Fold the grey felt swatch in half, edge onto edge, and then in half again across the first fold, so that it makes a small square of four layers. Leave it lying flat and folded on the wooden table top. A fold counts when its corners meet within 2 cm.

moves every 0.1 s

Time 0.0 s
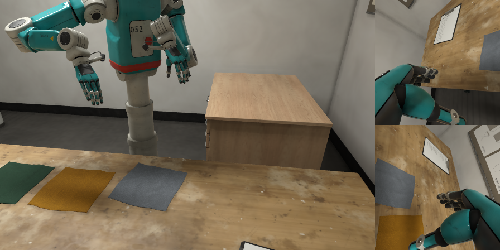C527 R435568421499600500560500420063t510492581i514569582m503570583r492570580l481569568e376531459 L490563450500600500440500580063t510508581i514431582m503430583r492430580l481431568e497559504

R500499502t500501500i500499500m500499500r500499500l500499500 L500499502
R505502497500504500500t500512501i500488501m500488500r500488500l500491504 L512499504500497500500
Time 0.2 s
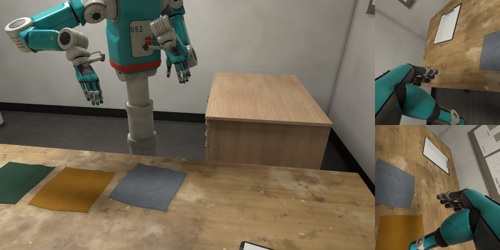C527 R435568421499600500560501420063t510493582i514568582m503569583r492569580l482568568e376531459 L490563450500600500440500580063t510508581i514431582m503430583r492430580l481431568e497559504

R513506490500511500500t500512501i500487501 L531500507500493500500
R517508485500516500500t500513500i500488500m500488500r500489500l500492503e519505475 L544500510500490500500e522497512
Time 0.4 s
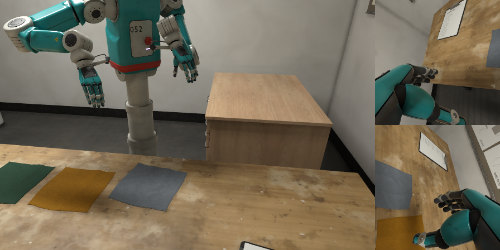C527 R438570418499600500552501414046t510503582i514558583m503559583r492559580l481561571e378530454 L498563451500600500435500576063t510508581i514431582m503430583r492430580l481431568e499559505

R518508482499519500500t500505500i500499500m500496500l501494501 L548500514500488500500e528495515
R520508483499519500500t500511500i500496500m500496500r500494500l500494501 L547500518500487500500e525495518
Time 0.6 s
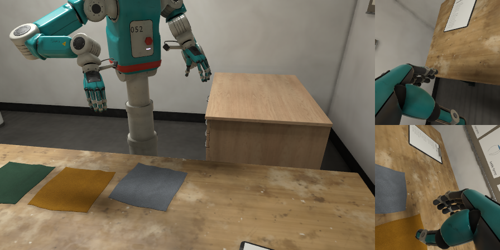C527 R442572414499600500539500408040t510507582i514556583m503556583r492556580l482557572e383535451 L508563454500600500428499570063t510508581i514431582m503430583r492430580l481431568e505558509

R521508484499518500500t500503500m500496500r500497500 L545499522499487500500
R520509483499518500500t501513498i500493499m500496499r500497500 L543499524500488500500
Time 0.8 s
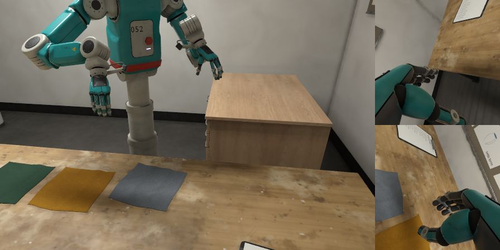C527 R447574410499600500526500403032t510511582i514553583m503554583r492554580l481554572e391542449 L518563459499600500422500563063t510508581i514431582m503430583r492430580l481431568e509557514

R520509483500518500500t500499500i500498500m500497500 L543500527500488499500
R520509483500519499500 L535500523500490499500
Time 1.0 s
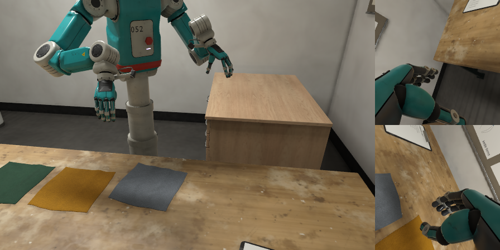C527 R451576406499600500513500401027t510514582i514551583m503552583r492553581l481554572e399548448 L527563465500600500417500556063t510508581i514431582m503430583r492430580l481431568e512557519

R520509483499519499500i500501500 L518499513
R520509482499518500500t500497500 L505499505500498500500
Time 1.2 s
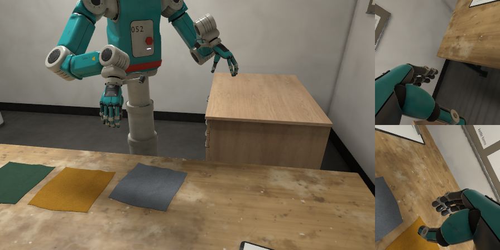C527 R456578402500600499499499400031t510511582i514552583m503552583r492553581l481554572e407551447 L529563466500600500416500554063t510508581i514431582m503430583r492430580l481431568e514557521

R519510482500518500500
R519510482500519500500
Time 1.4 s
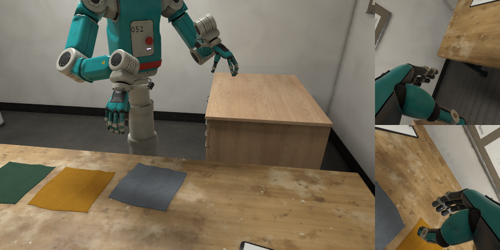C527 R460581398500600500485500401032t510510582i514552583m503552583r492553581l481554572e415552446 L529563466500600500415500553063t510508581i514431582m503430583r492430580l481431568e514557521

R519509483499519500500
R516507487499515500500
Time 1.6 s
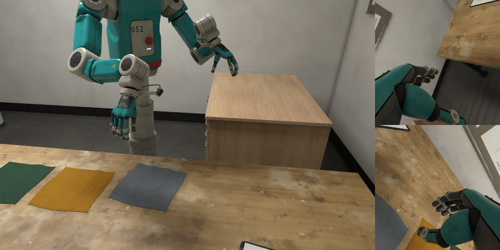C527 R464583394500600499472499404032t510510582i514552583m503552583r492553581l481554572e424551445 L529563466500600500415500553063t510508581i514431582m503430583r492430580l481431568e514557521

R508503494
hold
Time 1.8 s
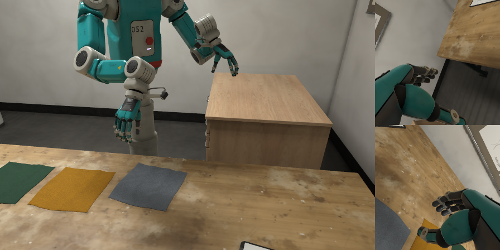C527 R466583393499600499468499405032t510510582i514552583m503552583r492553581l481554572e428550444 L530563466500600500415500553063t510508581i514431582m503430583r492430580l481431568e514557521

hold
hold
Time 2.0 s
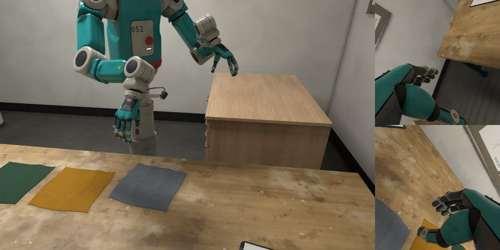C527 R466583393500600499468499405032t510510582i514552583m503552583r492553581l481554572e428550444 L529563467500600500415500553063t510508581i514431582m503430583r492430580l481431568e514557521

hold
hold
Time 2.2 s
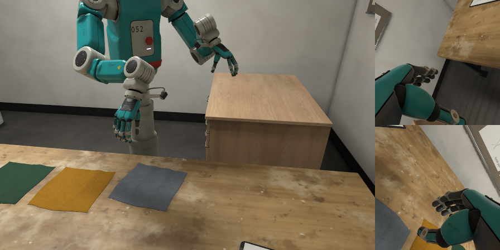C527 R466583393500600499469499405032t510510582i514552583m503552583r492553581l481554572e428550444 L529563466500600500415500553063t510508581i514431582m503430583r492430580l481431568e514557521

R499498502
hold
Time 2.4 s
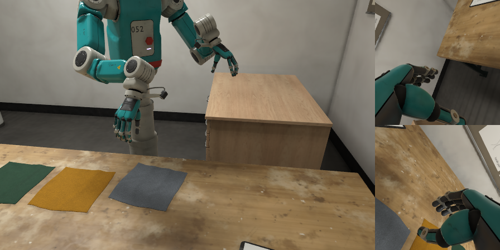C527 R466583394500600499469499405032t510510582i514552583m503552583r492553581l481554572e428550444 L529563466500600500415500553063t510508581i514431582m503430583r492430580l481431568e514557521

hold
hold
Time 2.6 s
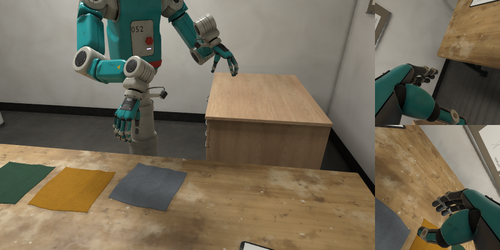C527 R466583394500600499469499405032t510510582i514552583m503552583r492553581l481554572e428550444 L529563466500600500415500553063t510508581i514431582m503430583r492430580l481431568e514557521

R499501502 L499501501
R499506502e504508502 L499506501e499507497
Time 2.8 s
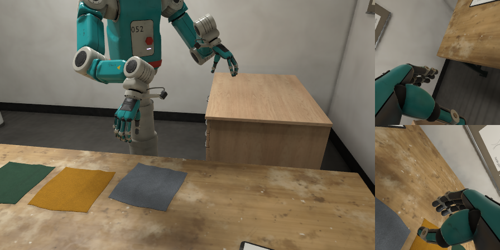C527 R466583394500600499469499405032t510510582i514552583m503552583r492553581l481554572e428550444 L529563466500600500415500553063t510508581i514431582m503430583r492430580l481431568e514557522

R499513501e506517504 L499513501e497516496
R499519501e507524504 L500519501e495523496
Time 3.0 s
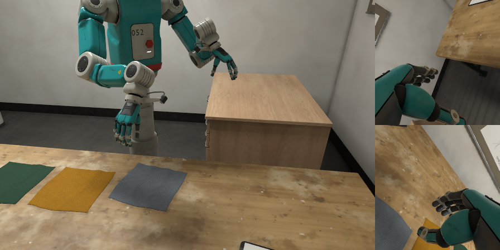C527 R465587394500600499469499405032t510510582i514552583m503552583r492553581l481554572e429554445 L529567466500600500415500553063t510508581i514431582m503430583r492430580l481431568e513560521

R500525501e508526505 L500525502e494526497
R499526501e507526504 L499527502e494527498
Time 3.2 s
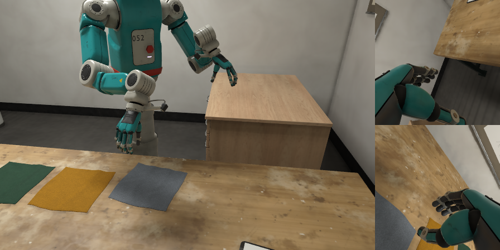C527 R466593394500600499469499405032t510510582i514552583m503552583r492553581l481554572e430560446 L529573467500600500415500553063t510508581i514431582m503430583r492430580l481431568e511566521

R499524502e506525503 L499524501e495525497
R499521502e505523502 L500521501e497523496
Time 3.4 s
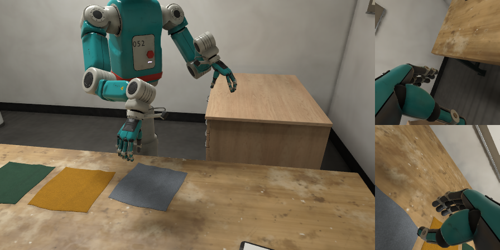C527 R466598394500600499469499405032t510510582i514552583m503552583r492553581l481554572e430566447 L529578466500600500415500553063t510508581i514431582m503430583r492430580l481431568e510571521

R499520501e505523502 L500520501e498522496
R499519501e505522501 L499519501e498522495
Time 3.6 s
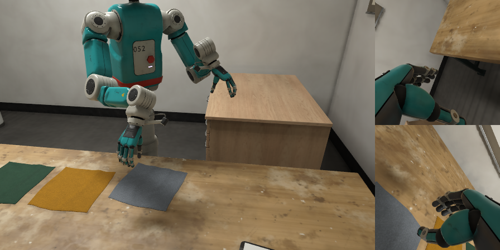C527 R465603394500600499469499405032t510510582i514552583m503552583r492553581l481554572e431571448 L529582466500600500415500553063t510508581i514431582m503430583r492430580l481431568e510576520

R500519501e506522502 L499520501e498522496
R500519502e506522502 L499520501e497522496
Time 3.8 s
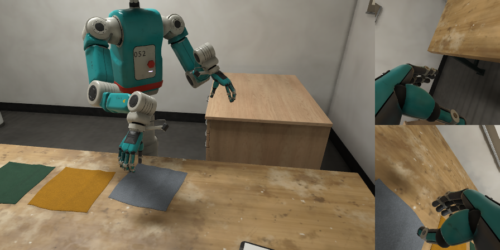C527 R466607394500600499469499405032t510510582i514552583m503552583r492553581l481554572e432576449 L529587466500600500415500553063t510508581i514431582m503430583r492430580l481431568e509581520

R499518502e505522502 L500519501e497522495
R499518501e506522502 L500518501e497522494
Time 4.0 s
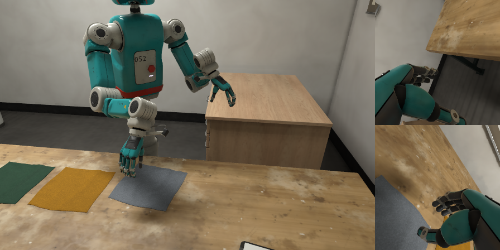C527 R466611394500600499468499405032t510510582i514552583m503552583r492553581l481554572e432581449 L529591466500600500415500553063t510508581i514431582m503430583r492430580l481431568e508586519

R499515501e507522502 L499514501e498522492
R499508501e507516502 L499508501e498516492
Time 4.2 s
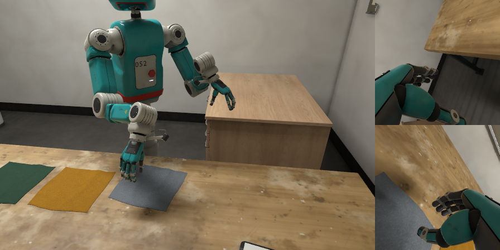C527 R466614394500600499469499405032t510510582i514552583m503552583r492553581l481554572e434586450 L529594466500600500415500553063t510508581i514431582m503430583r492430580l481431568e508591518

Re506506502 Le498507494
hold
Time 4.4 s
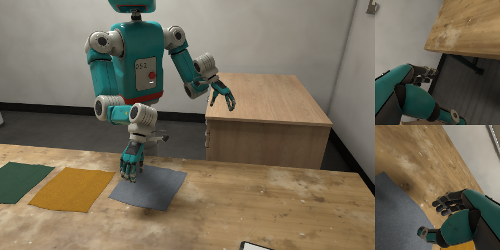C527 R466614394500600499469499405032t510510582i514552583m503552583r492553581l481554572e434588451 L529594466500600500415500553063t510508581i514431582m503430583r492430580l481431568e507593517

L499499502
hold
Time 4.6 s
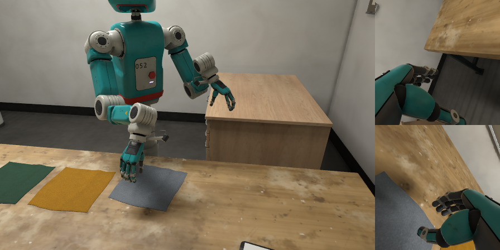C527 R465614394500600499469499405032t510510582i514552583m503552583r492553581l481554572e435588451 L529594467500600500415500553063t510508581i514431582m503430583r492430580l481431568e507592517

hold
R499513495e499496494
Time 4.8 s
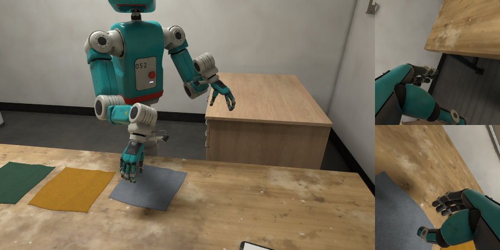C527 R466615393500600499469499405032t510510582i514552583m503552583r492553581l481554572e435588451 L529594467500600500415500553063t510508581i514431582m503430583r492430580l481431568e507592517

R498526489500501500500e501493491
R497532486e506491490
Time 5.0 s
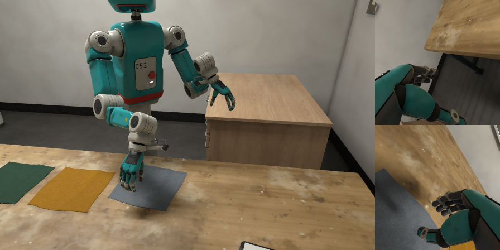C527 R465621390499600499468499405032t510510582i514552583m503552583r492553581l481554572e434587449 L529594467500600500415500553063t510508581i514431582m503430583r492430580l481431568e507592517

R498531488e511489491
R499523493
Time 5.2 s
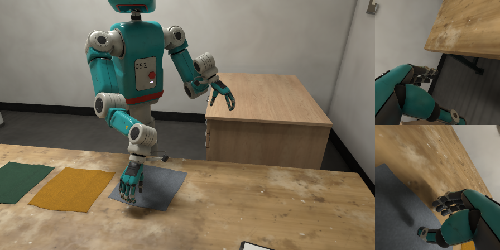C527 R465628388499600499468499405032t510510582i514552583m503552583r492553581l481554572e436585447 L529594466500600500415500553063t510508581i514431582m503430583r492430580l481431568e507592517

R499513499
R499508502
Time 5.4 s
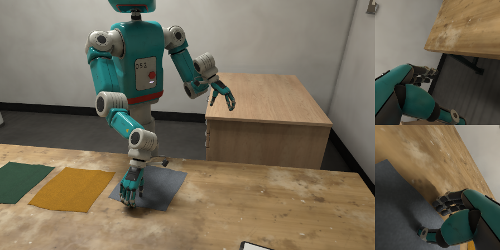C527 R465630387500600499468499405032t510510582i514552583m503552583r492553581l481554572e438584447 L529594467500600500415500553063t510508581i514431582m503430583r492430580l481431568e507592517

R499505502
R498506502
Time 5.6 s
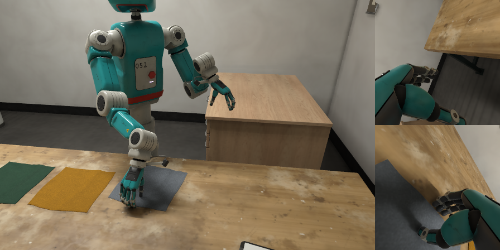C527 R465630387500600499468499405032t509510582i514552583m503552583r492553581l481554572e438583446 L529594467500600500415500553063t510508581i514431582m503430583r492430580l481431568e507592517

hold
hold
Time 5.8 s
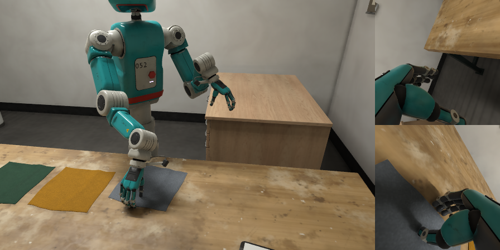C527 R465630387500600499468499405032t509510582i514552583m502552583r492553581l481554572e438583446 L529594467500600500415500553063t510508581i514431582m503430583r492430580l481431568e507592517

L499500499
R498505502t501505500i500495500m500495500r500495500l501496500
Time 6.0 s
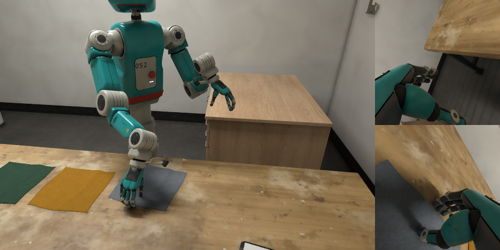C527 R465630387500600499468499405032t509510582i514552583m502552582r492553581l481554572e438583446 L529594467500600500415500553063t510508581i514431582m503430583r492430580l481431568e507592517

R499503503
R499501504r500495500
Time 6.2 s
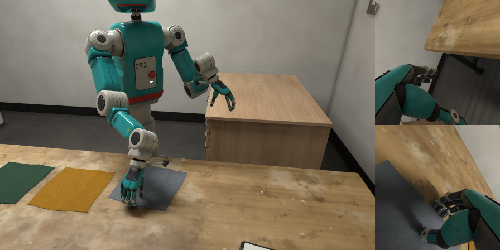C527 R465630387500600499468499405028t509511582i514549583m502548583r492549581l482551572e438583446 L529594467500600500415500553063t510508581i514431582m503430583r492430580l481431568e507592517

R499501505i500495500m500495500r500494500l500497500
R499501505t501504500i500495500m500495500r500494500l500497500
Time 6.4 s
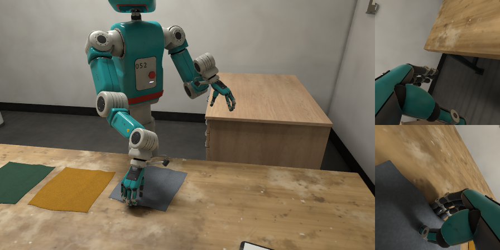C527 R466630388500600499468499405024t509513582i514547583m502546583r492545581l482549572e438584447 L529594466500600500415500553063t510508581i514431582m503430583r492430580l481431568e507592517

R499501505t501504500i500495500m500495500r500494500l500497500
R499501505t501499501i500494500m500495500r500494500l500496500
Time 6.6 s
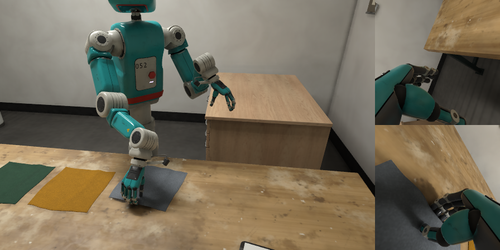C527 R466630388500600499468499405019t510515582i514545583m502543583r492542581l482547572e438584447 L529594467500600500415500553063t510508581i514431582m503430583r492430580l481431568e507592517

R499501505i500494500m500495500r500494500l500496500
R500501505i500493499m500495500r500494500l500495500
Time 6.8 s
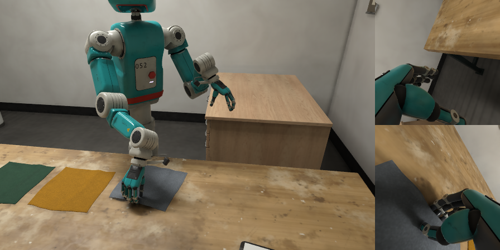C527 R466630389500600499468499405015t510515582i514542583m502540583r492538581l482545572e437585448 L529594466500600500415500553063t510508581i514431582m503430583r492430580l481431568e507592517

R500501505i500493499m500495500r500494499l500495500
R500501505500500500500t500496500i500493500m500495500r500494499l500494500
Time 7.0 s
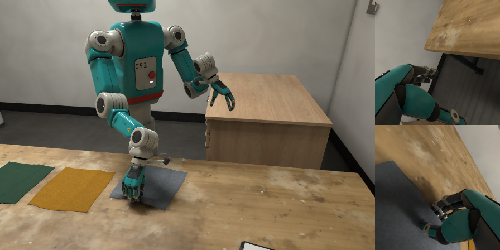C527 R466630389500600499468499405010t510517582i514538583m502537583r492535580l482541572e437585448 L529594466500600500415500553063t510508581i514431582m503430583r492430580l481431568e507592517

R500501505m500495500r500494500l500494500
R500501505i500494499m500495500r500495500l500494500
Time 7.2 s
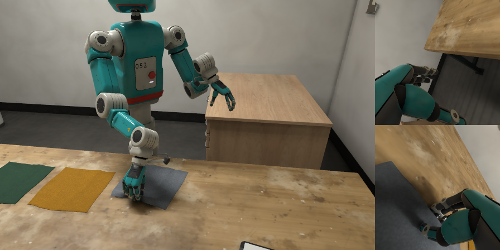C527 R466630390500600499468499405011t510514582i514537584m502534583r492531581l482537573e437585448 L529594467500600500415500553063t510508581i514431582m503430583r492430580l481431568e507592517

Ri500492498m500495500r500496500l500494500
Rt500504500i500495499m500499500l501493500
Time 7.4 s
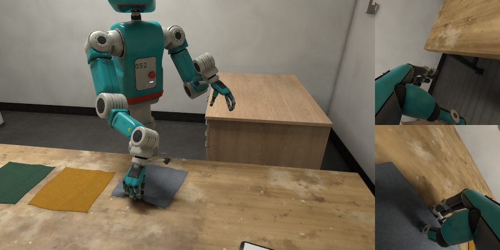C527 R466630390500600499468499405006t510514582i514531582m502530583r491529580l481534573e437585449 L529594466500600500415500553063t510508581i514431582m503430583r492430580l481431568e507592517

Rt501511498i499495498m500499499
R499500503t501518495i499492496m501497497
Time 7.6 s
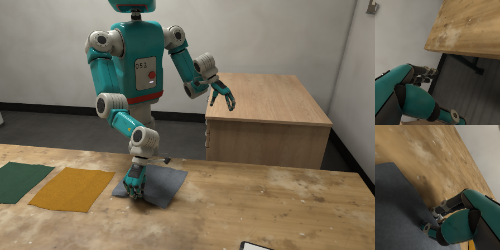C527 R466630390500600499468499405001t510518581i513528581m502530582r491528580l482531573e437586449 L529594467500600500415500553063t510508581i514431582m503430583r492430580l481431568e507592517

R499493505499500500500t502520494i499491496m501495498
R499484506
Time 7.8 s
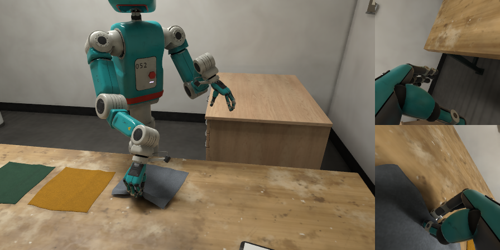C527 R466628391500600498468498405000t510520581i512529581m504529582r492528580l482530572e436586449 L529594466500600500415500553063t510508581i514431582m503430583r492430580l481431568e507592517

R499478507498500501500
R499479506m499496498e494501499
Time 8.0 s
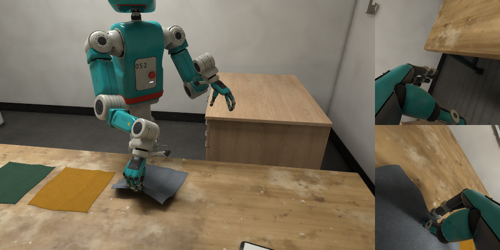C527 R466624392499600497468497405000t510521581i513529581m504529582r492528580l483530572e435587450 L529594466500600500415500553063t510508581i514431582m503430583r492430580l481431568e507592517

R499487504t502516494i500491495m499495497
R499495502
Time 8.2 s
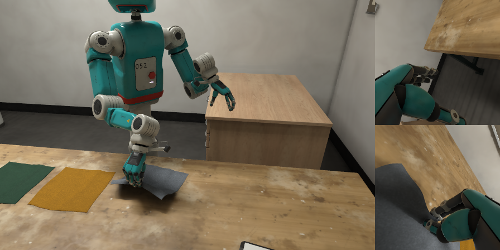C527 R466622393499600497468497405000t510521581i513530582m503529582r492528580l483530572e433587450 L529594467500600500415500553063t510508581i514431582m503430583r492430580l481431568e507593517

Rt502516494i499490495
hold
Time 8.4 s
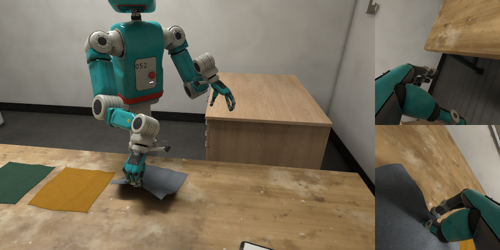C527 R466622393499600497468497405000t510521581i514530582m505529582r492528580l483530572e433587450 L529594466500600500415500553063t510508581i514431582m503430583r492430580l481431568e507593517

hold
Rt502516494
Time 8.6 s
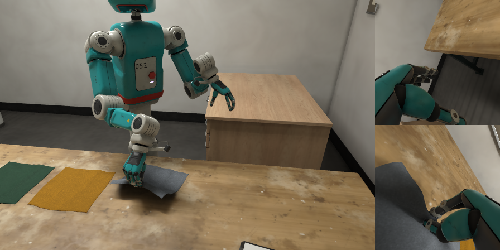C527 R466622393499600497468497405000t510521581i514529581m505529582r492528580l483530572e433587450 L529594466500600500415500553063t510508581i514431582m503430583r492430580l481431568e507593517

R500498502499500500500
R502490508496501501500
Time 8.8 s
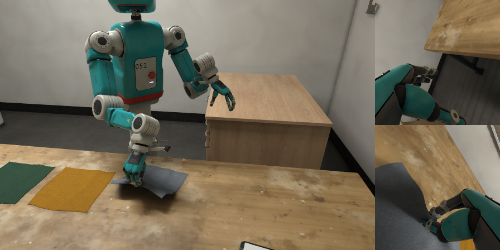C527 R466621393499600496468496406000t510521581i514529581m505529582r492528580l483530572e433588450 L529594466500600500415500553063t510508581i514431582m503430583r492430580l481431568e507593517

R505482515494503502500m499494498
R508482520492504503500e501503506
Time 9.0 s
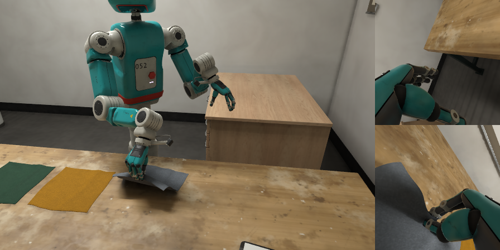C527 R468617397497600491465490407000t510521581i514529581m503529583r492528580l483530572e433589451 L529594466500600500415500553063t510508581i514431582m503430583r492430580l481431568e507593517

R509488522492503503500t502517494e500502504
R509494524492501504500m501495497
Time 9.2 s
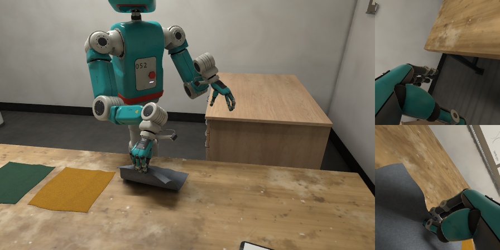C527 R470615401494599484464483408000t510521582i514529582m502528583r492528580l483530572e433589453 L529594467500600500415500553063t510508581i514431582m503430583r492430580l481431568e507592517

R509498525491500504500t502518493
R509501526491500503500
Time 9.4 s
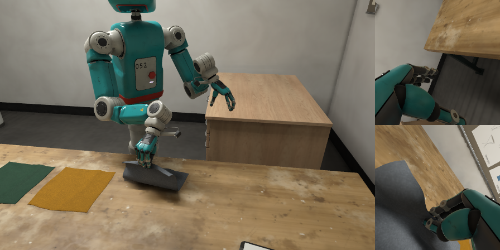C527 R472615406492597478465476410000t510522582i514529582m502528583r492528580l483530572e433591455 L529594466500600500415500553063t510508581i514431582m503430583r492430580l481431568e507592517

R509503525492500503500
R509509524492500503500
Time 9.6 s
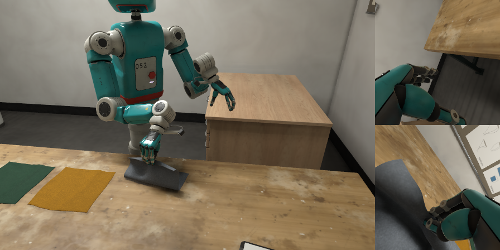C527 R474616411489595472465470411000t510522582i514529582m502528583r492528580l483530572e434592458 L529594467500600500415500553063t510508581i514431582m503430583r492430580l481431568e507592517

R508514522493500503500
R506517518493500503500
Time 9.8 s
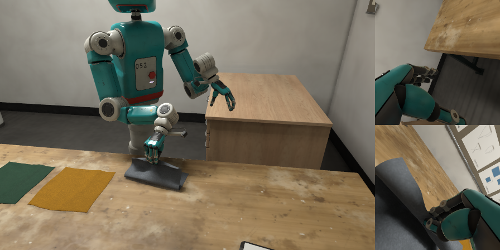C527 R475619416487594467466465413000t510522582i514529582m502528583r492528580l483530572e435593461 L529594467500600500415500553063t510508581i514431582m503430583r492430580l481431568e507592517

R505517514494500503500
R503515511495500502500
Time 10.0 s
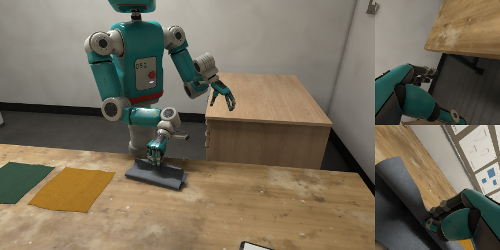C527 R476623418485592463467460415000t510522582i514529582m502528583r492528580l483530572e436594464 L529594467500600500415500553063t510508581i514431582m503430583r492430580l481431568e507592517

R501512507496500501500
R500506504
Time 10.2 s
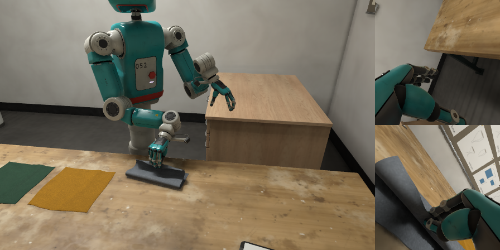C527 R477625419485591460467458416000t510522582i514529582m502528583r492528580l483530572e437594465 L529594467500600500415500553063t510508581i514431582m503430583r492430580l481431568e507592517

hold
R499500501
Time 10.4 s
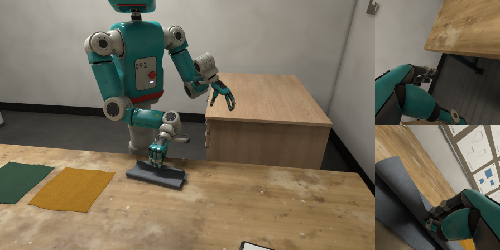C527 R477625419485591460467458416000t510522582i514529582m502528583r492528580l483530572e437594465 L529594467500600500415500553063t510508581i514431582m503430583r492430580l481431568e507592517

hold
hold
hold
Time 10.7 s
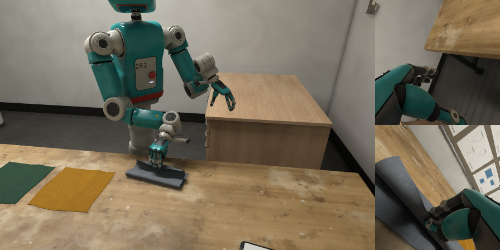C527 R477625420485591460467458416000t510522582i514529582m502528583r492528580l483530572e437594465 L529594467500600500415500553063t510508581i514431582m503430583r492430580l481431568e507592517

R499499500
hold
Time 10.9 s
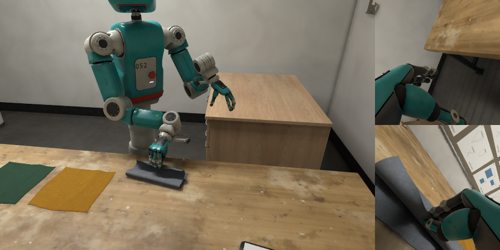C527 R477625419485591460467458416000t510522582i514529582m502528583r492528580l483530572e437594465 L529594467500600500415500553063t510508581i514431582m503430583r492430580l481431568e507592517

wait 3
Rl499502500
Rt501511496i499498498m500502499r499506501l498504501
Rt500498500i500512502m500514501r498515501l496516502
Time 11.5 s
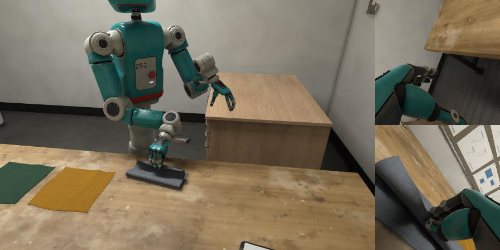C527 R477625419485591460467458416000t510522582i514530582m502529583r491529581l483530572e437594465 L529594467500600500415500553063t510508581i514431582m503430583r492430580l481431568e507592517

Rt499489501i500521502m499522501r500522500l498520501
Rt500486501i500518501m500520500r501516500l500519499
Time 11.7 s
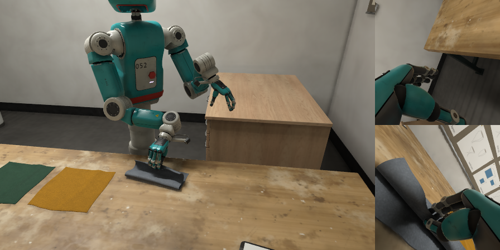C527 R477625419485591460467458416009t510520582i514539583m502540584r490541581l480540574e437594465 L529594467500600500415500553063t510508581i514431582m503430583r492430580l481431568e507592517

Ri499513499m501512499r501510499l501512498
Rt500495500r501505499l501507498
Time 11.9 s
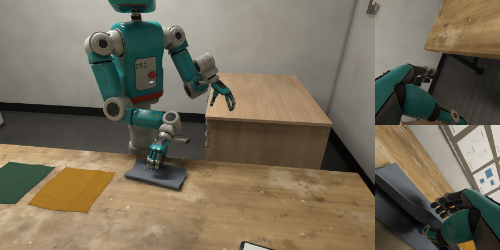C527 R477625419485591460467458416029t510511582i514550583m502550583r491549581l482549574e437594465 L529594467500600500415500553063t510508581i514431582m503430583r492430580l481431568e507592517

Rl500505498
Rl500504498
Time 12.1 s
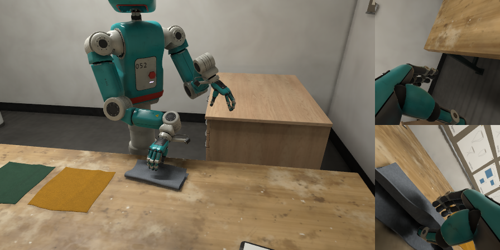C527 R477625419485591460467458416032t510510582i514552582m503552583r492552580l483550574e437594465 L529594467500600500415500553063t510508581i514431582m503430583r492430580l481431568e507592517

Rl499503499
R499498501l499503499
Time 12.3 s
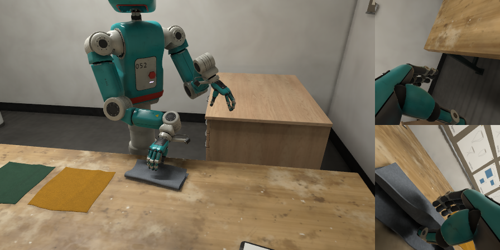C527 R477625419485591460467458416032t510509582i514552582m503552583r492552580l483551574e437594465 L529594467500600500415500553063t510508581i514431582m503430583r492430580l481431568e507592517

R499491501502500500500l499503499
R498484502504499499500l499503499
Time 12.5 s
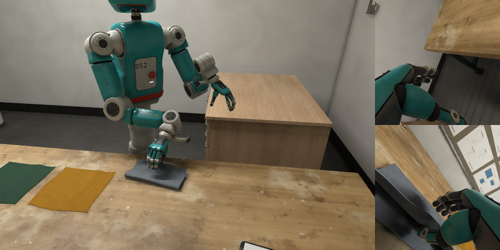C527 R477624420485591461467459415032t510509582i514552582m503552583r492552580l482551574e437594465 L529594467500600500415500553063t510508581i514431582m503430583r492430580l481431568e507592517

R498480502505499498500l499503499
R499481502506496498500l500502499
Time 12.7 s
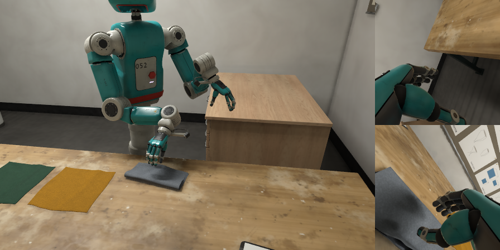C527 R476620420487593465467462413032t510509582i514552582m503552583r492552580l482552574e436594465 L529594467500600500415500553063t510508581i514431582m503430583r492430580l481431568e507592517

R503488499507483500500l500502499e488499489
R508495496508470503500l500502499
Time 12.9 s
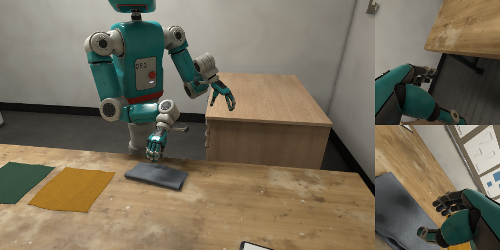C527 R477617420490594468476467409032t510509582i514552582m503552583r492552580l483551574e433594463 L529594467500600500415500553063t510508581i514431582m503430583r492430580l481431568e507592517

R511499494509463504500l499503499
R511499494509462504500l499503499
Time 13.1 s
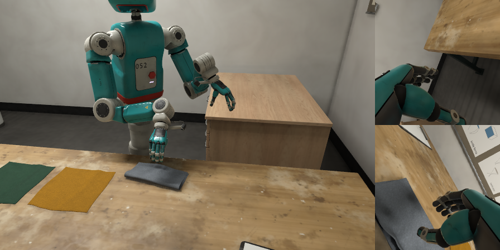C527 R480617419495596473503473404032t510509582i514552582m503552583r492552580l483551574e429594460 L529594467500600500415500553063t510508581i514431582m503430583r492430580l481431568e507592517

R511499495509462503500l499503499
R512499495509462503500l499502499
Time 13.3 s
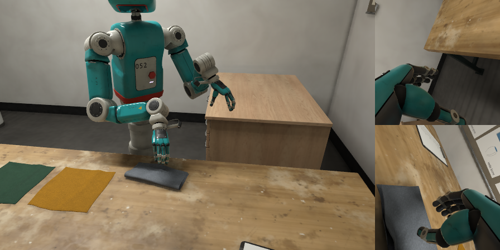C527 R483617418499598478530480407032t510509582i514552582m503552583r492552580l482552574e425592456 L529594467500600500415500553063t510508581i514431582m503430583r492430580l481431568e507592517

R512498494509462504500l499502499
R512498494509462504500l499502499
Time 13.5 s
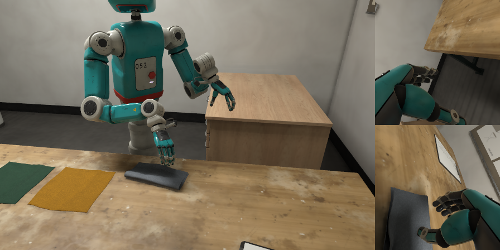C527 R485617416501599485556487418032t510509582i514552582m503552583r492552580l482551574e423590451 L529594466500600500415500553063t510508581i514431582m503430583r492430580l481431568e507592517

R511499495509464503500l500502499
R510499496508466503500l500502499
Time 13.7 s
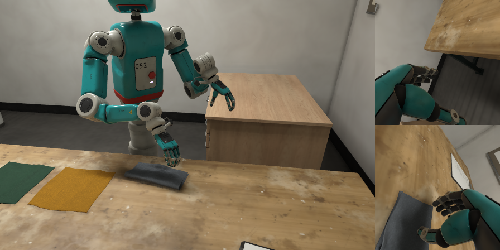C527 R488617415501600492576494435032t510509582i514552582m503552583r492552580l482551574e422586446 L529594466500600500415500553063t510508581i514431582m503430583r492430580l481431568e507592517

R509498496507471503500l500503499
R508498497506477502500l499503499
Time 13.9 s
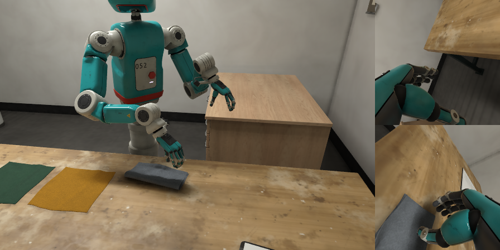C527 R490617414500600497589499454032t510509582i514552582m503552583r492552580l483551574e424582442 L529594466500600500415500553063t510508581i514431582m503430583r492430580l481431568e507592517

R505499499503486501500l499503499
R502499501501495500500l499502499
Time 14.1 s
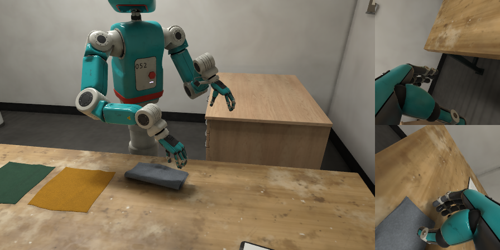C527 R491617414499600500593501464032t510509582i514552582m503552583r492552580l483552574e426581441 L529594466500600500415500553063t510508581i514431582m503430583r492430580l481431568e507592517

Rl499502499
R499499502l499502499
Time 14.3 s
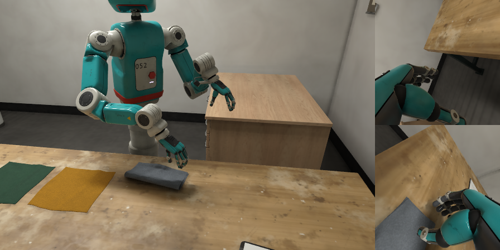C527 R492617414499600500594501465032t510509582i514552582m503552583r492552580l482551574e426581441 L529594467500600500415500553063t510508581i514431582m503430583r492430580l481431568e507592517

R499500502500500500500l499502499
R499501501l500503499
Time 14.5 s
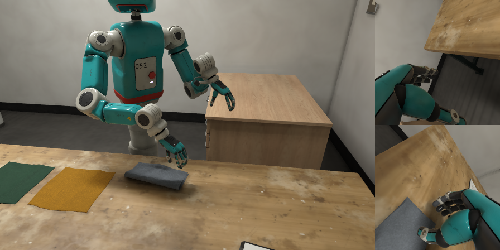C527 R491617414499600500594501465032t510509582i514552582m503552583r492552580l482551574e426581441 L529594466500600500415500553063t510508581i514431582m503430583r492430580l481431568e507592517

R502509500l500503499
R505518500l500503499
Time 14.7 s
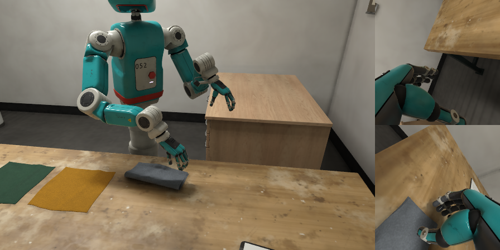C527 R492620414499600500594501465032t510509582i514552582m503552583r492552580l483552574e426581441 L529594466500600500415500553063t510508581i514431582m503430583r492430580l481431568e507592517

R507522500l499502499
R506522500500499500500l499502499
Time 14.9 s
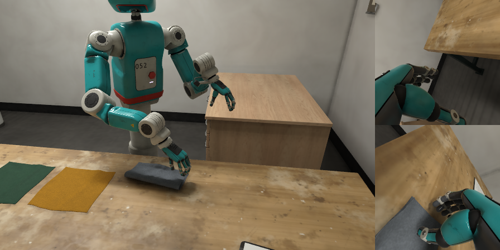C527 R494625413499600500594501465032t510509582i514552582m503552583r492552580l483551574e429582442 L529594466500600500415500553063t510508581i514431582m503430583r492430580l481431568e507592517

R503517500l499502499
R501512500l499502499
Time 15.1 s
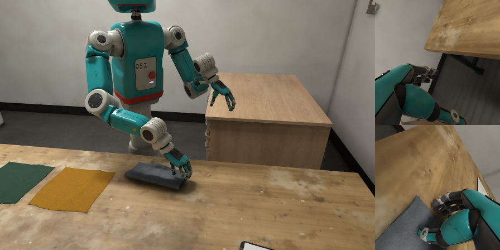C527 R494628413499600500594501466032t510509582i514552582m503552583r492552580l482551574e431582443 L529594466500600500415500553063t510508581i514431582m503430583r492430580l481431568e507592517

R500508501l499503499
R499506502l499503499
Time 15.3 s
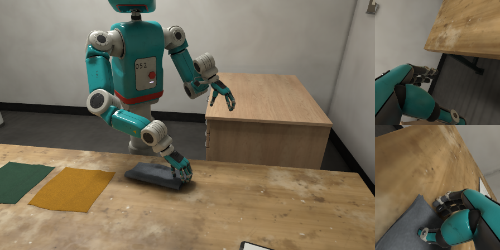C527 R495630413499600500594501466033t510509582i514552582m503552583r492552580l482551574e432583444 L529594467500600500415500553063t510508581i514431582m503430583r492430580l481431568e507592517

Rl500503499
Rl500502499
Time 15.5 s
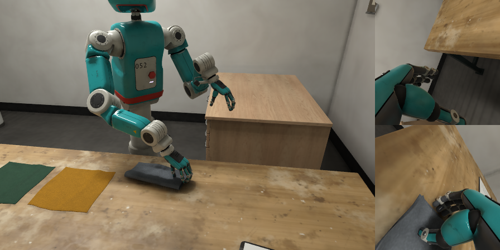C527 R495630413499600500594501466032t509510582i514552582m503552583r492552580l483552574e433583444 L529594467500600500415500553063t510508581i514431582m503430583r492430580l481431568e507592517

Rt501500500l499502499
Rl499502499
Rt501505500i500495500m500495500r500495500l499503498
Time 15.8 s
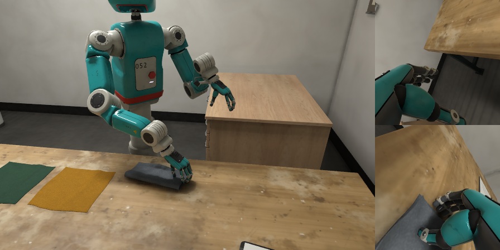C527 R495630413499600500594501466032t509509582i514552582m503552583r492552580l482551574e433582444 L529594467500600500415500553063t510508581i514431582m503430583r492430580l481431568e507592517

R497502502l500503498
R496502502i500495500m500495500r500495500l499503498
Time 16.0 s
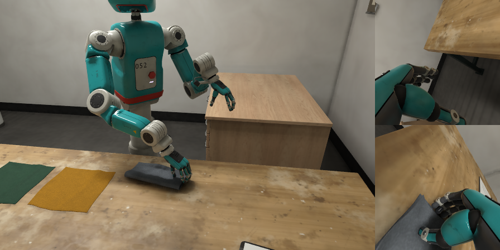C527 R494630413499600500594501466027t509511582i513548582m503548583r492548580l483552574e433583444 L529594467500600500415500553063t510508581i514431582m503430583r492430580l481431568e507592517

R496502502i500496500m500495500r500495500l499503498
R496502502t500504500i500496500m500495500r500495500l499503498
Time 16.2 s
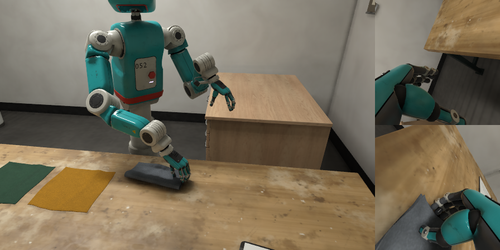C527 R494630413499600500594501466023t510513582i513546582m503545583r492546580l482552574e432583444 L529594467500600500415500553063t510508581i514431582m503430583r492430580l481431568e507592517

R496502502t500504500i500496500m500495500r500495500l499502498
R496502503t500499500i500496500m500494499r500495500l500507498
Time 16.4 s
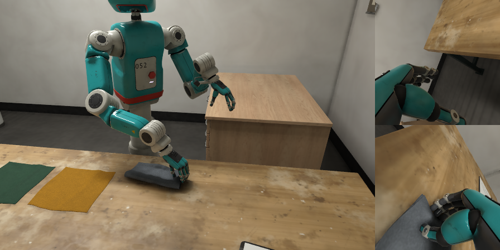C527 R493630413499600500594501466018t510515582i513544582m503542583r492543580l482553573e431583444 L529594467500600500415500553063t510508581i514431582m503430583r492430580l481431568e507592517

R495502503i500496500m500494499r500495500
R495502503i500496500m500495500r500495500l500505499
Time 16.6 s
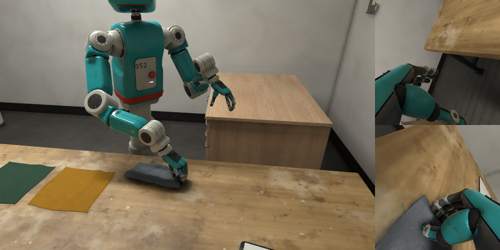C527 R493630414499600500594501466014t510516581i513541582m503539582r492540580l482559572e431583444 L529594466500600500415500553063t510508581i514431582m503430583r492430580l481431568e507592517

R495502503i500496500m500495500r500495500
R495501503i500496500m500495500r500495500
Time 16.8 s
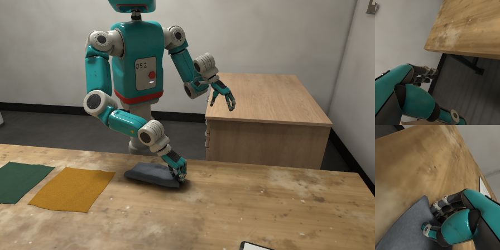C527 R492630414499600500594501466011t510516581i513539583m503536583r492537580l482559572e430583444 L529594467500600500415500553063t510508581i514431582m503430583r492430580l481431568e507592517

R495501502i500496500m500495500r500495500
R495501502i500496500m500495500r500495500
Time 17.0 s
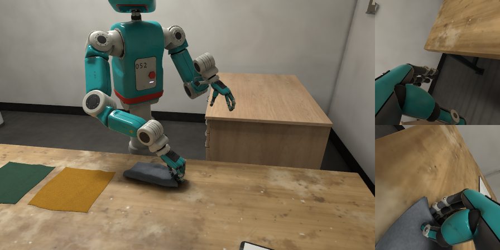C527 R492630414499600500594501466009t510516581i513537583m503533583r492534581l482559572e429583444 L529594467500600500415500553063t510508581i514431582m503430583r492430580l481431568e507592517

Ri500496500m500495500r500494500
Ri501496500m500495500r500495500
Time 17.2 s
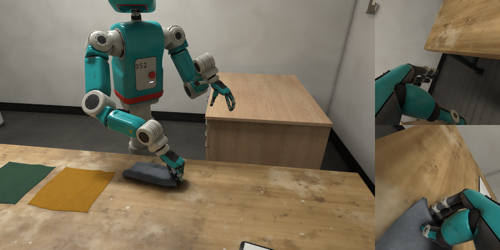C527 R491630414499600500594501466008t510515581i513535583m502531583r492531581l482559572e428584444 L529594467500600500415500553063t510508581i514431582m503430583r492430580l481431568e507592517

Ri501495499
R498500502i500495499
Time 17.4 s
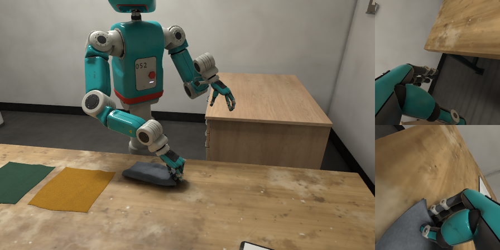C527 R491630414499600500594501466006t510514581i514532582m502528583r492529581l482559572e428584444 L529594467500600500415500553063t510508581i514431582m503430583r492430580l481431568e507592517

R496493503499500499500t500503500i499499499l500499500
R494484503499500498500t501511498i499497498m501497498e488496495
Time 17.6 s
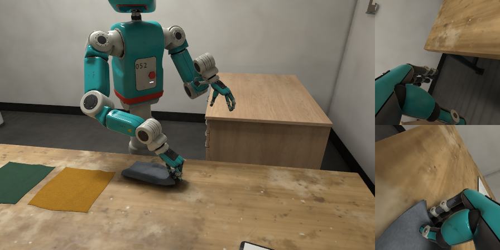C527 R491628415500600499594500466004t510514582i513530582m503528583r492529581l482559572e427584444 L529594466500600500415500553063t510508581i514431582m503430583r492430580l481431568e507592517

R494479503499500497500t502518496i499493497m501496497l500498501
R495479503499500497500t502519494i499493496m501495497
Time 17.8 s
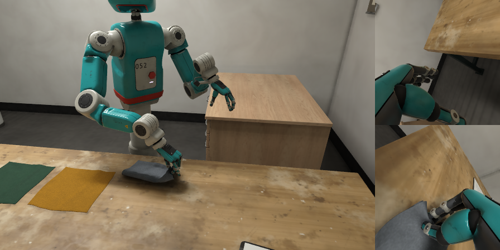C527 R489624415502600499594498466001t510518581i513529581m503528582r492529581l482558572e424583443 L529594466500600500415500553063t510508581i514431582m503430583r492430580l481431568e507592517

R497486503
Rt502517494i499492496l500501500
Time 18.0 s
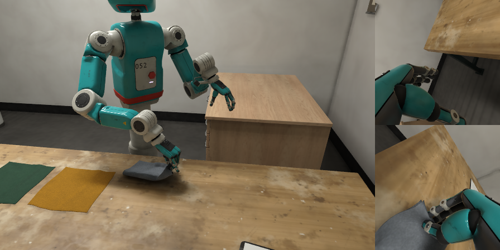C527 R489622415503600499594497466000t510519581i514529581m502528583r492528581l482557573e422582442 L529594466500600500415500553063t510508581i514431582m503430583r492430580l481431568e507592517

Rt502517494
hold
Ri499490495
Ri499490495
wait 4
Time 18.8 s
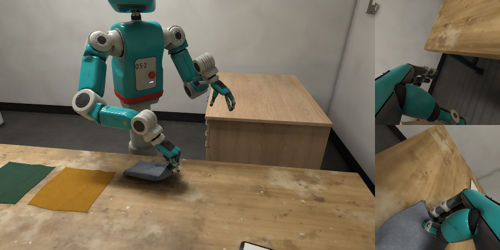C527 R489622415503600499594497466000t510519581i514530582m502528583r492528581l482559572e422582442 L529594466500600500415500553063t510508581i514431582m503430583r492430580l481431568e507592517

R494487503499500498500
R489475506498500496500
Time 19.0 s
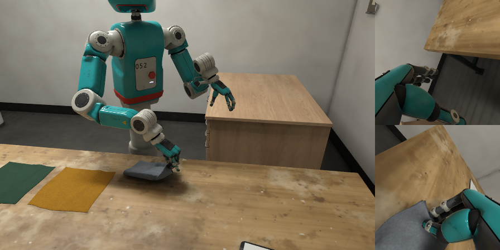C527 R488620415504600498594495466000t510519581i514530582m502528583r492528581l482559572e420582442 L529594466500600500415500553063t510508581i514431582m503430583r492430580l481431568e507592517

R485472508498500495500
R483474509498500495500
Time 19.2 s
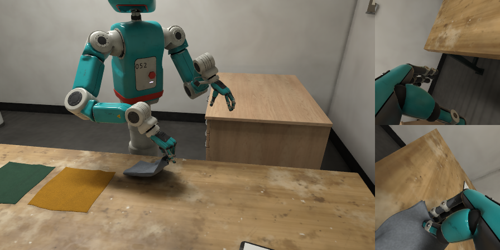C527 R485614417508600497594491466000t510519581i514530582m502528583r492528581l482559572e415581442 L529594466500600500415500553063t510508581i514431582m503430583r492430580l481431568e507592517

R480476510498500494500
R478479512498500494500
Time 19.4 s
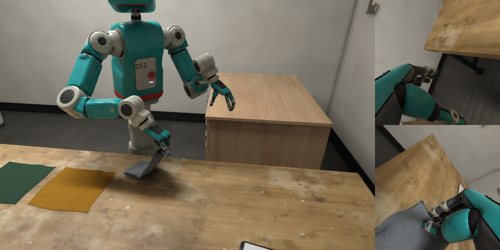C527 R481609419512599495593487466000t510520581i514530582m502528583r492528581l482559572e409579442 L529594466500600500415500553063t510508581i514431582m503430583r492430580l481431568e507592517

R475486514497500493500
R474493515497500492500
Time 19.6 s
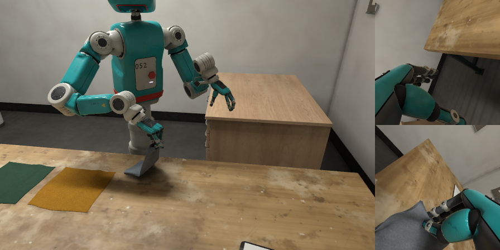C527 R476605421517598493592482466000t510520581i514530582m502528583r492528581l482559572e402577443 L529594466500600500415500553063t510508581i514431582m503430583r492430580l481431568e507592517

R474499517497500491500
R475504518497500491500
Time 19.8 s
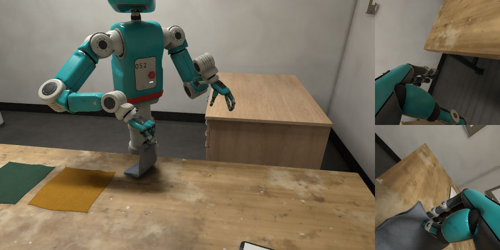C527 R471605424524597491591475467000t510520581i514530582m502528583r492528581l482559572e394575446 L529594466500600500415500553063t510508581i514431582m503430583r492430580l481431568e507592517

R478510517496500491500
R483516514496500491500
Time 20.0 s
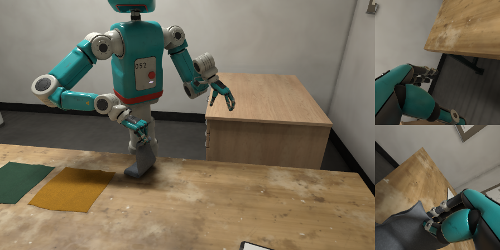C527 R466607427530595488589468467000t510520581i514530582m502528583r492528581l482559572e388573450 L529594466500600500415500553063t510508581i514431582m503430583r492430580l481431568e507592517

R488521510497500491500
R491521506497500493500
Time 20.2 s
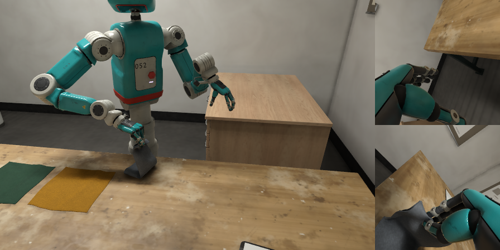C527 R464611429537592486586461468000t510520581i514530582m502528583r492528581l482559572e386574454 L529594466500600500415500553063t510508581i514431582m503430583r492430580l481431568e507592517

R495513503
R498504502500500499500
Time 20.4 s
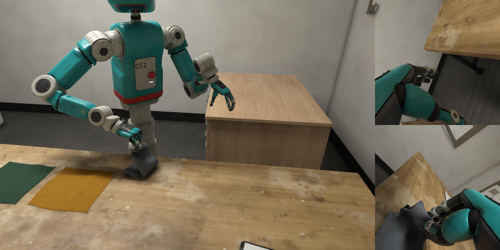C527 R462615430539591485585458469000t510520581i514530582m502528583r492528581l482559572e385575456 L529594466500600500415500553063t510508581i514431582m503430583r492430580l481431568e507592517

R500500502
hold
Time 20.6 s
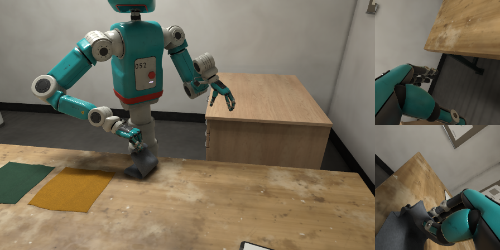C527 R462615430540591485585458469000t510520581i514530582m502528583r492528581l482559572e385575456 L529594466500600500415500553063t510508581i514431582m503430583r492430580l481431568e507592517

R500500501
R502504497
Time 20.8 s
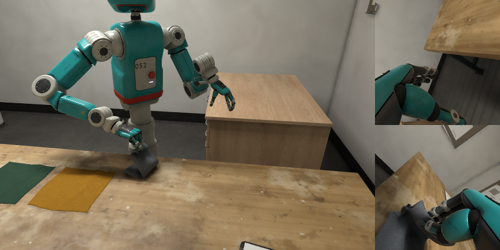C527 R463615430540591486585458469000t510520581i514530582m502528583r492528581l482559572e385575456 L529594466500600500415500553063t510508581i514431582m503430583r492430580l481431568e507592517

R504509494
R503512496
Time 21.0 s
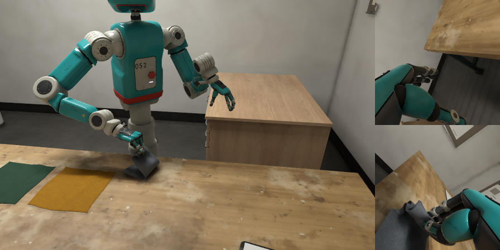C527 R464618428540591486585458469000t510520581i514530582m502528583r492528581l482559572e387576455 L529594466500600500415500553063t510508581i514431582m503430583r492430580l481431568e507592517

R499514501
R498515503
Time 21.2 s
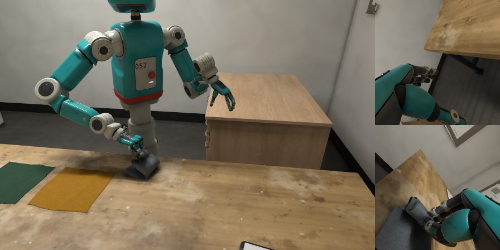C527 R463621428540591486585458469000t510520581i514530582m502528583r492528581l482559572e387577455 L529594466500600500415500553063t510508581i514431582m503430583r492430580l481431568e507592517

R498515502
R499513502
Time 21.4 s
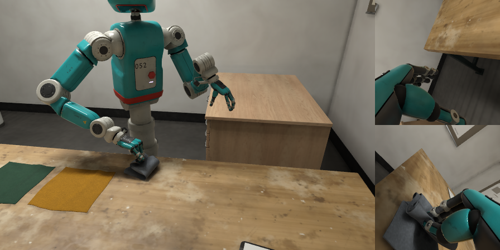C527 R463624428540591486585458469000t510520581i514530582m502528583r492528581l482559572e388578456 L529594466500600500415500553063t510508581i514431582m503430583r492430580l481431568e507592517

R499510501
R500506501
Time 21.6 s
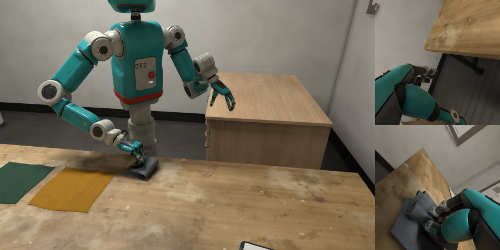C527 R463626428540591485585458469000t510520581i514530582m502528583r492528581l482559572e389579456 L529594466500600500415500553063t510508581i514431582m503430583r492430580l481431568e507592517

hold
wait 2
Rt501514496i499493497m501497498r500502500
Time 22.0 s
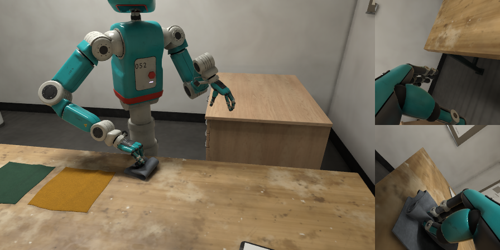C527 R463626428540591486585458469000t510520581i514530582m502528583r492528581l482559572e389579456 L529594466500600500415500553063t510508581i514431582m503430583r492430580l481431568e507592517

Rt500504499i501505501m500508501r499510501
Rt500492501i500517502m500520501r498521501l500497500
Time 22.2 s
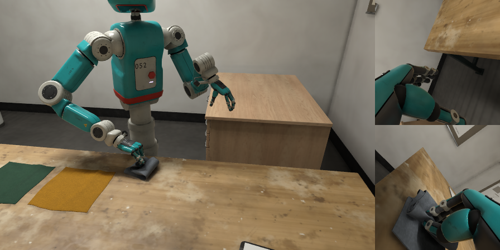C527 R463626428540591486585458469001t510521581i515532583m502532584r491534581l481559572e389579456 L529594466500600500415500553063t510508581i514431582m503430583r492430580l481431568e507592517

Rt500488501i499523501m500521500r500520500l500498500
Rt500487501i500521499m501515499r500515499
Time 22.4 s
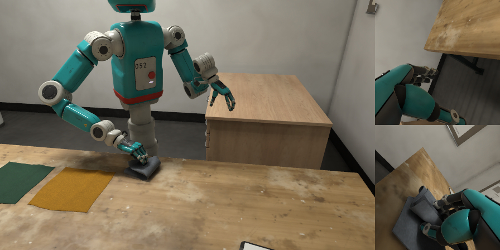C527 R463626428540591486585458469024t510513582i514547584m502547584r491548581l481556572e389579456 L529594466500600500415500553063t510508581i514431582m503430583r492430580l481431568e507592517

Ri499511499m501509499r501505499
Rt500497500r501505499l501499500
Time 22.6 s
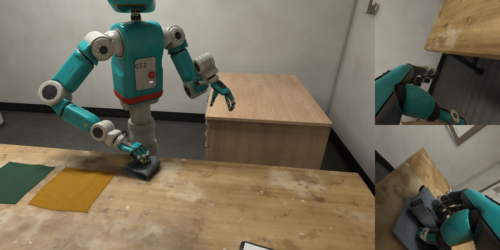C527 R463626428540591486585458469035t510508582i514554583m503552583r491551581l481557572e389579456 L529594466500600500415500553063t510508581i514431582m503430583r492430580l481431568e507592517

hold
hold
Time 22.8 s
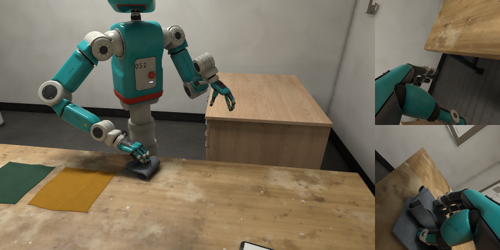C527 R463626428540591486585458469036t510508582i514554583m503553583r492554580l482556572e389579456 L529594466500600500415500553063t510508581i514431582m503430583r492430580l481431568e507592517

Rr500501500
R500495502500500501500
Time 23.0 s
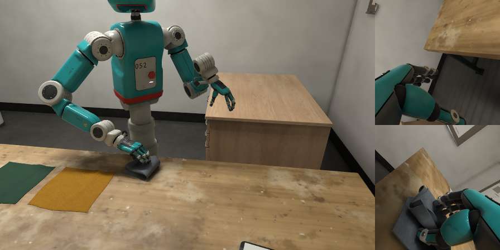C527 R463626428539591486585458469036t510508582i514554583m503553583r492554580l482556572e389579456 L529594466500600500415500553063t510508581i514431582m503430583r492430580l481431568e507592517

R499488501501500503500
R499482501501500505500
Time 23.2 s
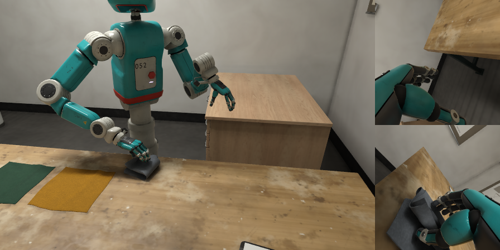C527 R463623428537592486586461468036t510508582i514554583m503553583r492554580l482556572e389578456 L529594466500600500415500553063t510508581i514431582m503430583r492430580l481431568e507592517

R499480501502500506500
R500481501502500506500
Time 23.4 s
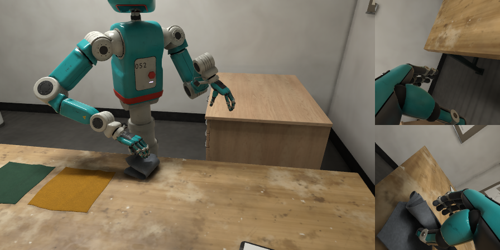C527 R462619428533594488588465468036t510508582i514554583m503553583r492554580l482556572e387576454 L529594466500600500415500553063t510508581i514431582m503430583r492430580l481431568e507592517

R500481501502500505500
R499485502502500504500
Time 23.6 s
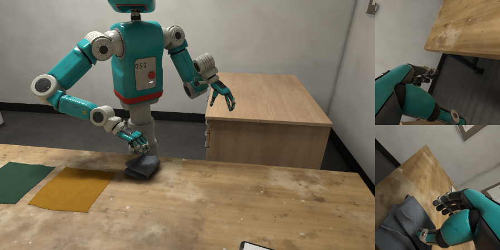C527 R462616428529595489589469467036t510508582i514554583m503553583r492554580l482556572e387574452 L529594466500600500415500553063t510508581i514431582m503430583r492430580l481431568e507592517

R499492502
hold
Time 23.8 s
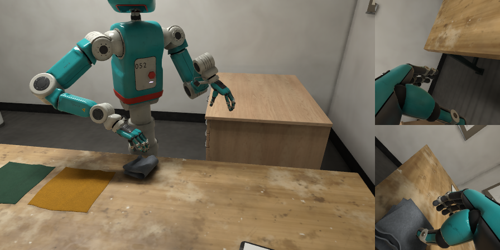C527 R462615428528595490590470467036t510508582i514554583m503553583r492554580l482556572e387572452 L529594466500600500415500553063t510508581i514431582m503430583r492430580l481431568e507592517

hold
hold
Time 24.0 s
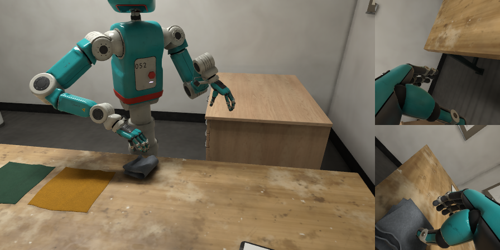C527 R462615428528595490590470467036t510508582i514554583m503553583r492554580l482556572e386572451 L529594466500600500415500553063t510508581i514431582m503430583r492430580l481431568e507592517

hold
R501499501
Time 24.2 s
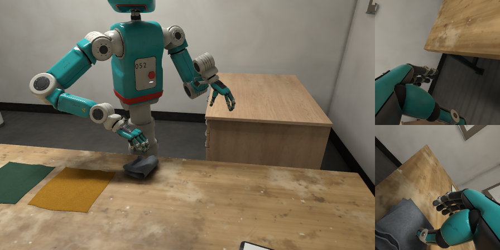C527 R462615428528595490590470467036t510508582i514554583m503553583r492554580l482556572e386572452 L529594466500600500415500553063t510508581i514431582m503430583r492430580l481431568e507592517

hold
hold
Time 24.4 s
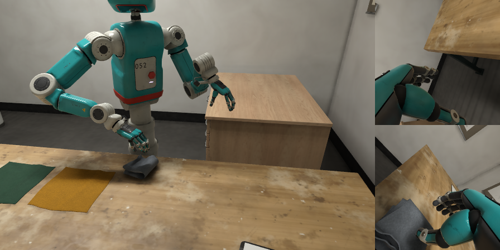C527 R462615428528595490590470467036t510508582i514554583m503553583r492554580l482556572e387572451 L529594466500600500415500553063t510508581i514431582m503430583r492430580l481431568e507592517

hold
R505504507503502507500t500493500i500507500m500507500r500507500l500506499
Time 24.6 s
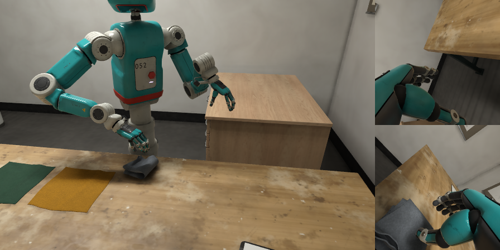C527 R462615428527596490590471467036t510507582i514554583m503554583r492554580l482556572e387572451 L529594466500600500415500553063t510508581i514431582m503430583r492430580l481431568e507592517

R509509512506504514500
R510513512507505517500l500505499
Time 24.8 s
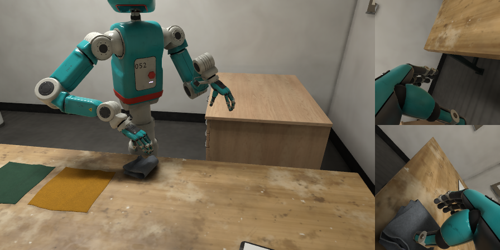C527 R464617431515599494591484462047t510502582i514560583m503559583r492560580l482561571e390576451 L529594466500600500415500553063t510508581i514431582m503430583r492430580l481431568e507592517

R508517508506504516500
R504519504505503512500
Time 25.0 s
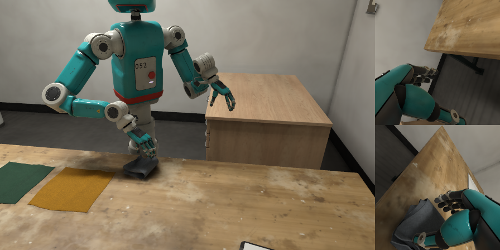C527 R466622432504600498591495459049t510501582i514561583m503560583r492561580l482562571e395580451 L529594466500600500415500553063t510508581i514431582m503430583r492430580l481431568e507592517

R501519501503502507500
R499519499
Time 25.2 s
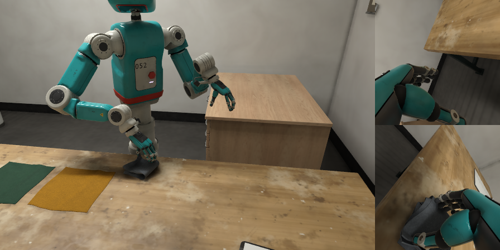C527 R465626432500600500591500458050t510501582i514561583m503560583r492561580l482562571e397582451 L529594466500600500415500553063t510508581i514431582m503430583r492430580l481431568e507592517

R498517498
R498510499t500505500i500498500m500499499r500495500l500495501
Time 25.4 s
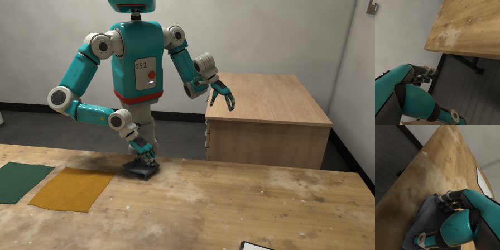C527 R465629431500600500591500458050t510501582i514561583m503560583r492561580l482562571e398583452 L529594466500600500415500553063t510508581i514431582m503430583r492430580l481431568e507592517

R499504500t500512500i500494500m500497499
Rt501520498i500491500m500495499r500495500
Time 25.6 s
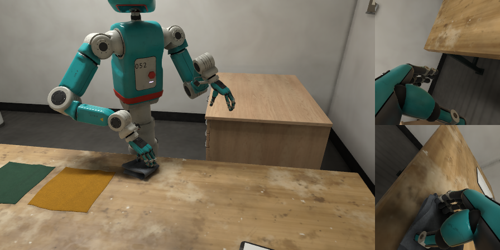C527 R465629431500600500591500458044t510505582i513559583m503559582r492557580l482557572e398583452 L529594467500600500415500553063t510508581i514431582m503430583r492430580l481431568e507592517

Rt500514499i500492500m500495500r500496500l500498500
Rt500508499i500493500m500495500r500494500l500495500
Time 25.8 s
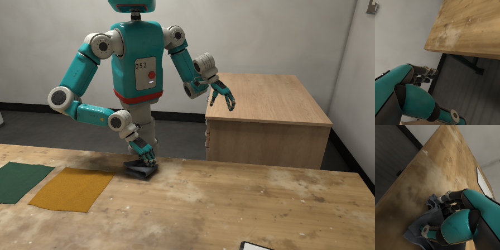C527 R465629431500600500591500458030t510515582i513556583m503555582r492555580l482556572e398583452 L529594466500600500415500553063t510508581i514431582m503430583r492430580l481431568e507592517

Ri500493499m500494500r500492500l500492500
Ri500494500r500493500l500493500
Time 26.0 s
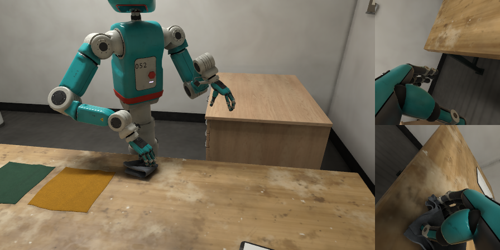C527 R465629431500600500591500458028t510515582i513554582m503552582r492550580l482551572e398583452 L529594466500600500415500553063t510508581i514431582m503430583r492430580l481431568e507592517

Rt500499500r500495500l500495500
Rm500498500r500497500l500497500
Rt500499500r500498500
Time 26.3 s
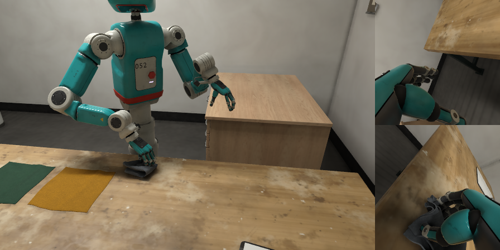C527 R465629431500600500591500458027t510515581i513553583m503550582r492547580l482547572e398583452 L529594466500600500415500553063t510508581i514431582m503430583r492430580l481431568e507592517

R499493502t500498501
R499478502r500499500l500499500
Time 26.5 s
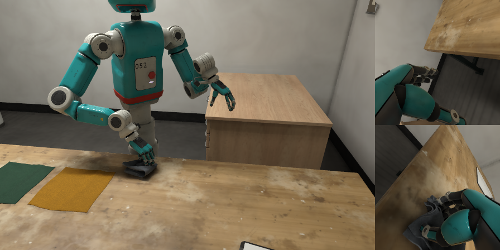C527 R465628431500600500591500458027t510514582i513551583m503549582r492546580l482547572e398583452 L529594466500600500415500553063t510508581i514431582m503430583r492430580l481431568e507592517

R499467501t500499500m500499500r500498500
R498468499499500498500t500496500i500503500m500504501r500505500l500506500
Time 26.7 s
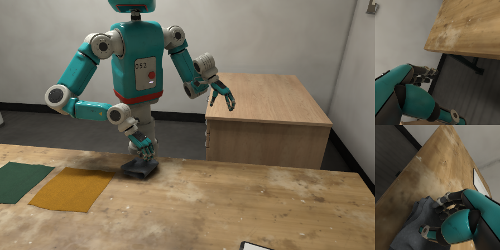C527 R465622431500600500591500458027t510513582i513550583m503549582r492545580l482546572e396581450 L529594466500600500415500553063t510508581i514431582m503430583r492430580l481431568e507592517

R494473496498500497500t500488500i500511500m500511501r500516500l500514499
R489476490498500497500
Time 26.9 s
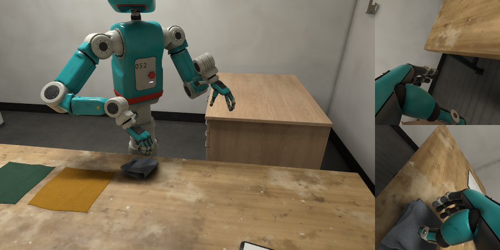C527 R464616430502600498591497458035t510509582i513554583m503553583r492550580l482552572e394578449 L529594466500600500415500553063t510508581i514431582m503430583r492430580l481431568e507592517

R484478484498500496500m500508500
R478480479498500496500
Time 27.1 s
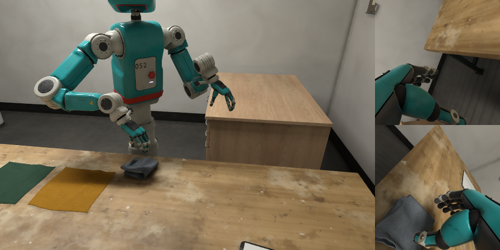C527 R461611427505600497591494458048t510502582i513561583m503560583r492560580l482560571e391573447 L529594466500600500415500553063t510508581i514431582m503430583r492430580l481431568e507592517

R474482475498500496500
R471486472498499496500
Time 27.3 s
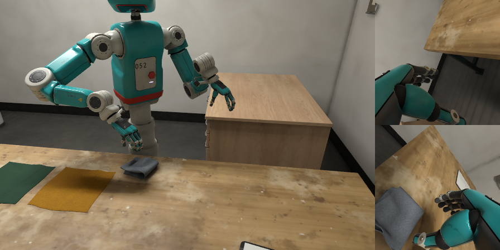C527 R456607421508600496591491458050t510501582i513561583m503561583r492561580l482560571e386565446 L529594466500600500415500553063t510508581i514431582m503430583r492430580l481431568e507592517

R470490471499500497500
R471493471499500497500
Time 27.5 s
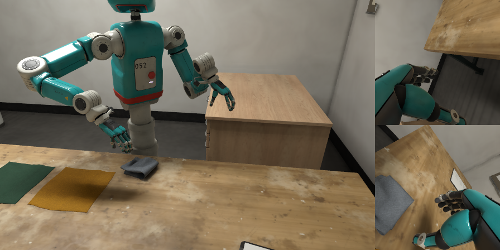C527 R449606415510599495591489459050t510501582i513561583m503561583r492561580l482560571e384556445 L529594466500600500415500553063t510508581i514431582m503430583r492430580l481431568e507592517

R477496476498501498500
R488497488498501499500
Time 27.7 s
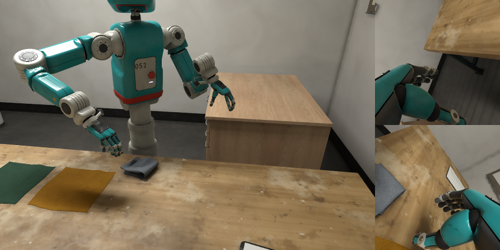C527 R444605409512599494590487459050t510501582i513561583m503561583r492561580l482560571e383552445 L529594466500600500415500553063t510508581i514431582m503430583r492430580l481431568e507592517

hold
hold
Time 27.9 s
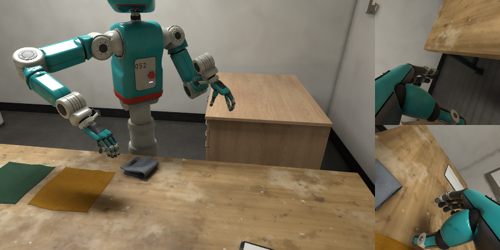C527 R443604408512599494590486459050t510501582i513561583m503561583r492561580l482560571e383551445 L529594466500600500415500553063t510508581i514431582m503430583r492430580l481431568e507592517

hold
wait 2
R500499503
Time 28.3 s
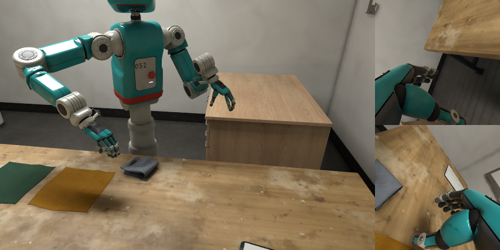C527 R443604408512599494590486459050t510501582i513561583m503561583r492561580l482560571e383551445 L529594466500600500415500553063t510508581i514431582m503430583r492430580l481431568e507592517

hold
hold
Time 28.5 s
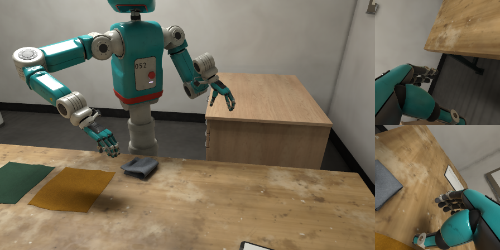C527 R444604408512599494590486459050t510501582i513561583m503561583r492561580l482560571e383551445 L529594466500600500415500553063t510508581i514431582m503430583r492430580l481431568e507592517

hold
R503501513499502499500
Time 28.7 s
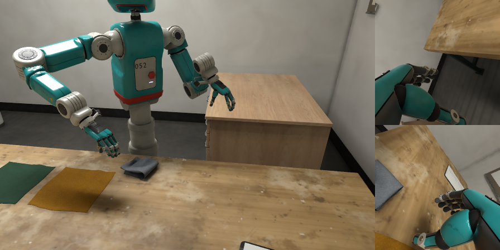C527 R444605408512599494590486458050t510501582i513561583m503561583r492561580l482560571e383551445 L529594466500600500415500553063t510508581i514431582m503430583r492430580l481431568e507592517

R507503525498505498500
R509503531499505497500
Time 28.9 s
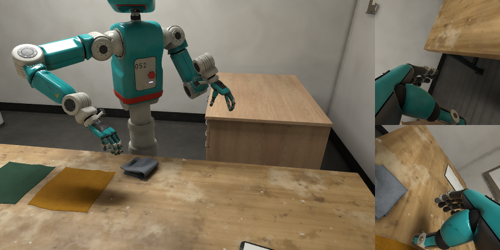C527 R445606414514599491588484455050t510501582i513561583m503561583r492561580l482560571e382549445 L529594466500600500415500553063t510508581i514431582m503430583r492430580l481431568e507592517

R510504534499505496500
R510508536498506496500
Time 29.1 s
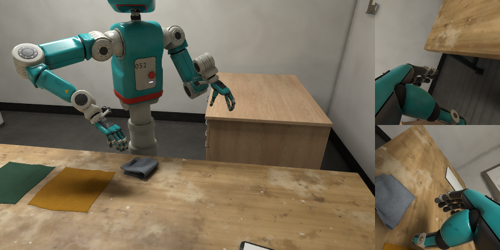C527 R448607421516598490586481452050t510501582i513561583m503561583r492561580l482560571e382549445 L529594466500600500415500553063t510508581i514431582m503430583r492430580l481431568e507592517

R510510536497508495500
R510512536497509494500
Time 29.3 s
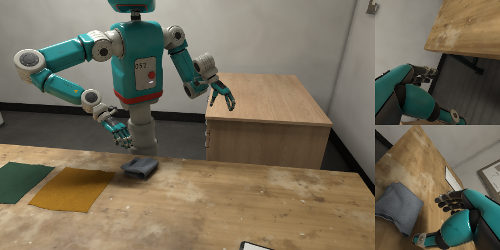C527 R450609428519597487582477447050t510501582i513561583m503561583r492561580l482560571e381553447 L529594466500600500415500553063t510508581i514431582m503430583r492430580l481431568e507592517

R509516536496509494500
R508520532496509495500
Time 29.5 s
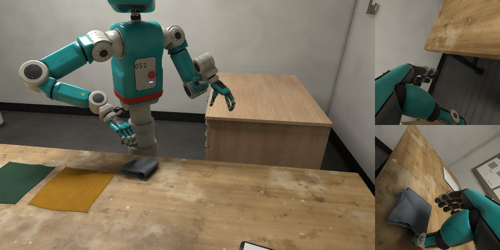C527 R452613435523596483577472442050t510501582i513561583m503561583r492561580l482560571e380562452 L529594466500600500415500553063t510508581i514431582m503430583r492430580l481431568e507592517

R506522528496509496500
R505522522497507496500e505533531
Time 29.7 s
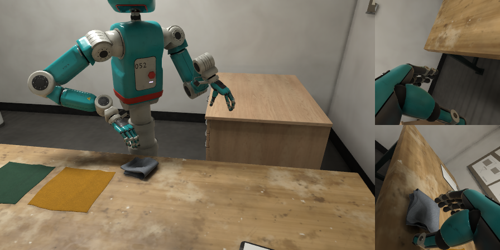C527 R453618441524595479572468438050t510501582i513561583m503561583r492561580l482560571e381571460 L529594466500600500415500553063t510508581i514431582m503430583r492430580l481431568e507592517

R504519516498505497500e506522523
R502510509
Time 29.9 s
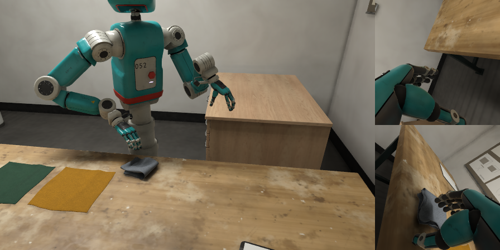C527 R454621443525594477569466436050t510501582i513561583m503561583r492561580l482560571e382576465 L529594466500600500415500553063t510508581i514431582m503430583r492430580l481431568e507592517

R500503504499501500500
hold
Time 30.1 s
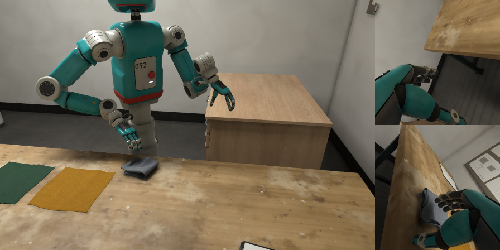C527 R454622444525594476569465436050t510501582i513561583m503561583r492561580l482560571e382577466 L529594466500600500415500553063t510508581i514431582m503430583r492430580l481431568e507592517

hold
R513487500
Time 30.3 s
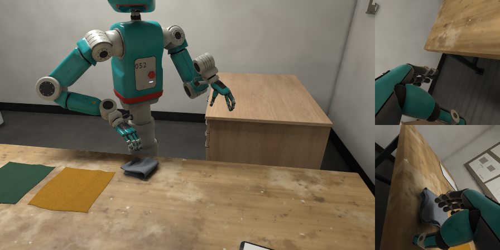C527 R454621443525594476569466436050t510501582i513561583m503561583r492561580l482560571e382577466 L529594466500600500415500553063t510508581i514431582m503430583r492430580l481431568e507592517

R527475500
R534472500501500501500
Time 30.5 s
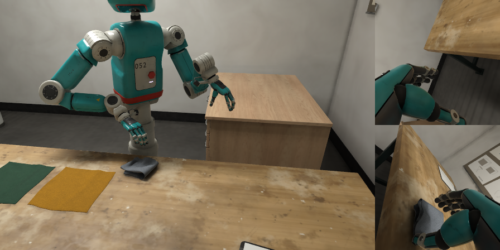C527 R461615443525594476569466436050t510501582i513561583m503561583r492561580l482560571e385580464 L529594466500600500415500553063t510508581i514431582m503430583r492430580l481431568e507592517

R535474500502500502500
R534477501502500502500
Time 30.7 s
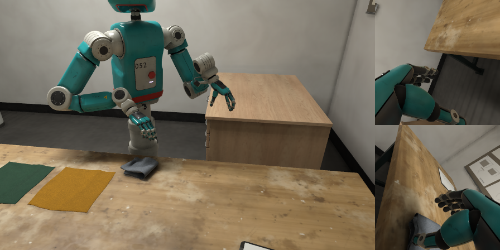C527 R469610443523595478569468435050t510501582i513561583m503561583r492561580l482560571e392585462 L529594466500600500415500553063t510508581i514431582m503430583r492430580l481431568e507592517

R533479501503499503500
R532482501503499503500
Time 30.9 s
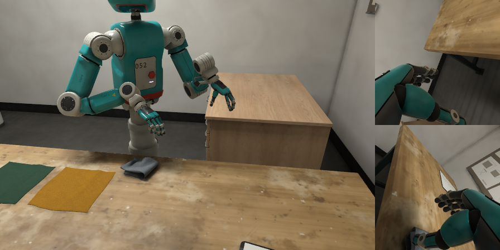C527 R476606443521596480571471435050t510501582i513561583m503561583r492561580l482560571e401589460 L529594466500600500415500553063t510508581i514431582m503430583r492430580l481431568e507592517

R528486501503500503500
R516492501
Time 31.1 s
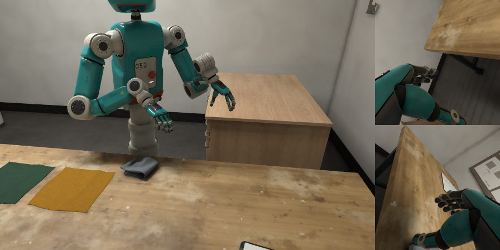C527 R481604443519597482571474435050t510501582i513561583m503561583r492561580l482560571e409592459 L529594466500600500415500553063t510508581i514431582m503430583r492430580l481431568e507592517

hold
R499499500
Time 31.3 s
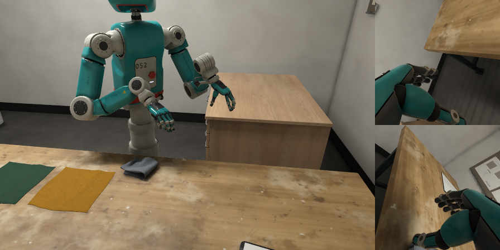C527 R482603444519597482571474435050t510501582i513561583m503561583r492561580l482560571e411592459 L529594467500600500415500553063t510508581i514431582m503430583r492430580l481431568e507592517

hold
hold
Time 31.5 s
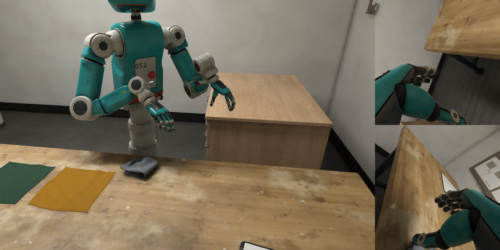C527 R481603443519597482571474435050t510501582i513561583m503561583r492561580l482560571e411592458 L529594467500600500415500553063t510508581i514431582m503430583r492430580l481431568e507592517

hold
hold
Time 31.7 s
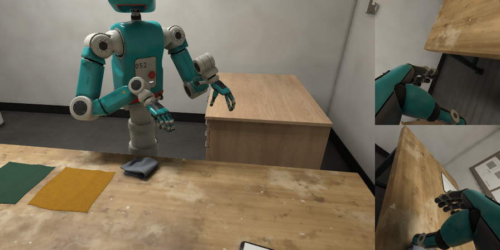C527 R482603443519597482571474435050t510501582i513561583m503561583r492561580l482560571e411592458 L529594466500600500415500553063t510508581i514431582m503430583r492430580l481431568e507592517

hold
hold
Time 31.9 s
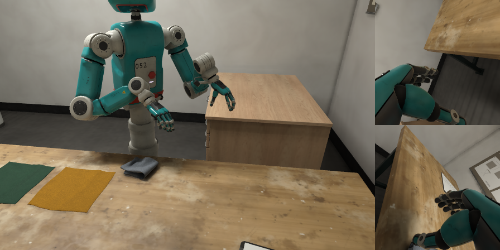C527 R482603443519597482571474435050t510501582i513561583m503561583r492561580l482560571e411592458 L529594467500600500415500553063t510508581i514431582m503430583r492430580l481431568e507592517

hold
hold
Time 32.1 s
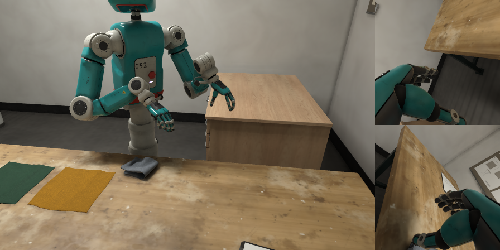C527 R481603443519597482571474435050t510501582i513561583m503561583r492561580l482560571e411592458 L529594467500600500415500553063t510508581i514431582m503430583r492430580l481431568e507592517

done
